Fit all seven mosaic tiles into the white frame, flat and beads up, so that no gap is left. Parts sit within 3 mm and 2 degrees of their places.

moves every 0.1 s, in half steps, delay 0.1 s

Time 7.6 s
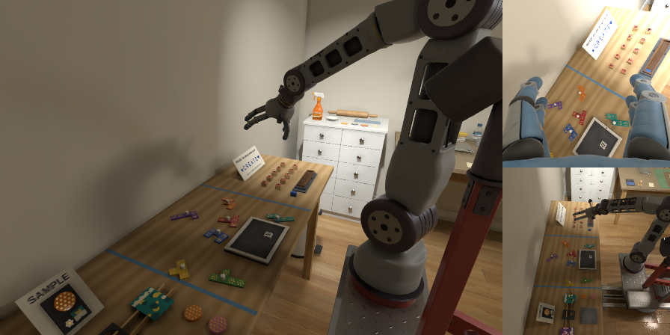C523 R510562490466572561594530517126t518426647i518574647m482574647r482426647e584481382

hold
R500496500
R501486499e503486500
R501472499e504472502
R503460500e506458503
R503452500e507456502
R504442499e510454499
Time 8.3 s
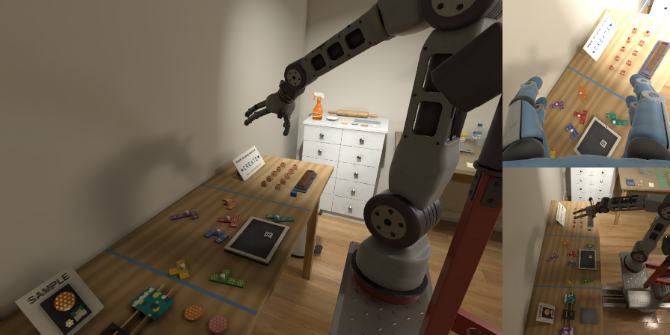C523 R510555490466572561594530517126t518426647i518574647m482574647r482426647e585474382

R501448499e508454500
R500454500e507454505
R500456500e507454505
R501454499e508454503
R500454500e507456505
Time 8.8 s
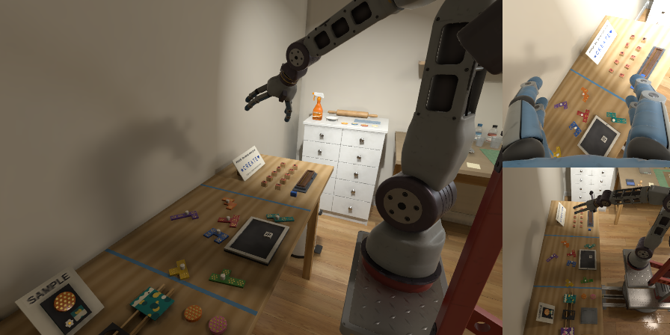C523 R510542490466572561594530517126t518426647i518574647m482574647r482426647e588463383

R500456500e507456505
R500458500e507456507
R500456500e508456506
R501456501e507456507
R499456501e507456507
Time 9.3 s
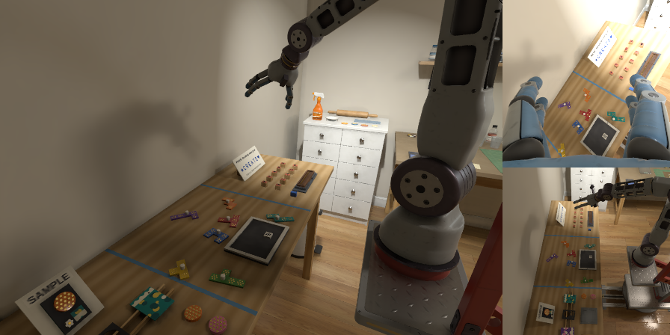C523 R510531489466572561594530517126t518426647i518574647m482574647r482426647e589451385

R499460501e505456509
R496470501e504460513
R494484503e500474511
hold
hold
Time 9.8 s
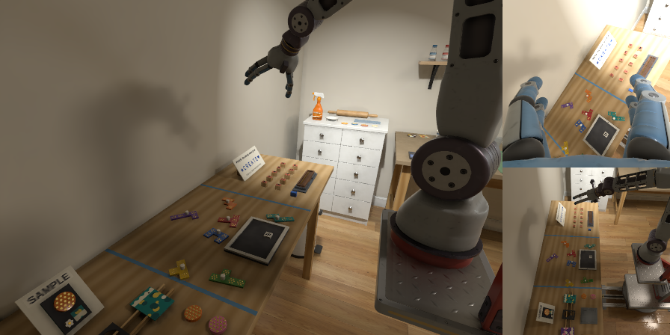C523 R510524490466572560594530517126t518426647i518574647m482574647r482426647e590444387

hold
hold
hold
R493504510506492495500t500502500i500498500m500498500r500502500
R482508522516484488500t500505500i500495500m500495500r500505500
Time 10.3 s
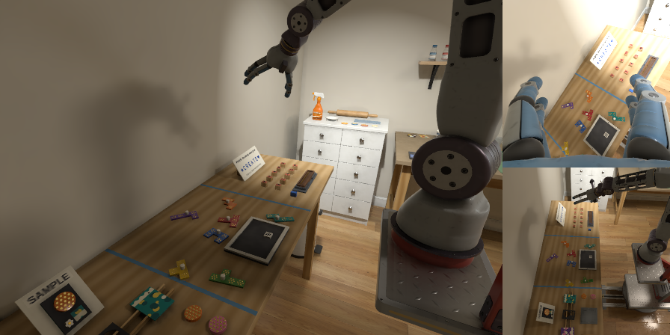C523 R509524490466572561594530518126t518426647i518574647m482574647r482426647e590444387

R460518534525472480500t500508500i500492500m500492500r500508500
R442528537528462477500t500510500i500490500m500490500r500510500
R415550532525454483500t500510500i500490500m500490500r500510500
R397566518517454492500t500508500i500489500m500489500r500511500
R388580505506458503500t500506500i500489500m500489500r500511500
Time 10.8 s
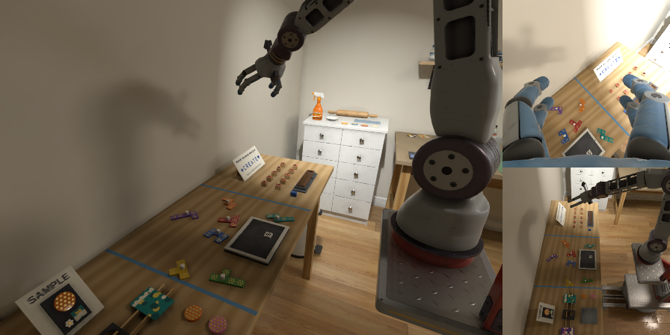C523 R495531497457565563587509549104t518440647i518560647m482560647r482440647e578447400

R388586494498464510500t500505500i500489500m500489500r500511500
R395590483494466511500t500506500i500489500m500489500r500511500
R399594473495464510500t500507500i500489500m500489500r500511500
R410598461500454503500t500508500i500489500m500489500r500511500
R422598450506446495500t500508500i500489500m500489500r500511500
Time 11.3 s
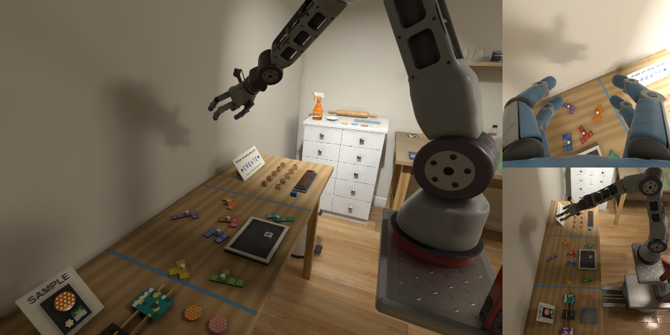C523 R467554493436562545566514574077t518450647i518543647m482543647r482457647e560458415

R442596437509438486500t500508500i500489500m500489500r500511500
R458594430509436483500t500509500i500488500m500488500r500512500
R473594427509436481500t500509500i500488500m500488500r500512500
R486596423507436480500t500510500i500488500m500488500r500512500
R499594422504438480500t500510500i500494500m500494500r500506500
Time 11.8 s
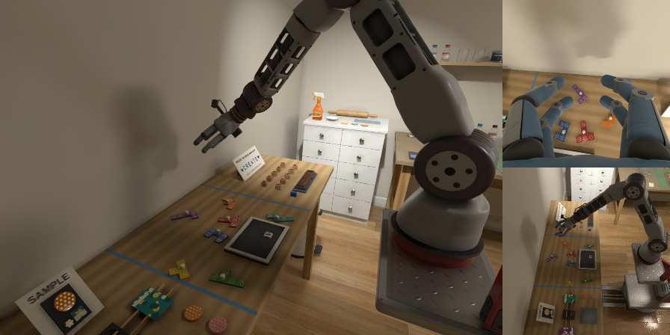C523 R455578475429570513520501598047t518463647i518526647m482526647r482474647e548468424

R509588427502442482500t500510499i500495499m500495499r500505499
R514572438501452483500t500511499
R515552457501464486500t500506500
R511528476t500504500
R503510492499494499500i500496499m500496499r500504499
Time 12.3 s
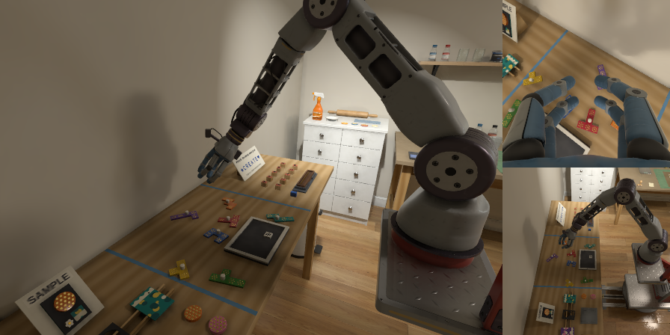C523 R458597459440579487478499598026t518478647i518520646m482520646r482480646e542475428

Rt500506498i500490497m500490497r500510497
Rt500501500i500500501m500500501r500500501
Ri500504501m500504501r500496501
R491512505500494500500t500499501
R474532516500482500500
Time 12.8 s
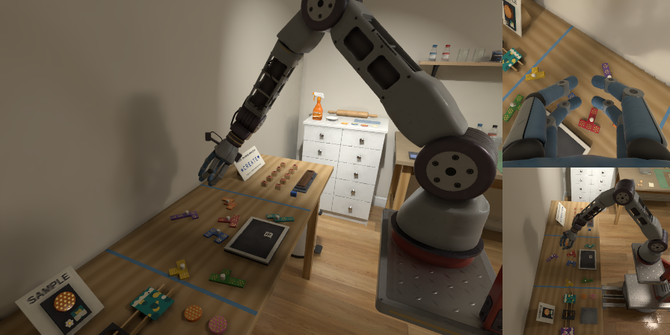C523 R458597459440579486477500597022t518480646i518518646m482518646r482482646e541476429

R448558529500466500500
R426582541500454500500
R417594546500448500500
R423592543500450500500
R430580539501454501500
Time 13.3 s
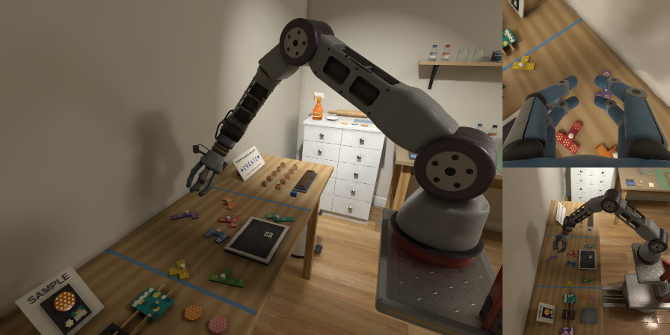C523 R443615467449579466445501584024t518480646i518520646m482520646r482480646e526506443

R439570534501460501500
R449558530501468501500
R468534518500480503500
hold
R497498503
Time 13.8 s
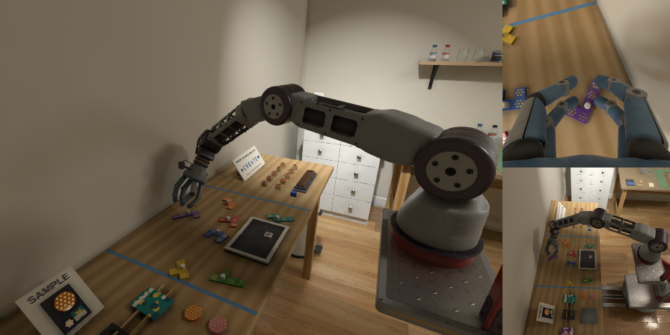C523 R431630473461579453424501565024t518480646i518520646m482520646r482480646e520536448

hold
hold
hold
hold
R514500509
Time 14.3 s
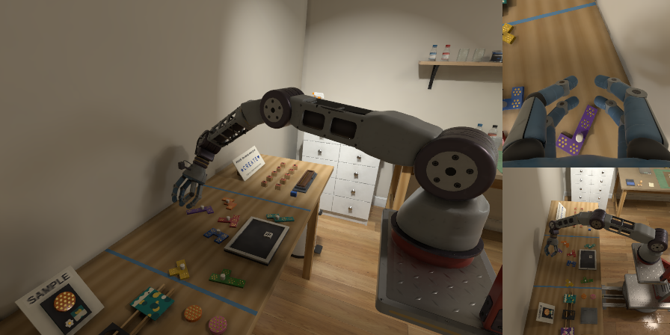C523 R431629473460579454424500565024t518480646i518520646m482520646r482480646e520536448

R530500521
R548498535
R556500541
R555500539
R540500529
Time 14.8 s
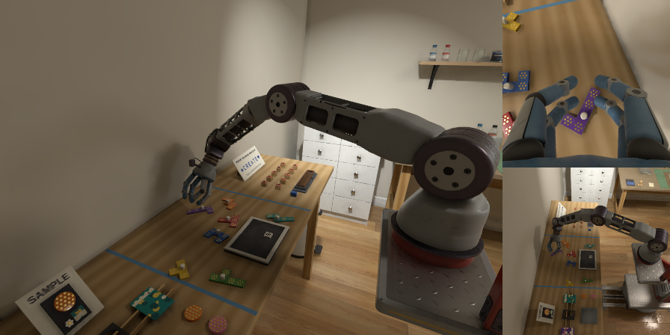C523 R442629481460579454424500565024t518480646i518520646m482520646r482480646e525532453

R522500515
R508500506
hold
hold
hold
R500518500
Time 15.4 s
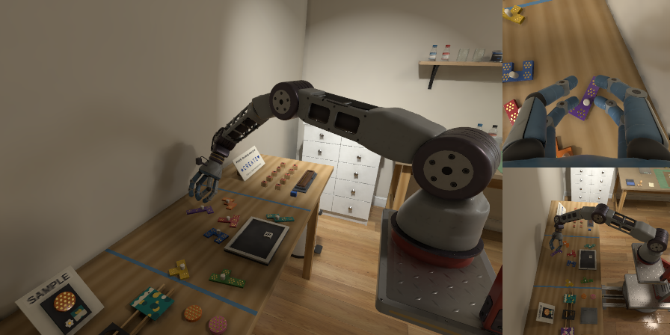C523 R445629483460579454424500565024t518480646i518520646m482520646r482480646e527531454

R500534500t500501500i500499500m500499500r500501500
R501544501
R501538501t500504499i500494499m500494499r500506499
R501528501t500501500i500499500m500499500r500501500
R500512500t500504500i500497500m500497500r500503500
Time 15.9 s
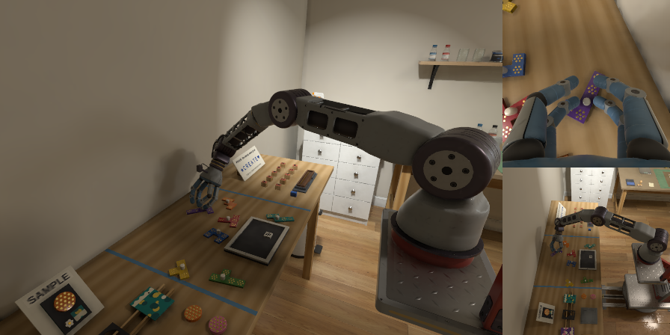C523 R445638484460579453424500565018t518483646i518517646m482517646r482483646e526539455

Rt500504501i500497501m500497501r500503501
hold
Rt500505500i500496500m500496500r500504500
Rt500506500i500495500m500495500r500505500
Rt500506500i500495500m500495500r500505500
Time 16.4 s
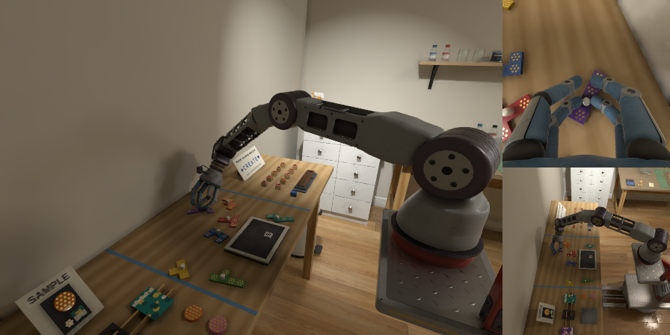C523 R445638484460579454424500565007t518490647i518513647m482514647r482486647e526539455

Rt500505500i500495500m500499500r500501500
Rt500504500i500495500m500500499r500500499
Ri500495500
Rt500503499i500496498m500493498r500507498
R500498500t500508496i500489494m500486495r500514495
R500488500t500513493i500483490m500479491r500521491
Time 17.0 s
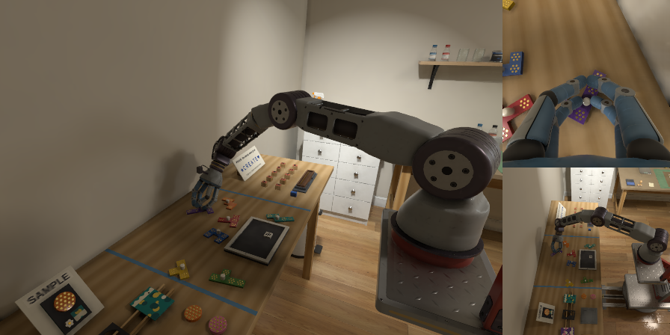C523 R445638484460579454424500565000t518495647i518508647m482513647r482487647e526539455

R500476500t500513493i500481490m500478490r500522490
R500464500i500482491
R500462500r500521490
R500472500
hold
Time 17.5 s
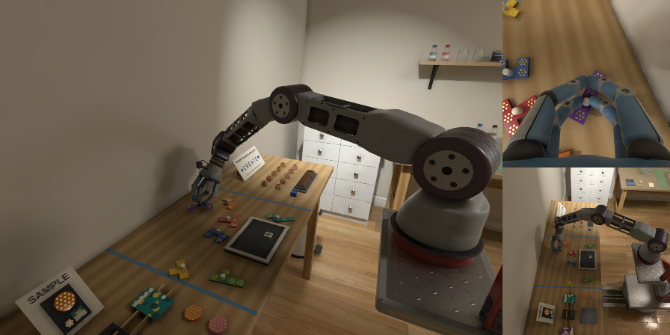C523 R445631484460579454424500565000t518496646i518507646m482512647r482488647e527532455

hold
hold
R520492490500508500500
R543484479500516500500
R571478468500526500500
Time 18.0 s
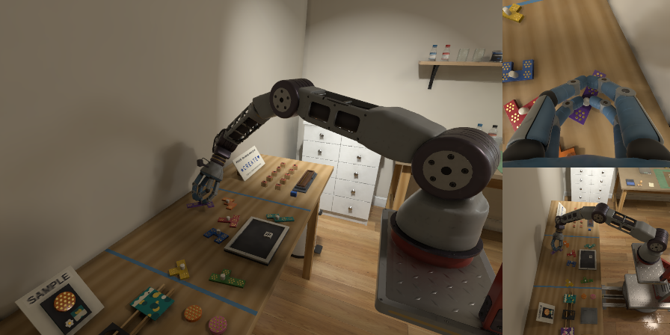C523 R449629482457579456428500569000t518496646i518507646m482512647r482488647e529524454

R585484460500530500500
R601486451501534499500
R616494446500540497500
R626500439499544499500
R630502438499544499500
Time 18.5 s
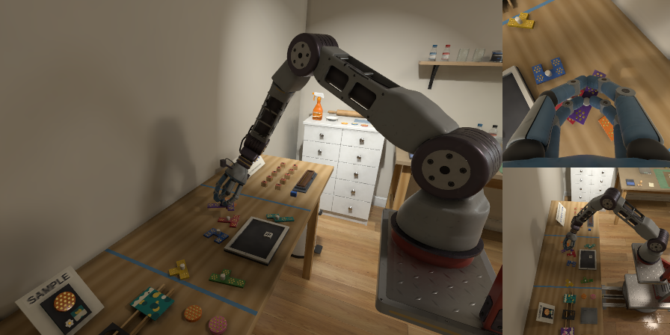C523 R475626470445579472454499589000t518496646i518507646m482512647r482488647e541497450

R630502438499544499500
R630502438499544499500
R623504439499542499500
R611508444499538499500
R585520460499530499500
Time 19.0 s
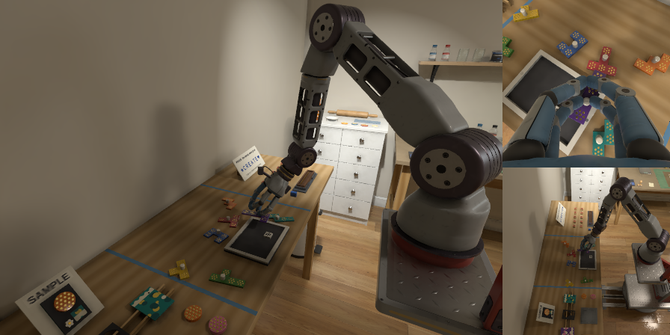C523 R506627456439579494489500599000t518496646i518507646m482512647r482488647e553484448

R548534478500516497500
R517534492
R503520497500500500500
hold
hold
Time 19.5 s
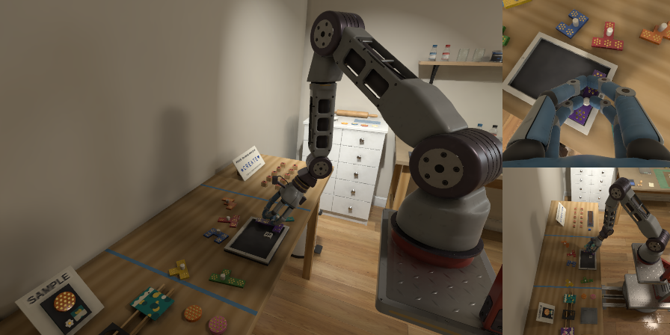C523 R512633453439579498497500600000t518496646i518507646m482512647r482488647e553489452

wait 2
R500502500
R503506500
R503510500
R503512500
R501510501
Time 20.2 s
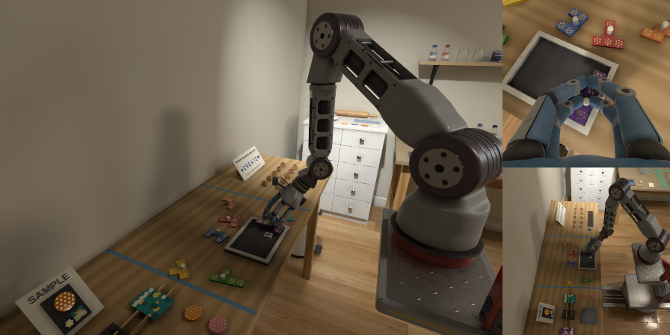C523 R513634453439579498497500600000t518496646i518507646m482512647r482488647e553490453

R504508502
R507506502
hold
R501504501
R500502500
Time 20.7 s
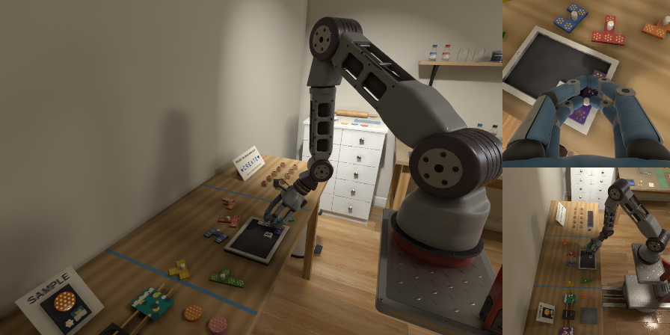C523 R514636454439579498497500600000t518496646i518507646m482512647r482488647e553492455

hold
hold
hold
Rt500511494i500483492m500480491r500520491
Rt500503496i500492495m500488494r500512494
Rt500491499i500505499m500501498r500499498
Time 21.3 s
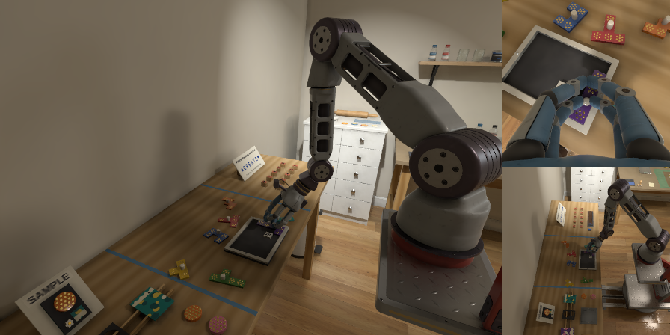C523 R514636454439579498497500600000t518495646i518507646m482512647r482488647e553492455

Rt500485501i500513501m500508500r500492500
Rm500509501r500492501
Rt500492501r500492501
Rm500503500r500497500
Ri500502500
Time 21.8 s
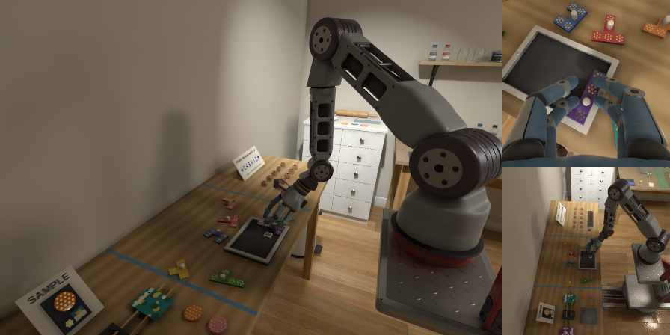C523 R514636454439579498497500600023t518480646i518519647m482520646r482480646e553492455

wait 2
R500494500
R500476503
R502460511500496497500
R510460540500482494500
R514474566500472492500
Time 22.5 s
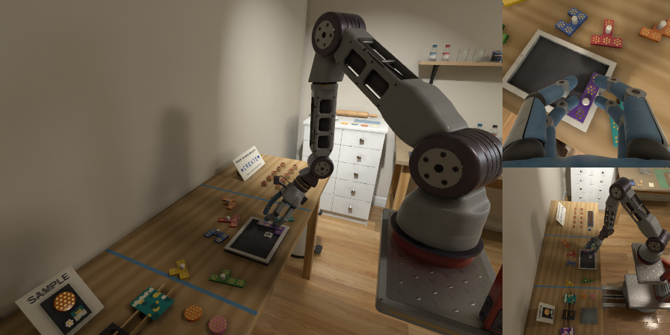C523 R514631455440580497495500600024t518480646i518520647m482520646r482480646e557485452

R517494572502470490500
R515506554502476490500
R509506530
hold
R500500500
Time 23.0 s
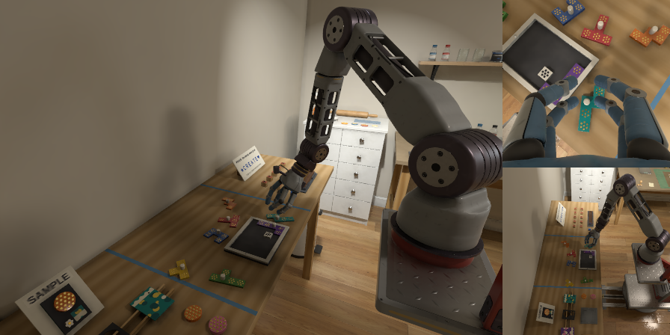C523 R517629468447583487476500597024t518480646i518520647m482520646r482480646e562486455

hold
hold
R501512499
R501528499
R503540500t500503500i500497500m500497500r500503500
R503542500t500503499i500495499m500495499r500505499
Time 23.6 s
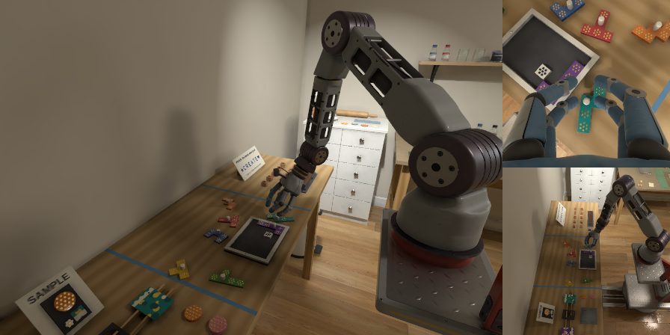C523 R517634468447583487476500597023t518481646i518520646m482520646r482480646e561490457

R501532499t500499500i500500501m500500501r500499500
R500516500t500502500i500498500m500498500r500501500
R500504500t500503501i500496501m500496501r500503501
Ri500495500m500495500
Rt500504500i500495500m500495500r500505500
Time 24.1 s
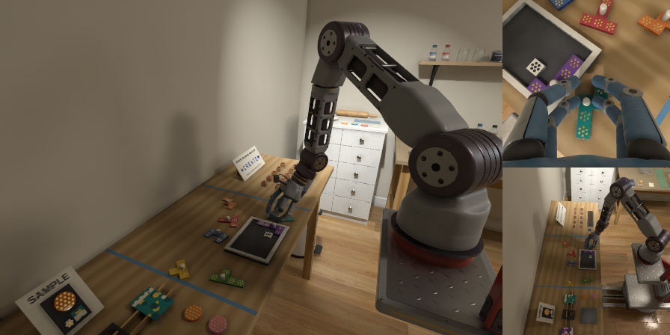C523 R518638467446583487476500597014t518485647i518515647m482515647r482484647e560493459

Rt500505500i500494500m500494500r500506500
Rt500505500i500494500m500495500r500501500
Rt500505500i500494500m500497500
Rt500505500i500494499m500500499
Rt500505500m500500499r500501499
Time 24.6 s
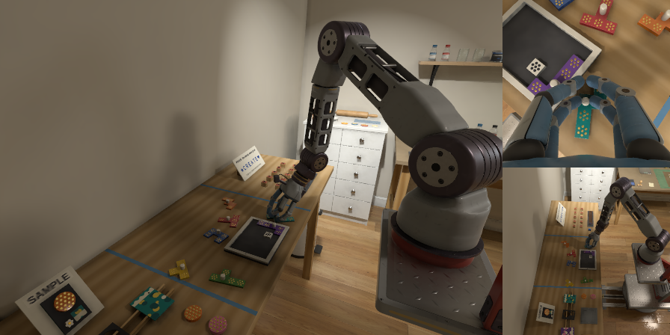C523 R518638467447583487476500597000t518492647i518507647m482512647r482485647e560493459

Rt500502499i500496498m500495498r500506498
Rt500506496i500489494m500487495r500513495
R500492500t500511494i500482491m500480492r500520492
R500480500t500512494i500481490m500478490r500522490
R499468501t500512494
R499460501m500480490
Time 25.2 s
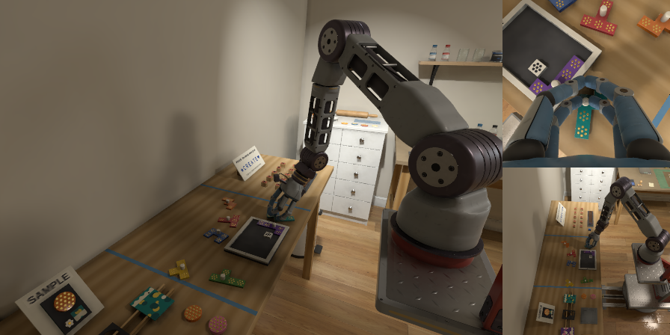C523 R518636467446583487476500597000t518493646i518504646m482510646r482487647e561490458

R500470500
R500484500
R500498500
hold
hold
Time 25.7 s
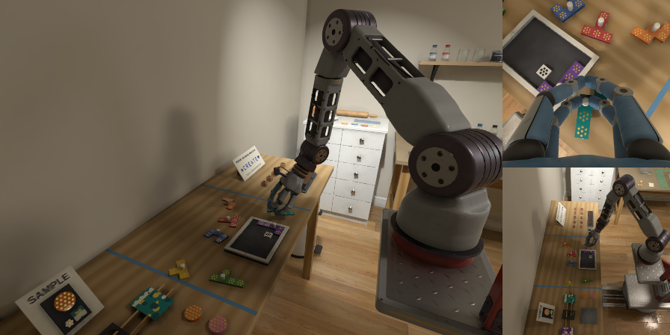C523 R518631467447583487476500597000t518493646i518504646m482510646r482487647e562487456

hold
R494496497500512500500
R486492491500526500500
R477488483500544500500
R473488479500556500500
R470488476500564500500
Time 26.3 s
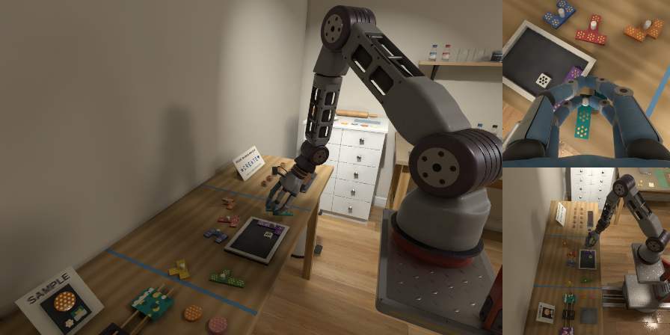C523 R514629466445583498498500600000t518493646i518504646m482510646r482487647e557484450

R468488477500566500500
R468490477500570500500
R468492477500572500500
R470494476501572499500
R467496476503572500500
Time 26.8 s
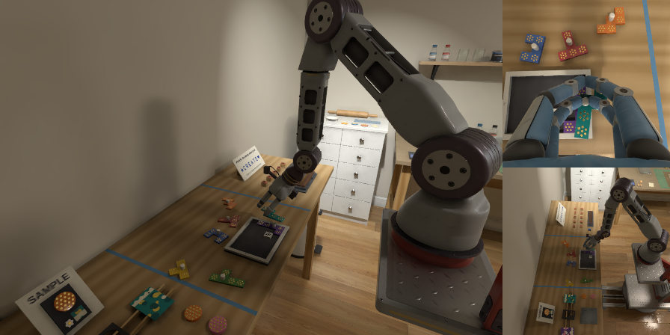C523 R507627461453584529554501584000t518493646i518504646m482510646r482487647e541480435

R469498475503570500500
R469500475501570499500
R470500476500568500500
R470500476500564500500
R471500478500562500500
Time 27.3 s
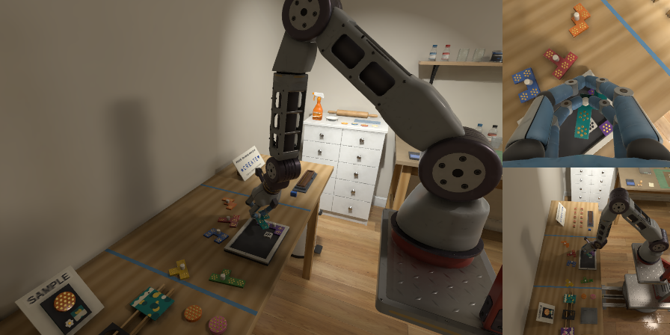C523 R500626455478583551592500539000t518493646i518504646m482510646r482487647e526481416

R471500478500562500500
R474502478500562500500
R473506476500562500500
R474514475500560500500
R481526479500546500500
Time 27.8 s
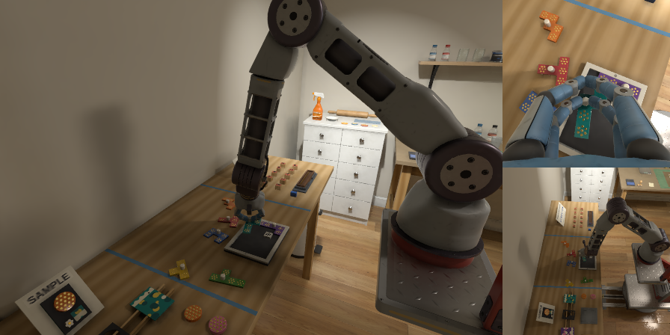C523 R494627450507583555599501487000t518493646i518504646m482510646r482487647e517486405

R492536488499526499500
R497528497499510499500
hold
hold
hold
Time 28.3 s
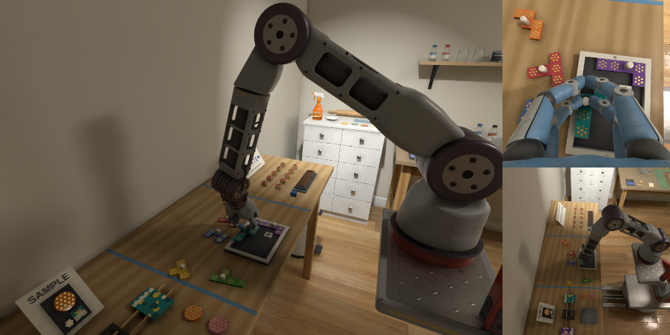C523 R492633447516583553596500471000t518493646i518504646m482510646r482487647e513492405

R501502501
R501506501
R503510503
R501512501
R501512501
R500510500
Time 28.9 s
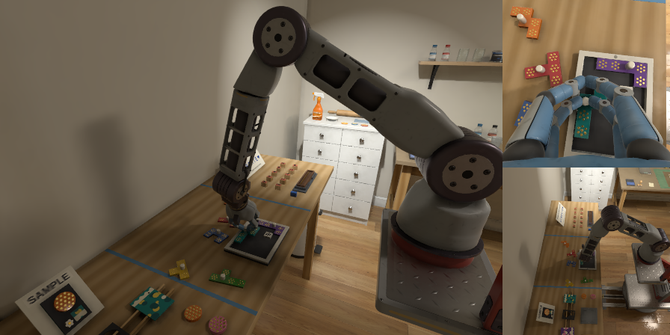C523 R493635448516583553596500471000t518493646i518504646m482510646r482487647e512493406

R499508501
R497506500
R497504500
hold
hold
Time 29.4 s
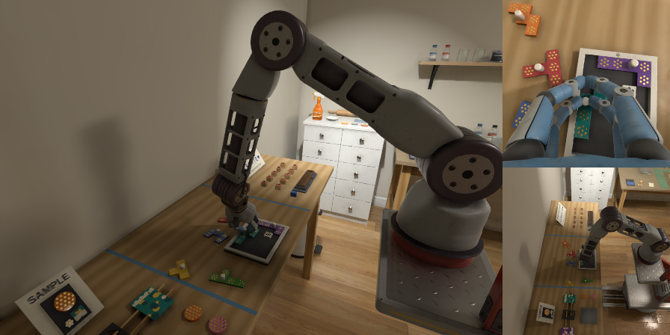C523 R492636448516583553596500471000t518493646i518504646m482510646r482487647e512495406

hold
Rt500509495i500486492m500483492r500518492
Rt500499498i500499497m500494496r500507496
Rt500490500i500512500m500506499r500497499
Rt500487501i500516501m500510500r500494500
Ri500514502m500510501r500493501
Rt500495501
Rm500502501r500498501
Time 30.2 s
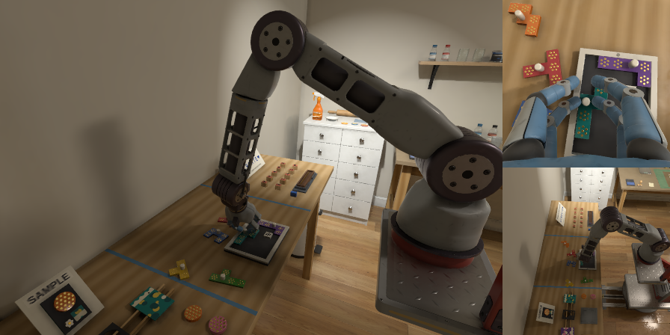C523 R492636448516583553596500471022t518481646i518518646m482520646r482481646e512495406

hold
Rm500499500
hold
R500488500r500500499
R499472501
R480458502501492501500
R450458502503478500500
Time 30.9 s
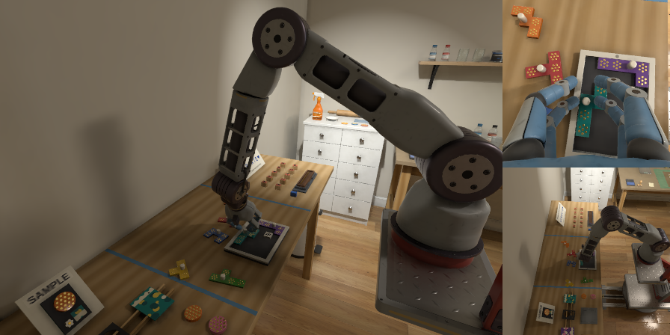C523 R492633448516583553596500471024t518480647i518520646m482520647r482480646e514491405

R419472504503466500500
R399494506504458499500
R406508504503460500500
R426510502503468500500
R456506502501480501500
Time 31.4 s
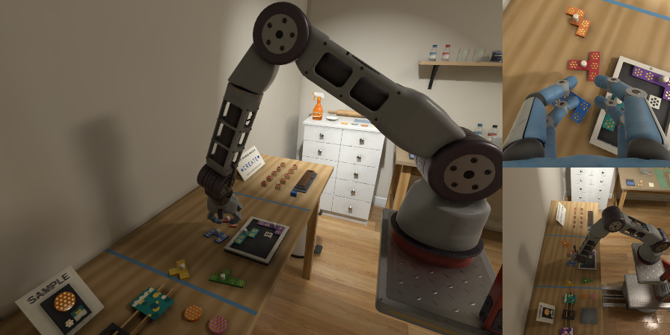C523 R471629449500582557600500501024t518480647i518520646m482520647r482480646e511493403

hold
hold
R500500500500500500500
hold
hold
R503516503
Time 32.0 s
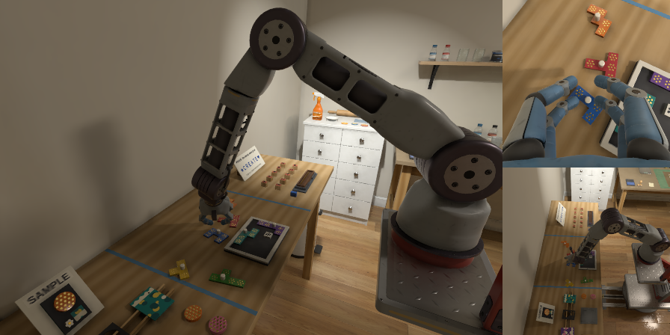C523 R467629449496582557600500507024t518480647i518520646m482520647r482480646e511494402

R504532504t500502500i500499500m500498500r500501500
R504542504t500501500i500499500m500499500r500500501
R501538501t500504499i500494499m500494498r500505499
R501528501t500501500i500499500m500499500r500501500
Rt500504500i500497500m500496500r500503500
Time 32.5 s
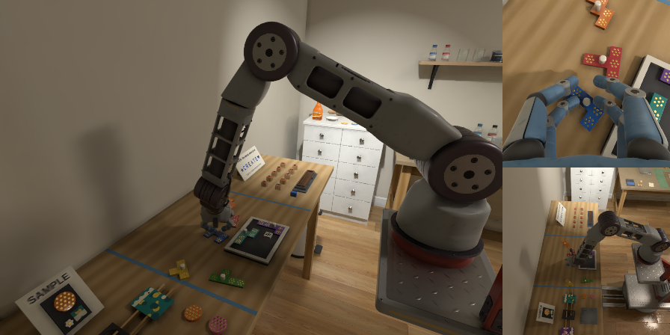C523 R467638450496582558600500507018t518483646i518517646m482517646r482482646e508500404

R500502500t500504501i500497501m500497501r500504501
Rt500504500m500496500
Rt500505500i500496500m500495500r500505500
Rt500505500i500495500m500495500r500506500
Rt500505500i500495500m500499500r500506500
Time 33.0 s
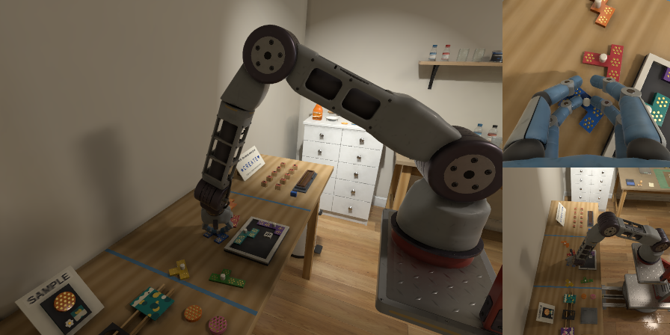C523 R467638450496582558600500507007t518489647i518512647m482513647r482487647e507501404

Rt500505500i500495500m500501500r500501500
Rt500505500i500495500m500500499r500500499
Ri500495500
Rt500503498i500494497m500491497r500510497
Rt500508495i500487493m500484494r500518493
R500490500t500512492i500481489m500478490r500523489
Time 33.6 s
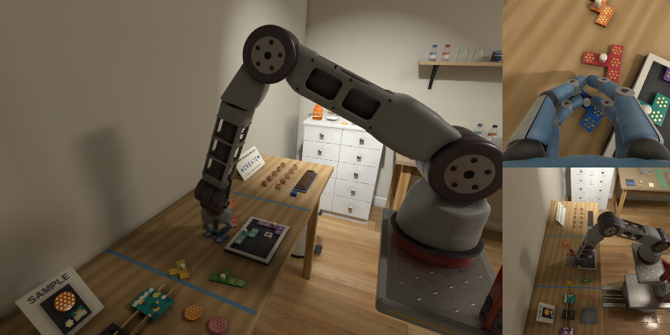C523 R468638450496582557600500507000t518494647i518507647m482513647r482488647e507501404

R500476500t500512493
R500464500i500483491
R500462500r500521490
R500472500
hold
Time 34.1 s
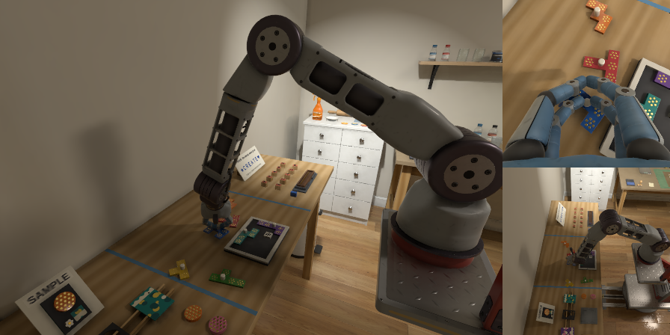C523 R468631450496582557600500507000t518495645i518506646m482513646r482490646e511495403

hold
hold
R508496500500488500500
R517492501500476500500
R528488498500460500500
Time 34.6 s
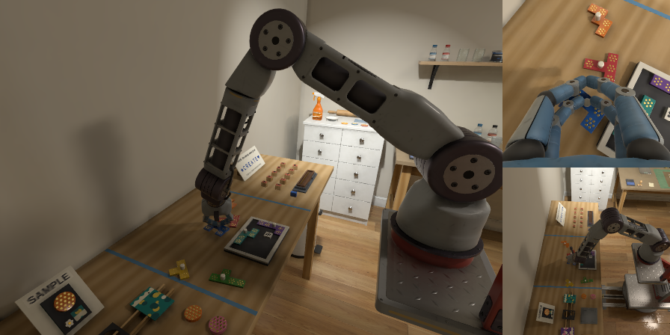C523 R469630450491582557599500515000t518495645i518506646m482513646r482490646e512493404

R534488496500450500500
R540488496500444500500
R540490496500444500500
R540492496500444500500
R541492495500442500500
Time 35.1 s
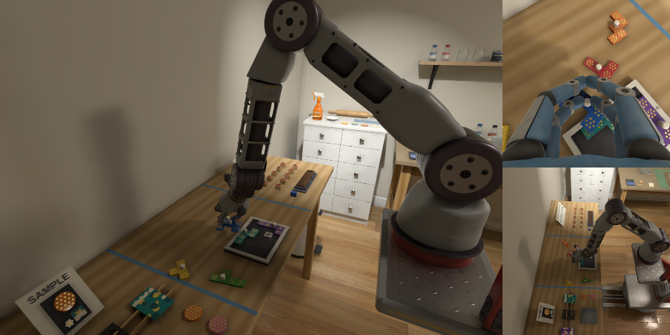C523 R478627449467581548582500557000t518495645i518506646m482513646r482490646e521485410

R543496496500438500500
R544496495500434500500
R547500495499434499500
R548500494499432499500
R547500495499432501500
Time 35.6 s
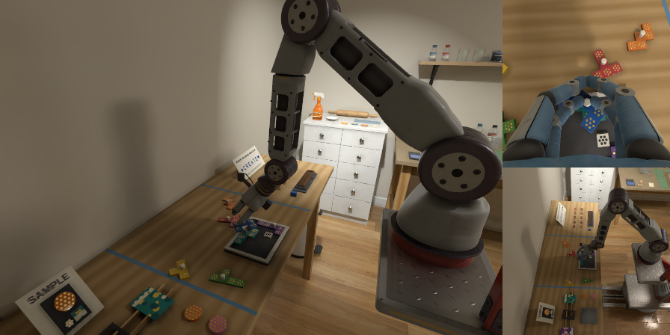C523 R489627446448582523540499592000t518495645i518506646m482513646r482490646e532481425

R547500495499432501500
R547502495499432501500
R545508496500434500500
R541516498500442500500
R526530498500462500500
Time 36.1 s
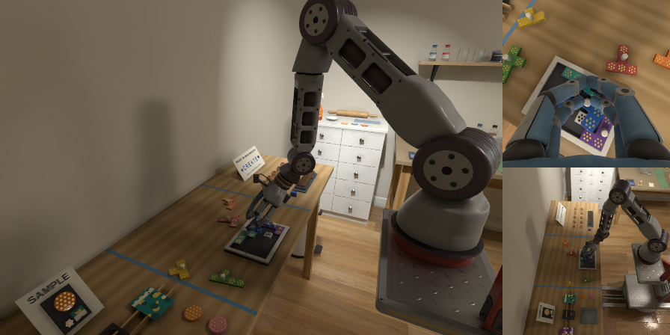C523 R500628444443582492485500599000t518495645i518506646m482513646r482490646e544483441

R513534499500482500500
R503524500500494500500
hold
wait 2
R499502501
R499508501
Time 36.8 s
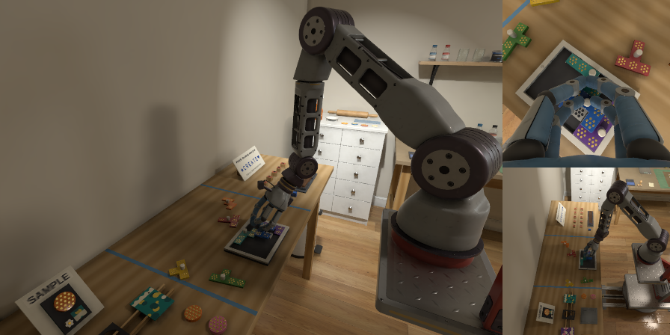C523 R502633444444582487477500597000t518495645i518506646m482513646r482490646e544487445

R500512500
R500512500
R500512500
R500510500
R501506501
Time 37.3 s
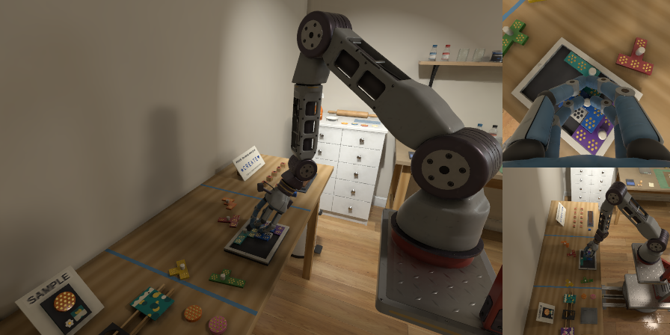C523 R502635444444582487477500597000t518495645i518506646m482513646r482490646e543490446

R501504501
hold
R500504500
R500502500
hold
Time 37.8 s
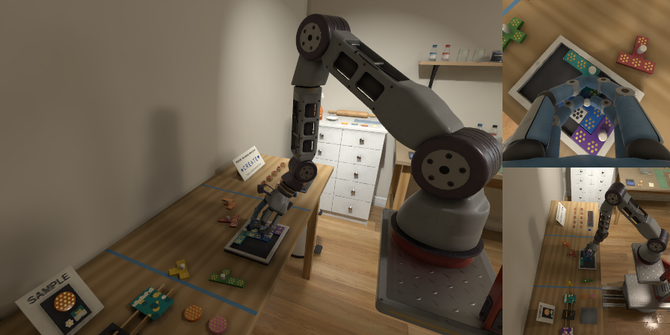C523 R502636444444582487477500597000t518495645i518506646m482513646r482489647e543491447

R500500500
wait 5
Rt500510495i500485492m500481492r500519491
Rt500501498i500495496m500490495r500509495
Rt500490501i500509500m500502499r500496499
Rt500486501i500514501m500507500r500491500
Rm500508501r500491501
Rr500493501
Rm500503500r500497500
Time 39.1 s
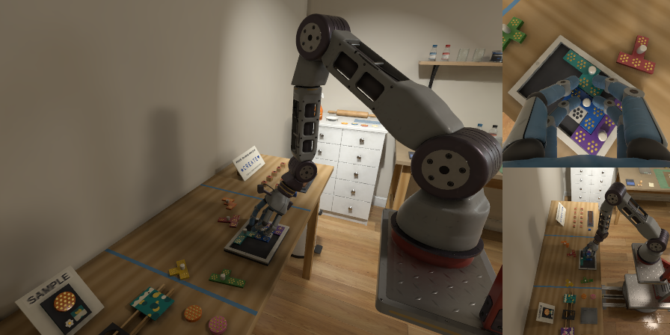C523 R502636444444582487477500597022t518481646i518519646m482520647r482481647e543491447

Rt500499500r500498500
Rm500499500
hold
R499490501r500500501
R497466503r500501500
R486452521500492500500r500501500
R463454558499480501500
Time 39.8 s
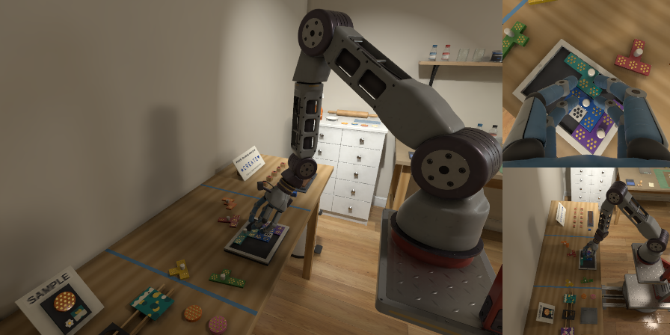C523 R501631445444582486475500597024t518480646i518520646m482520647r482480647e545486444

R442472594499470501500
R430490613500462503500
R427504619500460503500
R427508621499458501500
R428508617500460500500
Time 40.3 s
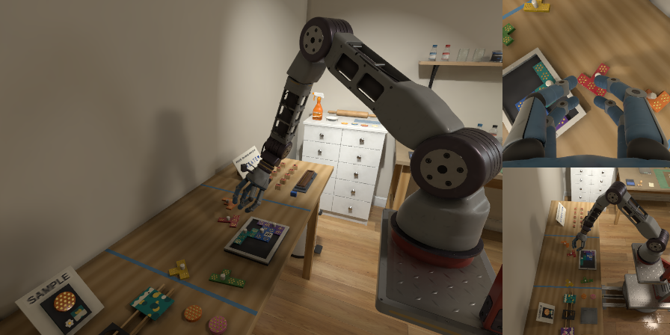C523 R484628471450580468447500584024t518480646i518520646m482520647r482480647e545496453

R433508613501462501500
R438506601500466503500
R448506585500472503500
R459504565501480501500
R477502537501490501500
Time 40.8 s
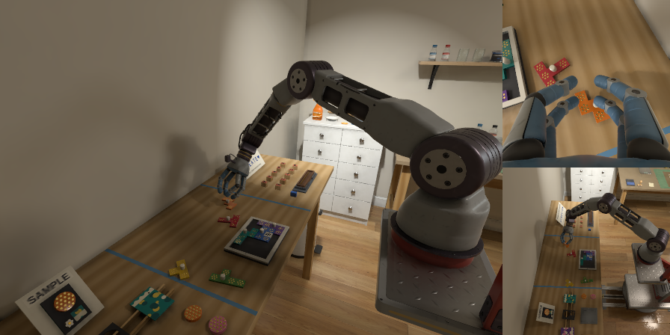C523 R470630494461580455425501567024t518480646i518520646m482520647r482480647e539522462

hold
hold
hold
R500514500
R501530499t500501500i500499500m500498500r500502500
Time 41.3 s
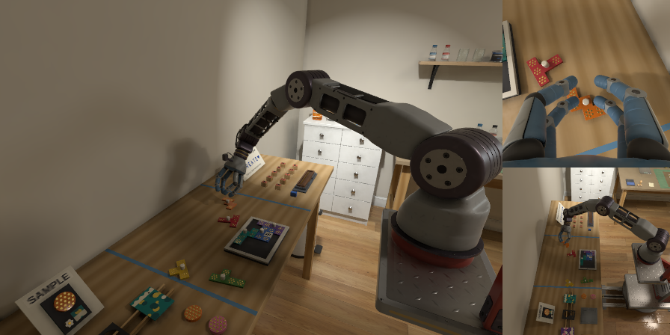C523 R469630496461580455425500566024t518480646i518520646m482520647r482480647e539525462

R501542499
R503538500t500505499i500493498m500492498r500508498
R501526501t500502500i500498500m500497500r500503500
R500512500t500504500i500496500m500496500r500505500
Rt500503501i500498501m500497501r500503501
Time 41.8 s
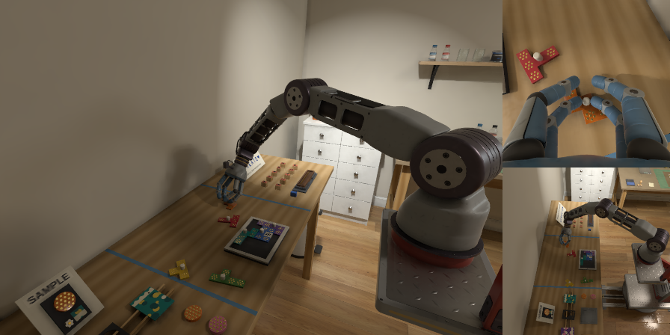C523 R469638496461580455425500566016t518484646i518516646m482515646r482485646e538531464

Rt500504500i500497500m500496500r500504500
Rt500504500i500496500m500501500r500501500
Rt500505500i500496500m500501499r500500499
Rt500504500i500496500
Rt500505500i500496500
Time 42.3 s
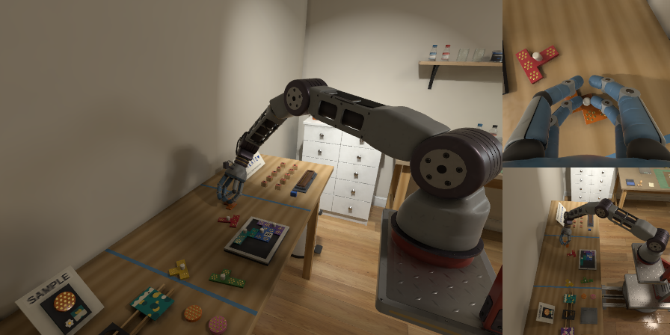C523 R469638496461580455425500566004t518491646i518511646m482515646r482486646e538531463

Rt500505500i500496500
Rt500504500i500496500m500501500r500499500
Ri500496500
R500498500t500503498i500496498m500496499r500504499
R500488500t500508496i500489495m500488496r500512496
R500476500t500513493i500482490m500481492r500519492
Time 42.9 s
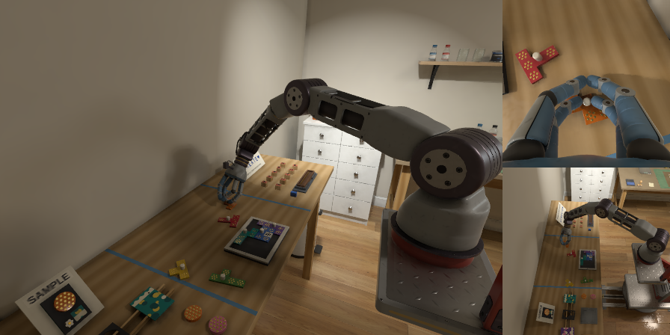C523 R469638496461580455425500566000t518495646i518507647m482514646r482487646e538530463

R500464500t500513493i500481490m500481492r500519492
R500462500m500482492r500518492
R500474500
R500488500
hold
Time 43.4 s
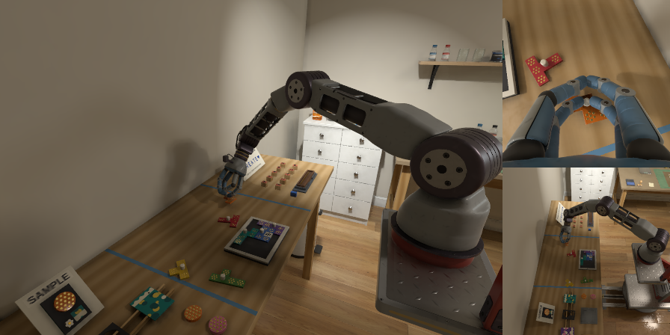C523 R469631496461580455425500566000t518496646i518507646m482512646r482489646e539525462

hold
hold
R503496492500512500500
R508492479500526500500
R514484465500544500500
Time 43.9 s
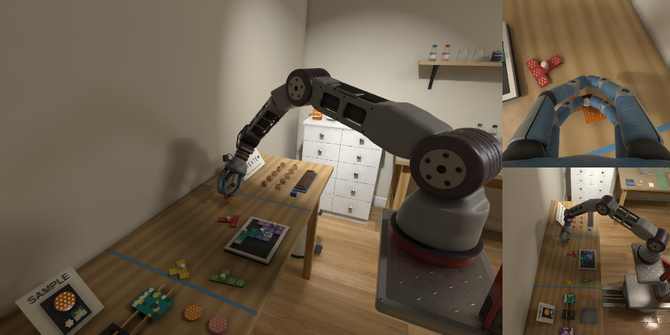C523 R470630494457580458430500572000t518496646i518507646m482512646r482489646e540520461

R519484456500558500500
R522484447501568499500
R525488444500570497500
R525494447499566499500
R523498454499560499500
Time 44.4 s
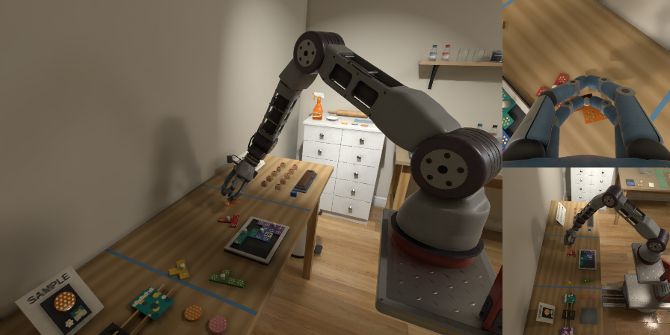C523 R475626483442580487479500598000t518496646i518507646m482512646r482489646e543496451

R520500457499556499500
R517498460500552500500
R517500463500550500500
R517500463499550499500
R517500463499550499500
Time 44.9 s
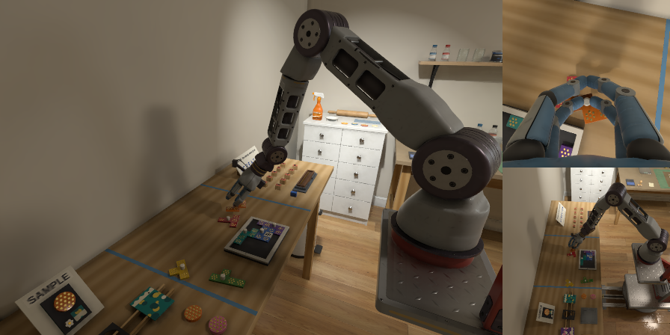C523 R480626473442581514524501597000t518496646i518507646m482512646r482489646e539488441

R517500463499550499500
R517500463501552499500
R519500458501556499500
R522500453500560500500
R523500451500564500500
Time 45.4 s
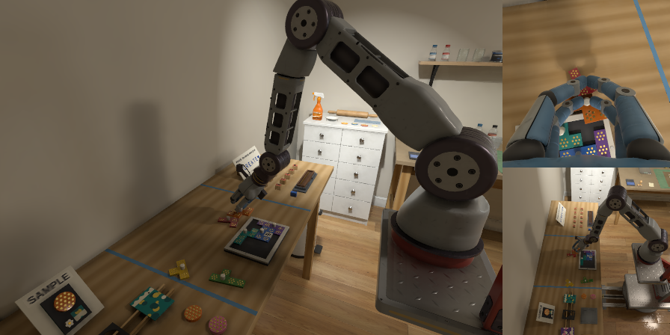C523 R485627464455581537565501576000t518496646i518507646m482512646r482489646e531484428

R523500449500568500500
R524500446499572499500
R526500446499572499500
R525500444500572500500
R525502444500572500500
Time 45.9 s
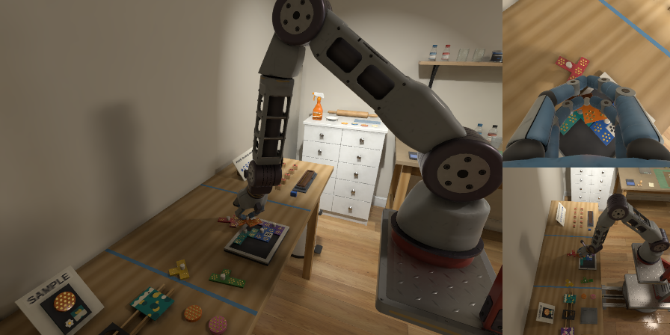C523 R493626451484582556596501526000t518496646i518507646m482512646r482489646e522483409

R525500442500574500500
R527500443500574500500
R525502442500572500500
R524504443497572500500
R522506444497570500500
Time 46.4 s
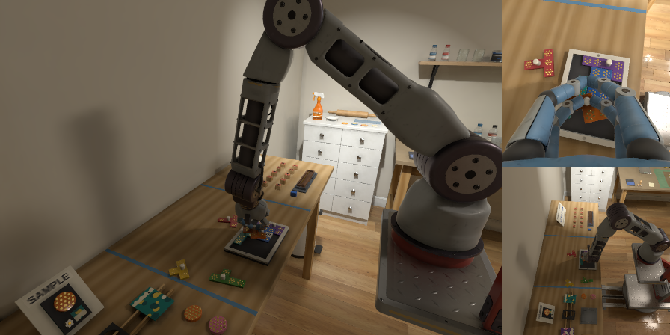C523 R501627436519582554594501465000t518496646i518507646m482512646r482489646e516485397

R521514451500562500500
R514530468500542500500
R505536485500522500500
R502524496
R500508500500504500500
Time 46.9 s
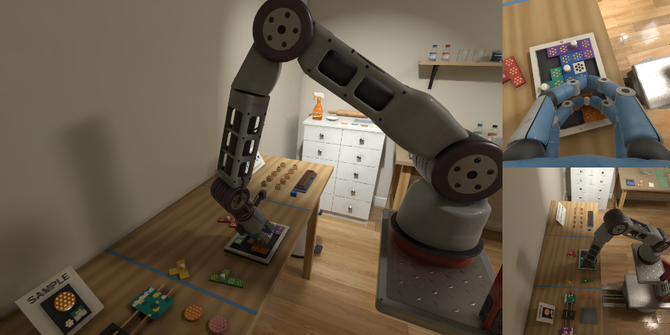C523 R505633429535582545578501438000t518496646i518507646m482512646r482489646e511491395

hold
hold
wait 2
R497502497500498500500
R497504494500494500500
R497506494
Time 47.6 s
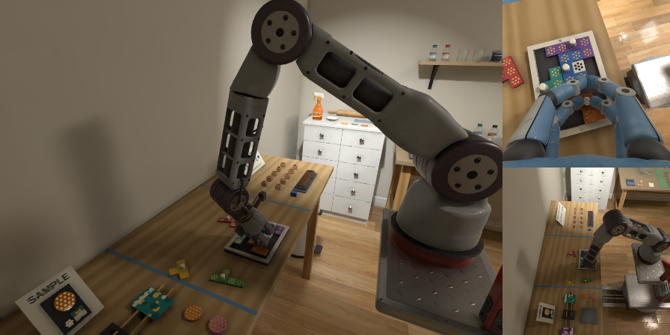C523 R504633428535582545578501438000t518496646i518507646m482512646r482489646e511491395

R499506499
R500508500
R500510500
R500510500
R501506499
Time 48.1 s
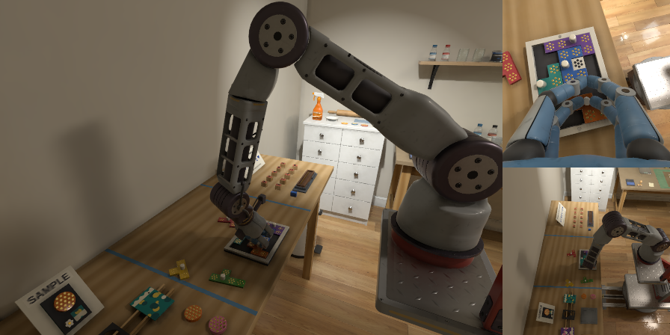C523 R504635428534582546579501439000t518496646i518507646m482512646r482489646e510493395

R503504497
R501504499
R500504500
hold
hold
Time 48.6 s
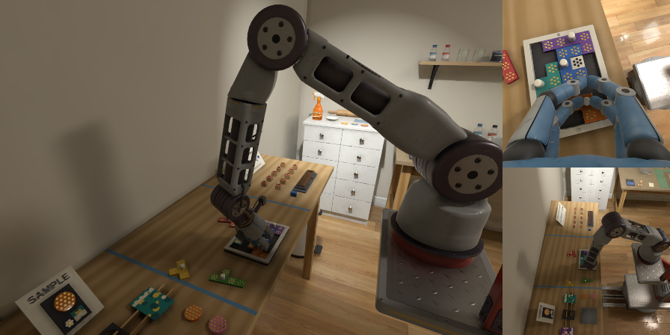C523 R505636428534582546579501439000t518496646i518507646m482512646r482489646e509494395

Rt500512494i500482491m500483492r500517492
Rt500504497i500490495m500489496r500510496
Rt500492500i500504499m500500499r500499499
Rt500485501i500513501m500507501r500492501
Rm500508501r500491501
Rt500491501m500508501r500492501
Rt500497500m500503500r500497500
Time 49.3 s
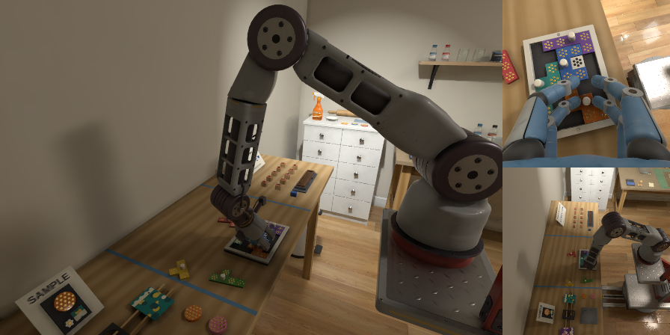C523 R505636428534582546579501439021t518481647i518518647m482519646r482480647e509494395

Ri500502500m500501500
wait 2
R500494500
R499474499500498500500
R487456495500494500500
R451454482500484500500
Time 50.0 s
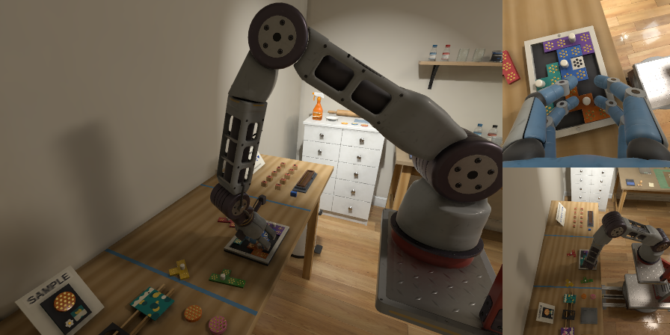C523 R504633427534582546580501439024t518480647i518520647m482521646r482480646e512490394

R412466469500474500500
R382484457501464499500
R373500453501460499500
R368508450501458499500
R368508453500456500500
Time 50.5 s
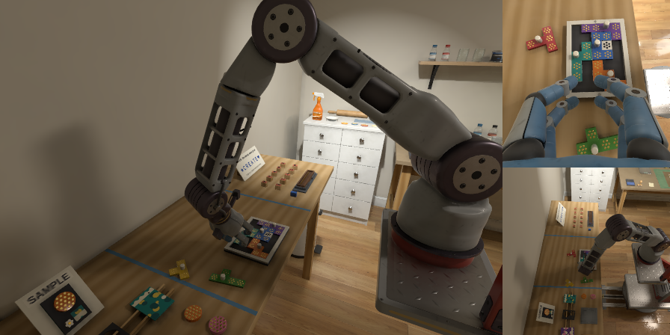C523 R479628418521582554593501463024t518480647i518520647m482521646r482480646e508493382

R368508453500456500500
R377508455500460500500
R400506462500468500500
R426504473501476501500
R461502487
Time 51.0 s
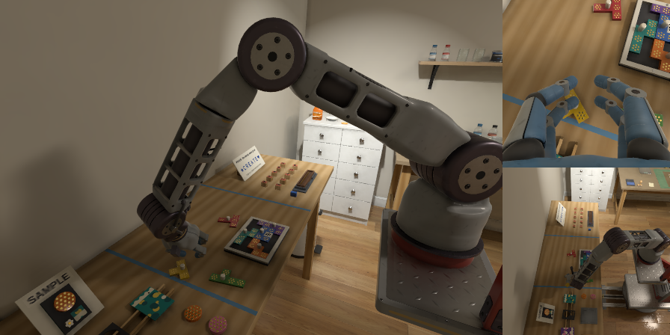C523 R449629407504581558600499494024t518480647i518520647m482521646r482480646e503503374

hold
R499500501499498501500
hold
hold
R501504501
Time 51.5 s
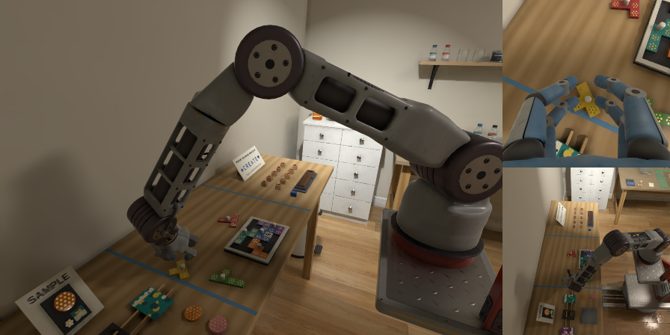C523 R446629406501581558600500499024t518480647i518520647m482521646r482480646e502503374

R503516503
R504532504t500502500i500498500m500499500r500501500
R503540506t500501500
R501540504t500504499i500493498m500494498r500506498
R500526503t500501500i500499500m500499500r500501500
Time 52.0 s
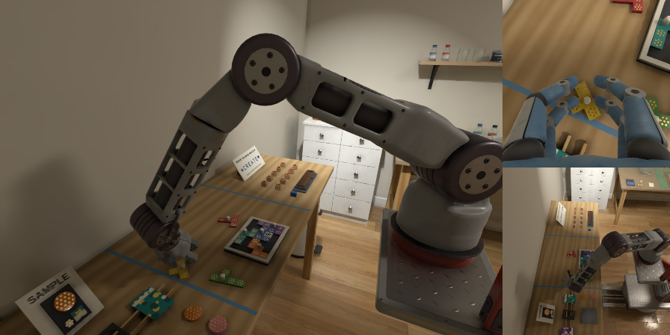C523 R446636407501581558600500498021t518481646i518518647m482520646r482480646e500508374

R500512500t500504500i500497500m500497500r500503500
Rt500504501i500497501m500498501r500502501
Rm500496501r500503501
Rt500505500i500495500m500496500r500504500
Rt500506500i500495500m500495500r500505500
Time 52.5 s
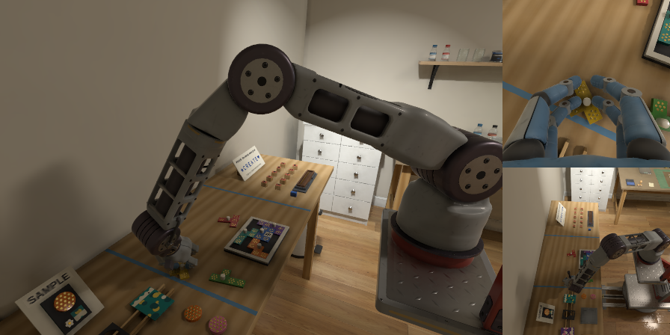C523 R446638407501581558600500499010t518487647i518513647m482515647r482485647e500509374

Rt500506500i500495500m500495500r500505500
Rt500505500i500495500m500499500r500499500
Rt500504500i500495500m500500499r500499500
Rt500504498i500495497m500493497r500507497
Rt500508495i500488494m500485494r500516494
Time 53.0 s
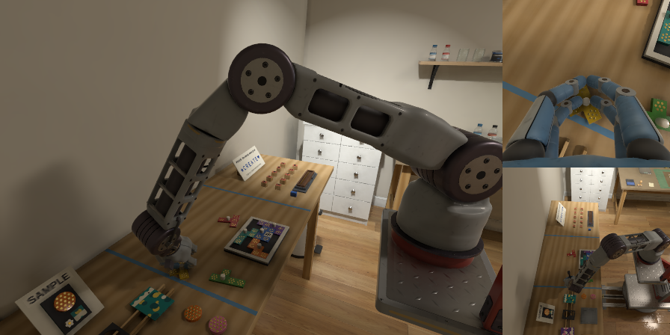C523 R446638407501581558600500499000t518494647i518507647m482513647r482486647e500509374

Rt500512493i500482490m500479491r500522491
R500488500t500512493r500521490
R500476500m500480491
R500464500t500511494i500483491
R500464500
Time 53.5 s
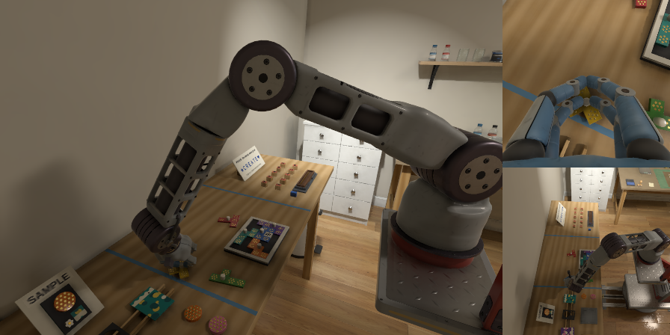C523 R446635407501581558600500499000t518496645i518506646m482512646r482488646e501506374

R500472500
hold
hold
hold
R509496510500488500500
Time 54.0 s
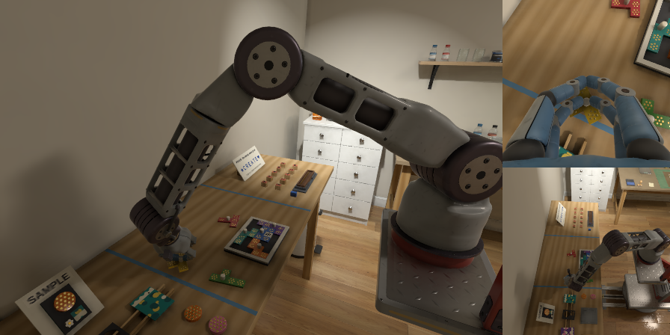C523 R446631407501581558600500499000t518495645i518506646m482512646r482488646e502504374

R519490521500474500500
R532482535500456500500
R539482543500444500500
R545486546500440500500
R542492543500444500500
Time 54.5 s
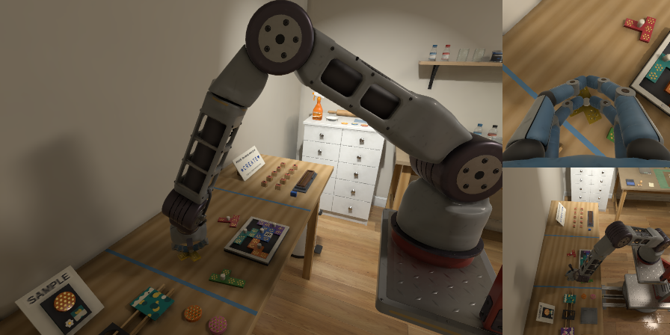C523 R453627416479581554593500536000t518495645i518506646m482512646r482488646e509492381

R539496540500448500500
R538498538500448500500
R537498537500450500500
R537498537500450500500
R537500537500448500500
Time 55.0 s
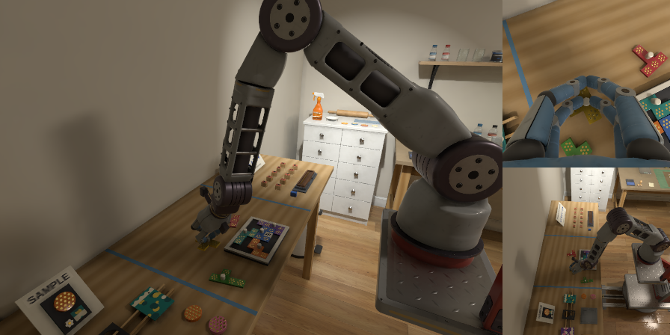C523 R462627425458581540569500572000t518495645i518506646m482512646r482488646e515485395

R538502538500446500500
R539500540500446500500
R539498543500444500500
R542500543500440500500
R542500543500438500500
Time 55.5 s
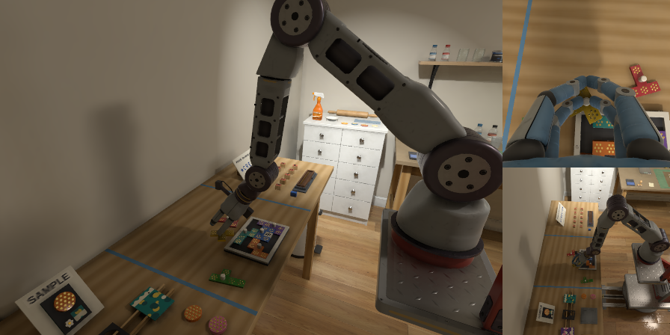C523 R472627435444581517528500596000t518495645i518506646m482512646r482488646e525483416

R545500543500440500500
R545500543499440501500
R543500542499440501500
R542500543500440500500
R542500543500442500500
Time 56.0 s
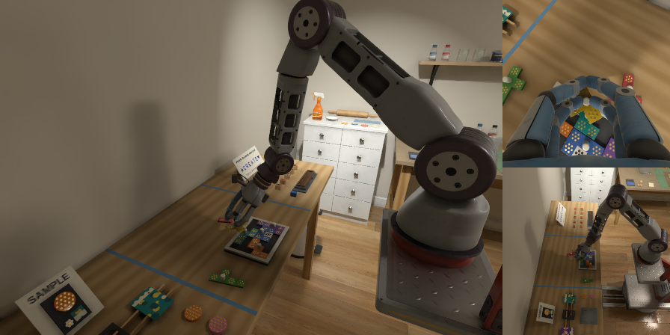C523 R483627445443581487477500597000t518495645i518506646m482512646r482488646e538485436

R546504544500440500500
R548508543500438500500
R542518537500446497500
R527532524500466497500
R511534509500484500500
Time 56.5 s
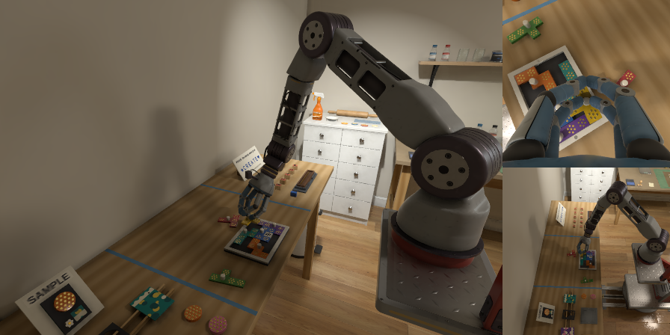C523 R493630454455582464437500578000t518495645i518506646m482512646r482488646e544492449

R504522502
R500506500500498500500
hold
hold
hold
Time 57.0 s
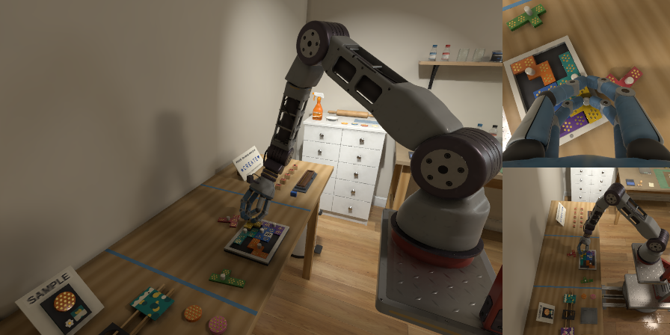C523 R494633454456581462435500576000t518495645i518506646m482512646r482488646e544494450

hold
R500502500500504500500
R503504500500506500500
R503504500
R501506501
R500508500
R500512500
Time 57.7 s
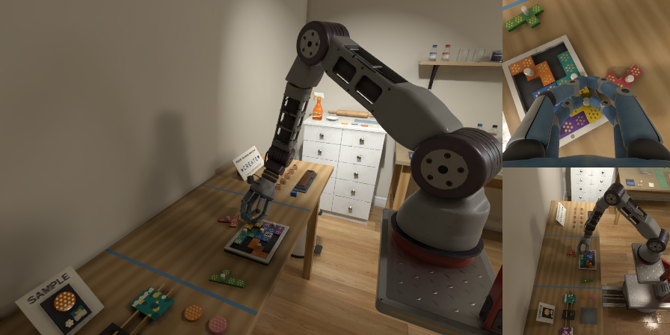C523 R494634454455581463437500578000t518495645i518506646m482512646r482488646e544495451

R500510500
R500508500
R500504500
hold
hold
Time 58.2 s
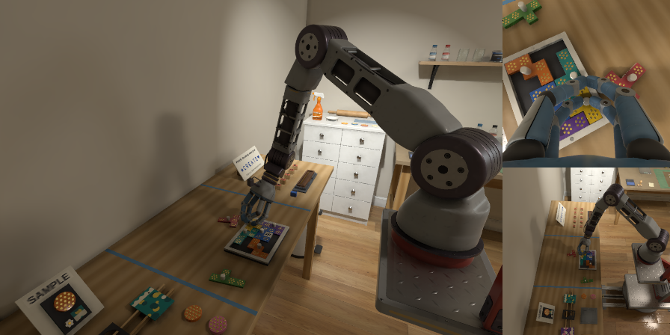C523 R494636454455581463437500578000t518495645i518506646m482512646r482488646e543496451

hold
Rt500507496i500488493m500484493r500516493
Rt500496499i500501498m500496497r500504497
Rt500487501i500512501m500506500r500494500
Rt500486501i500514501m500508500r500492500
Ri500512502m500509501r500492501
Rm500505501r500495501
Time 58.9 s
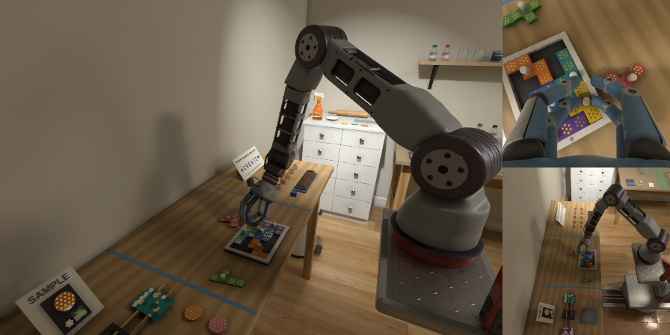C523 R494636454455581464437500578021t518481646i518518646m482519646r482481646e543496451

Rm500501500r500498500
hold
Rr500501500
R500498500
R500484500
R497468503
R474458513500506500500
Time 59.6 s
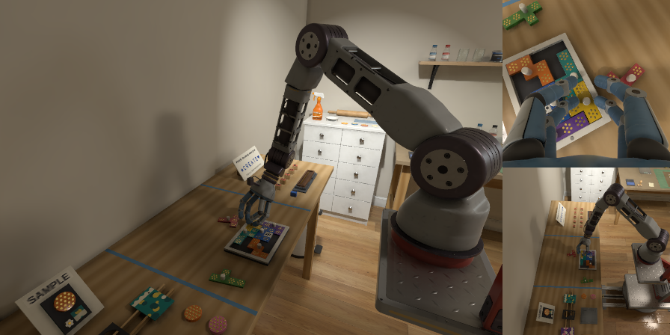C523 R494633454455581464437500578024t518480646i518520646m482520646r482480647e544494450

R447460525500512500500
R419478536500518500500
R409498543500520500500
R419510539500518500500
R441508530500514500500
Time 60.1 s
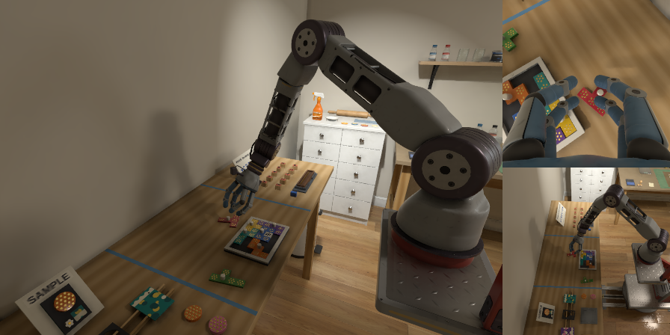C523 R476629463451582470448500586024t518480646i518520646m482520646r482480647e538496447

R467506517
R486504508
hold
hold
hold
R501516499
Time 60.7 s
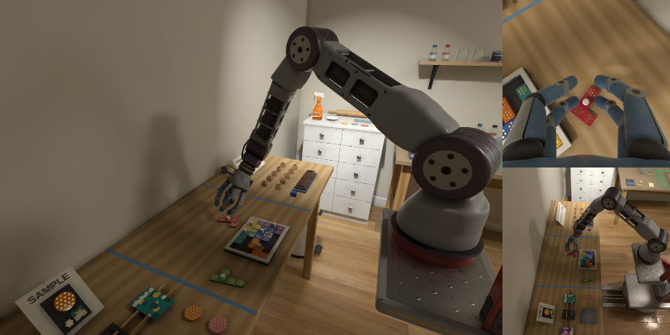C523 R471629465450582471451500587024t518480646i518520646m482520646r482480647e537498447

R504532499t500501500i500499500m500499500r500502500
R504542499t500500501
R503538500t500504499i500493498m500494498r500507498
R501526501t500501500i500499500m500499500r500501500
R501512501t500504500i500497500m500497500r500504500
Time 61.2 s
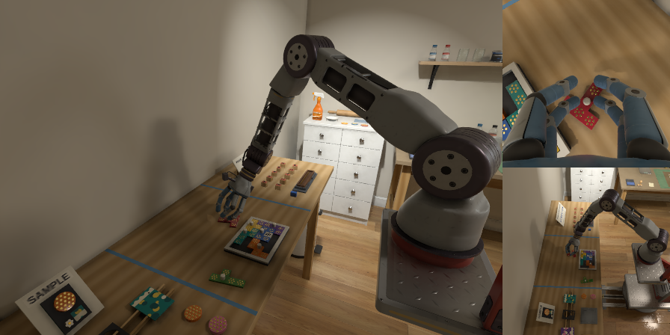C523 R472637465450582471451500587018t518482646i518517646m482517646r482484646e535504450

Rt500503501i500497501m500498501r500503501
Rt500504500m500496500r500504500
Rt500505500i500496500m500496500r500505500
Rt500505500i500495500m500496500r500505500
Rt500505500i500495500m500501500r500501500
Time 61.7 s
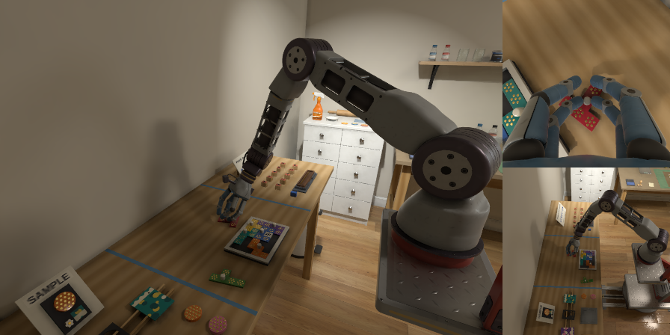C523 R472638465450582472451500587009t518488647i518513646m482514647r482488647e535504450

Rt500505500i500495500r500500499
Rt500505500i500495500
Rt500504500i500495500
Rt500503498i500495498m500494498r500507498
Rt500507496i500489494m500486495r500514495
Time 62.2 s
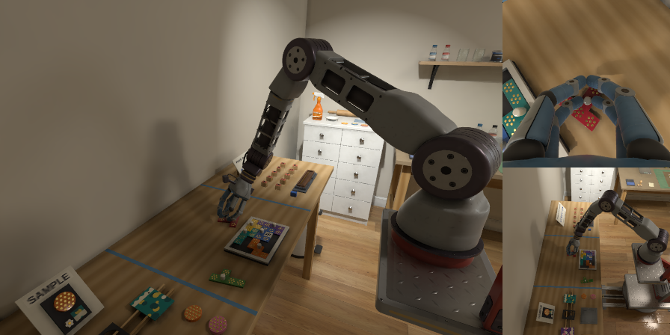C523 R472638465450582472451500587000t518494647i518507647m482515646r482488646e535504450

R500488500t500512493i500482490m500480492r500520491
R500476500i500483490m500480491
R500464500r500519491
R499464499
R499472499
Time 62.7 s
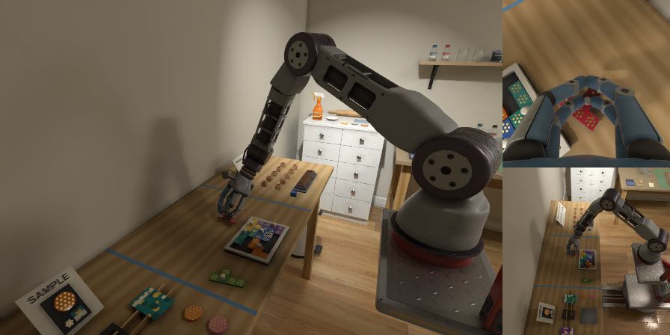C523 R472632465450582472451500587000t518495646i518505645m482513646r482490646e536499448

R500490500500500500500
hold
hold
hold
R503496492500512500500
R506492483500528500500
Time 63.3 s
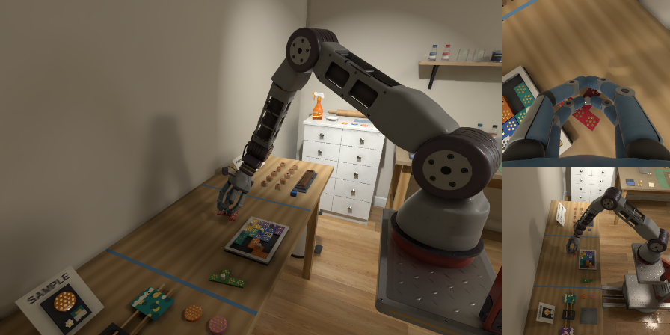C523 R472630465449582473454500589000t518495646i518505645m482513646r482490646e537498447

R511488471500544500500
R514488465500554497500
R517488463500558497500
R519490464500556497500
R517494465499554499500
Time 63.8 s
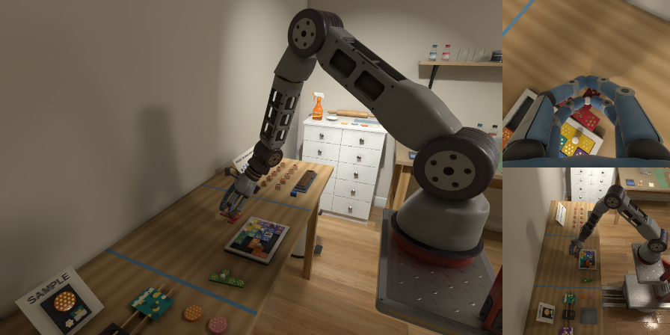C523 R475628457443582497496500600000t518495646i518505645m482513646r482490646e536487437

R517494465499554499500
R516496467499556499500
R519498464499558499500
R519500464500560500500
R520500463501564499500
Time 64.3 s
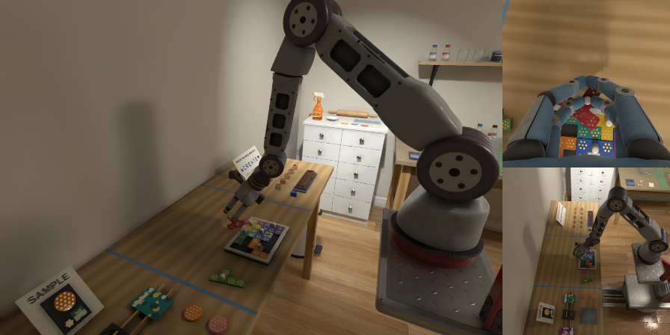C523 R480627449449583523543502590000t518495646i518505645m482513646r482490646e530483424

R520500460500568497500
R523498457499570499500
R525500456499572499500
R523502454499572499500
R520508454497570500500
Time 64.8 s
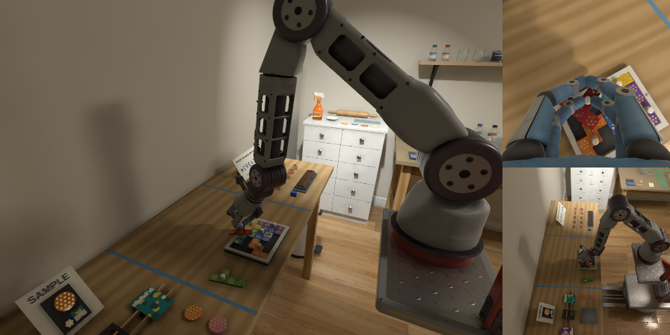C523 R487627439472584547587501550000t518495646i518505645m482513646r482490646e521481405

R519516461499560501500
R511530476500540500500
R506534489500520500500
R501524499500508500500
R501508499
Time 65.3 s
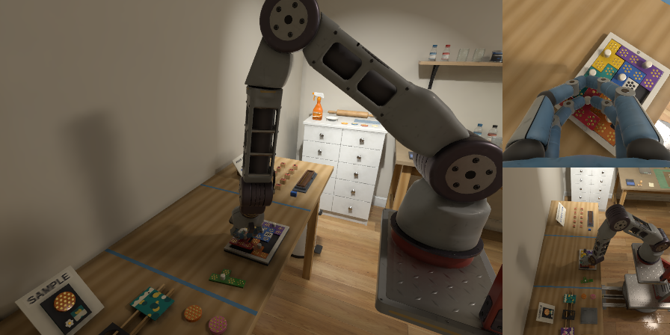C523 R490633434487584553598502521000t518495646i518505645m482513646r482490646e515487398

hold
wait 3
R499504499
R499508499
R500510497
R500512497
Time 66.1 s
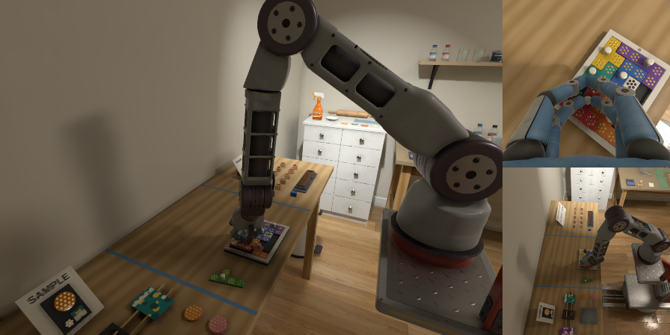C523 R490634434487584553598502521000t518495646i518505645m482513646r482490646e514488398

R499512499
R499510501
R501506501
hold
hold
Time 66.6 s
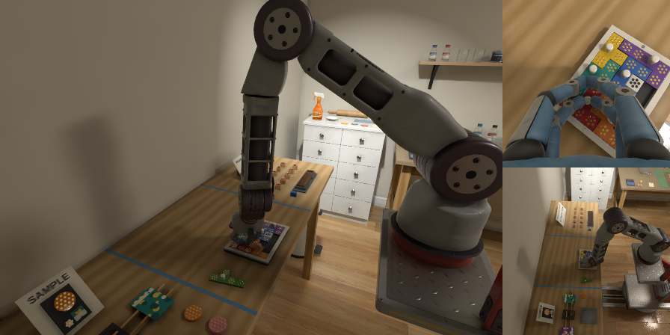C523 R490636434487584553598502521000t518495646i518505645m482513646r482490646e512490398

Rm500482492
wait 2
Rt500506496i500490494m500487494r500513493
Rt500495499i500503499m500497498r500501498
Rt500487501i500513501m500505500r500491500
Rt500487502i500514502m500507501r500490501
Rm500507501r500490501
Rm500504501r500495501
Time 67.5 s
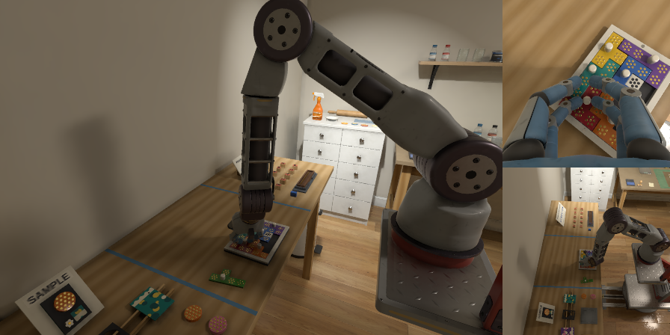C523 R490636434487584553598502521018t518482646i518517646m482518646r482482646e512490398

Rr500499500
Rt500499500
Rm500499500r500501500
R500496500
R499480499
R497462494500496500500
R484456468500480500500
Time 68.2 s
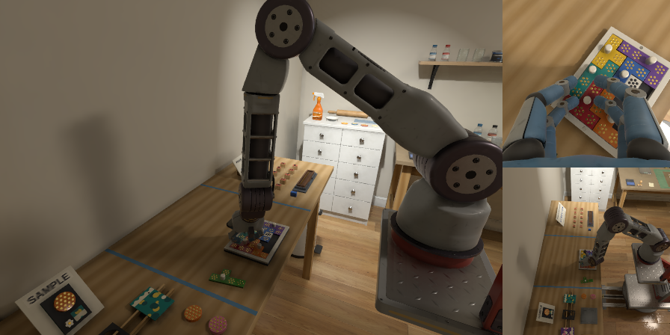C523 R490632433486584553597502522023t518480647i518520647m482520646r482480647e515487397

R472462436501462499500
R460480409501448499500
R455496398501440499500
R454508393501438499500
R456510396501440499500
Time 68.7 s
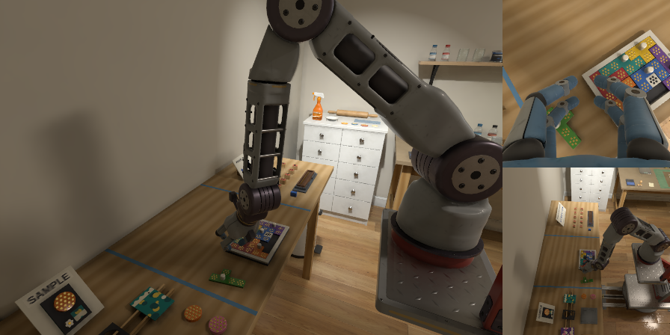C523 R480628411466583543579500561024t518480647i518520647m482520646r482480647e516482384

R464510414500450500500
R474508437500462500500
R485504465500478500500
hold
hold
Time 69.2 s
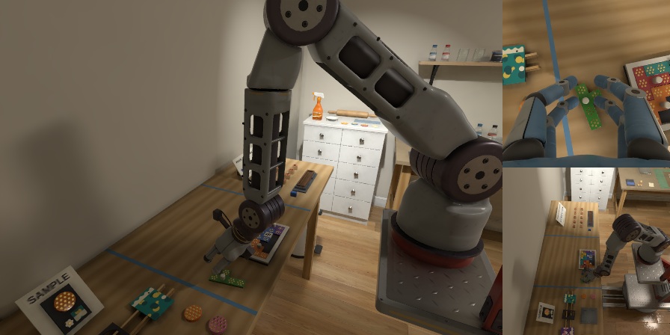C523 R474630397456583533559499581024t518480647i518520647m482520646r482480647e515484377

hold
R500516500
R499532499t500502500i500498500m500499500r500502500
R499542499t500502499i500497499m500498499
R500538497t500506498i500492498m500492498r500508498
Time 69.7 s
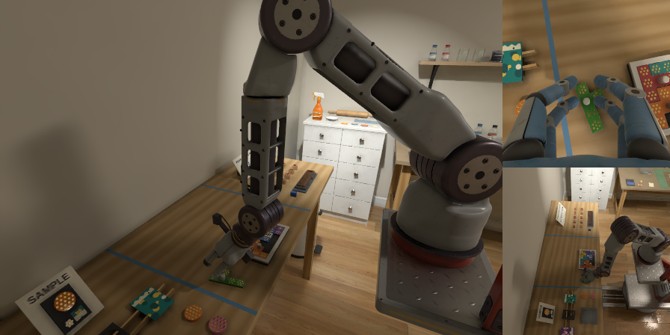C523 R474635397456583533559500581021t518481647i518518646m482519646r482481647e511488377

R499526499t500503500i500498500m500498500r500502500
R500512500t500503501i500497501m500497501r500504501
Rt500502501i500498501m500498501r500503501
Rt500504500i500496500m500496500r500505500
Rt500505500i500495500m500495500r500506500
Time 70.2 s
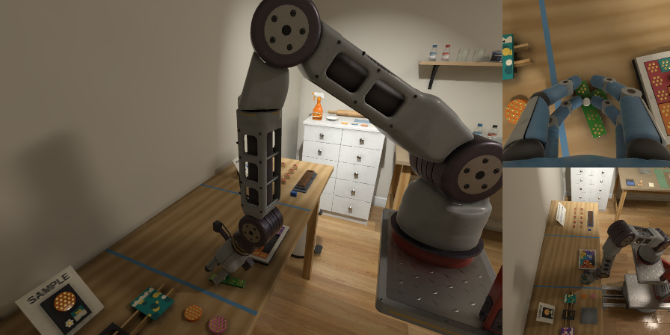C523 R474638397455583533559500581010t518487647i518513646m482514647r482487647e509492377

Rt500505500i500495500m500501500r500501500
Rt500505500i500495500m500501500
Rt500505500i500495500r500500499
Rt500503500i500497500m500498500r500503499
Rt500504498i500494497m500491497r500510497
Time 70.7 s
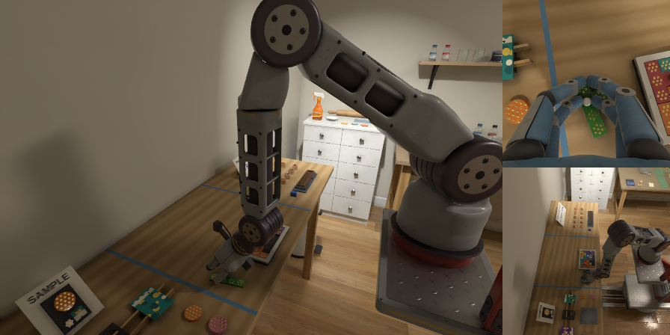C523 R474638397455583533559500581000t518493647i518507647m482515647r482487647e509492377

Rt500508495i500487493m500484494r500517493
Rt500512493i500482490m500479490r500521490
R500488500t500511494
R500476500
R500464500
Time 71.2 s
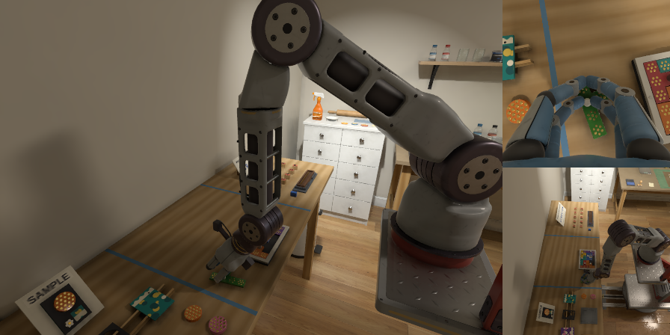C523 R474636397455583533559500581000t518495645i518505645m482513646r482490646e510490377

R499462499
R500474500
R500490500
hold
hold
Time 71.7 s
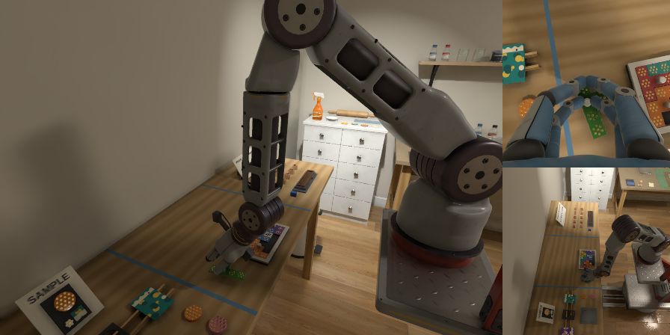C523 R474631397455583533559500581000t518495645i518505645m482513646r482490646e514485377

hold
R510494507500488500500
R519490518500476500500
R533486533500462500500
R542484540500450500500
R553486546499440501500
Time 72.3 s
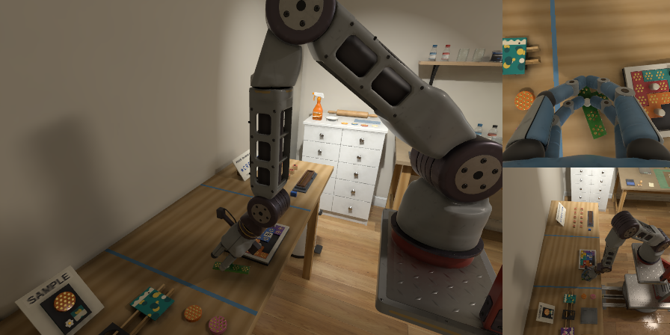C523 R478629401450583524542499591000t518495645i518505645m482513646r482490646e517482388

R555490548499436501500
R556494549499434501500
R557498548500434500500
R556500549500434500500
R555500548499436499500
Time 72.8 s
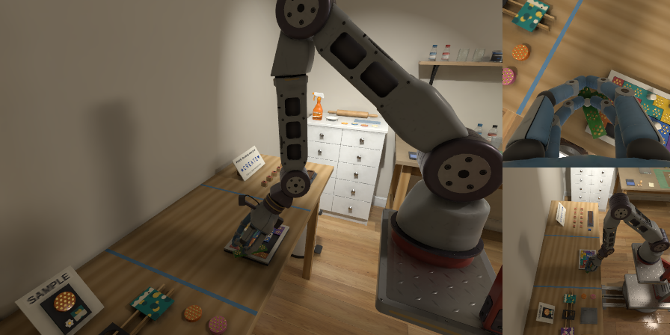C523 R492627411445583494488499599000t518495645i518505645m482513646r482490646e529480419

R554500551499436499500
R555502548500438500500
R552508548500440500500
R549516542500444500500
R533528530499460499500
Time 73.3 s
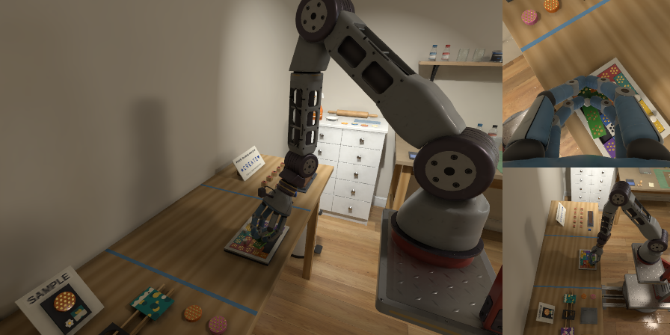C523 R506627423456583466439499579000t518495645i518505645m482513646r482490646e542482438

R518534514499480499500
R504526502
hold
hold
hold
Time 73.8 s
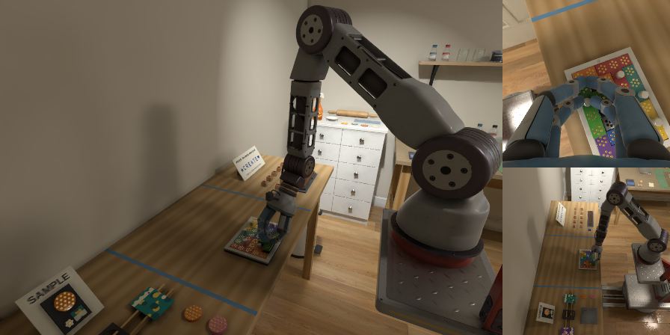C523 R509633425461583460429500570000t518495645i518505645m482513646r482490646e542487442

R500500500
R499504501
R499508501500498500500
R499512501
R500512500
R500512500
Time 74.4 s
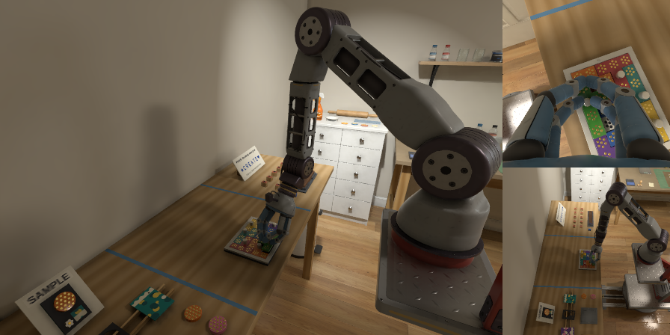C523 R509634425461583460428500570000t518495645i518505645m482513646r482490646e541489443

R500508500
R500506500
hold
hold
hold
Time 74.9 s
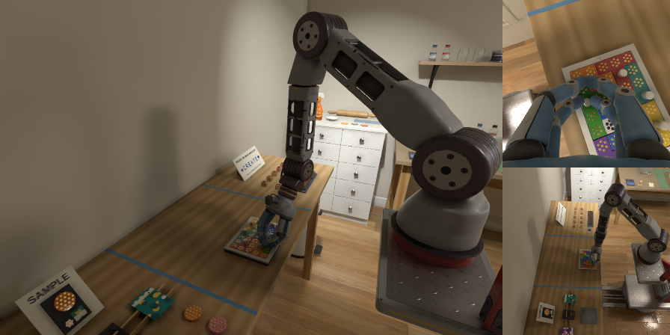C523 R509636425461583460428500570000t518495645i518505645m482513646r482490646e540490444

Rt500510495i500484492m500481492
Rt500503497i500492495m500488495r500512494
Rt500493500i500505499m500499498r500499498
Rt500486501i500514501m500506500r500491500
Ri500514502m500507500r500490500
Rm500507501r500491501
Rm500503501r500496501
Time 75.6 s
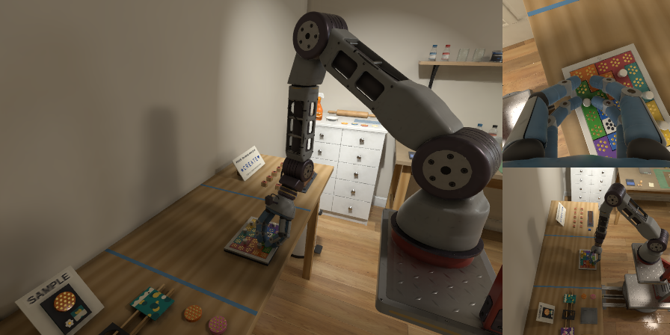C523 R509636425461583460428500570019t518481646i518517646m482518646r482481646e540490444

Rr500499500
Rr500501500
hold
R500494500t500497500i500503500m500502500r500499500
R500470500t500494500i500506500m500506500r500495500
R499440501500504500500t500491500i500509500m500509500r500491500
R495402507501518501500t500490500i500511500m500511500r500489500
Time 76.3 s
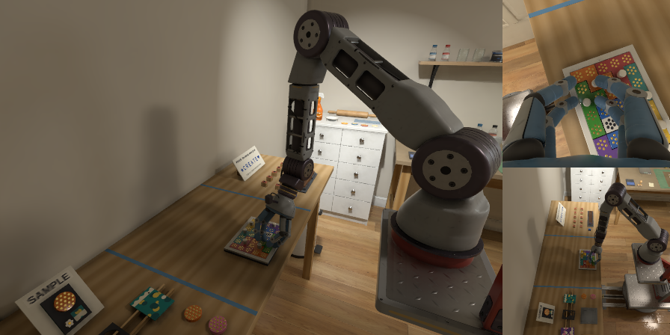C523 R509632425461583460429500570031t518476646i518523646m482523647r482477647e543485441

R489378515500534500500t500489500i500512500m500511500r500488500
R485366522500552500500t500489500i500512500m500511500r500488500
R480376526500560500500t500489500i500512500m500512500r500488500
R482400522500556500500t500489500i500512500m500512500r500489500
R486432518500542500500t500491500i500510500m500510500r500491500
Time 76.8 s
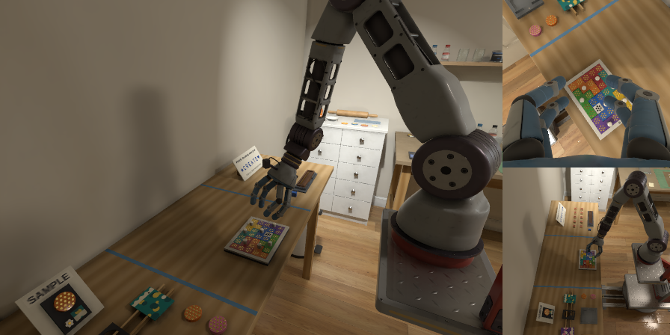C523 R505602431449583478460500591065t518459647i518540647m482540647r482459647e560460420

R493466510500522500500i500506500
hold
hold
R500500500
hold
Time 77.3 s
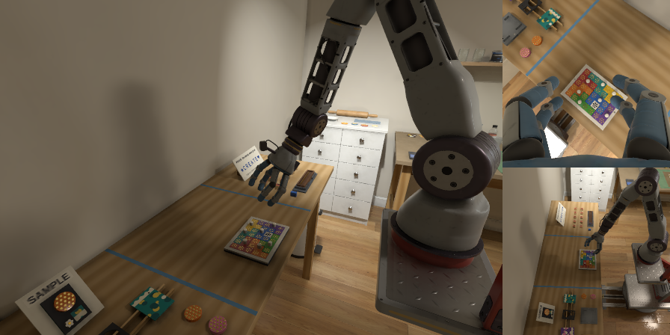C523 R504596432447583485473500596080t518452647i518548647m482548647r482453647e563457416

hold
hold
hold
hold
hold
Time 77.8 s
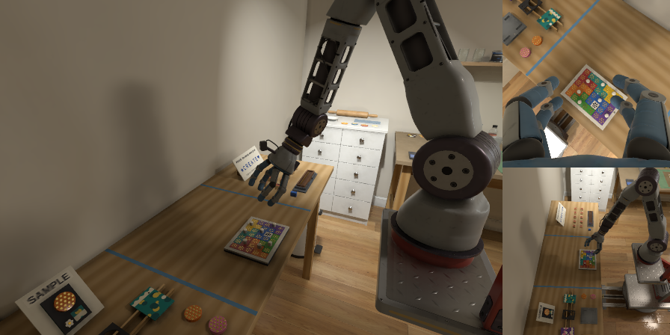C523 R504596432447583485473500596080t518452647i518548647m482548647r482453647e563457416

done
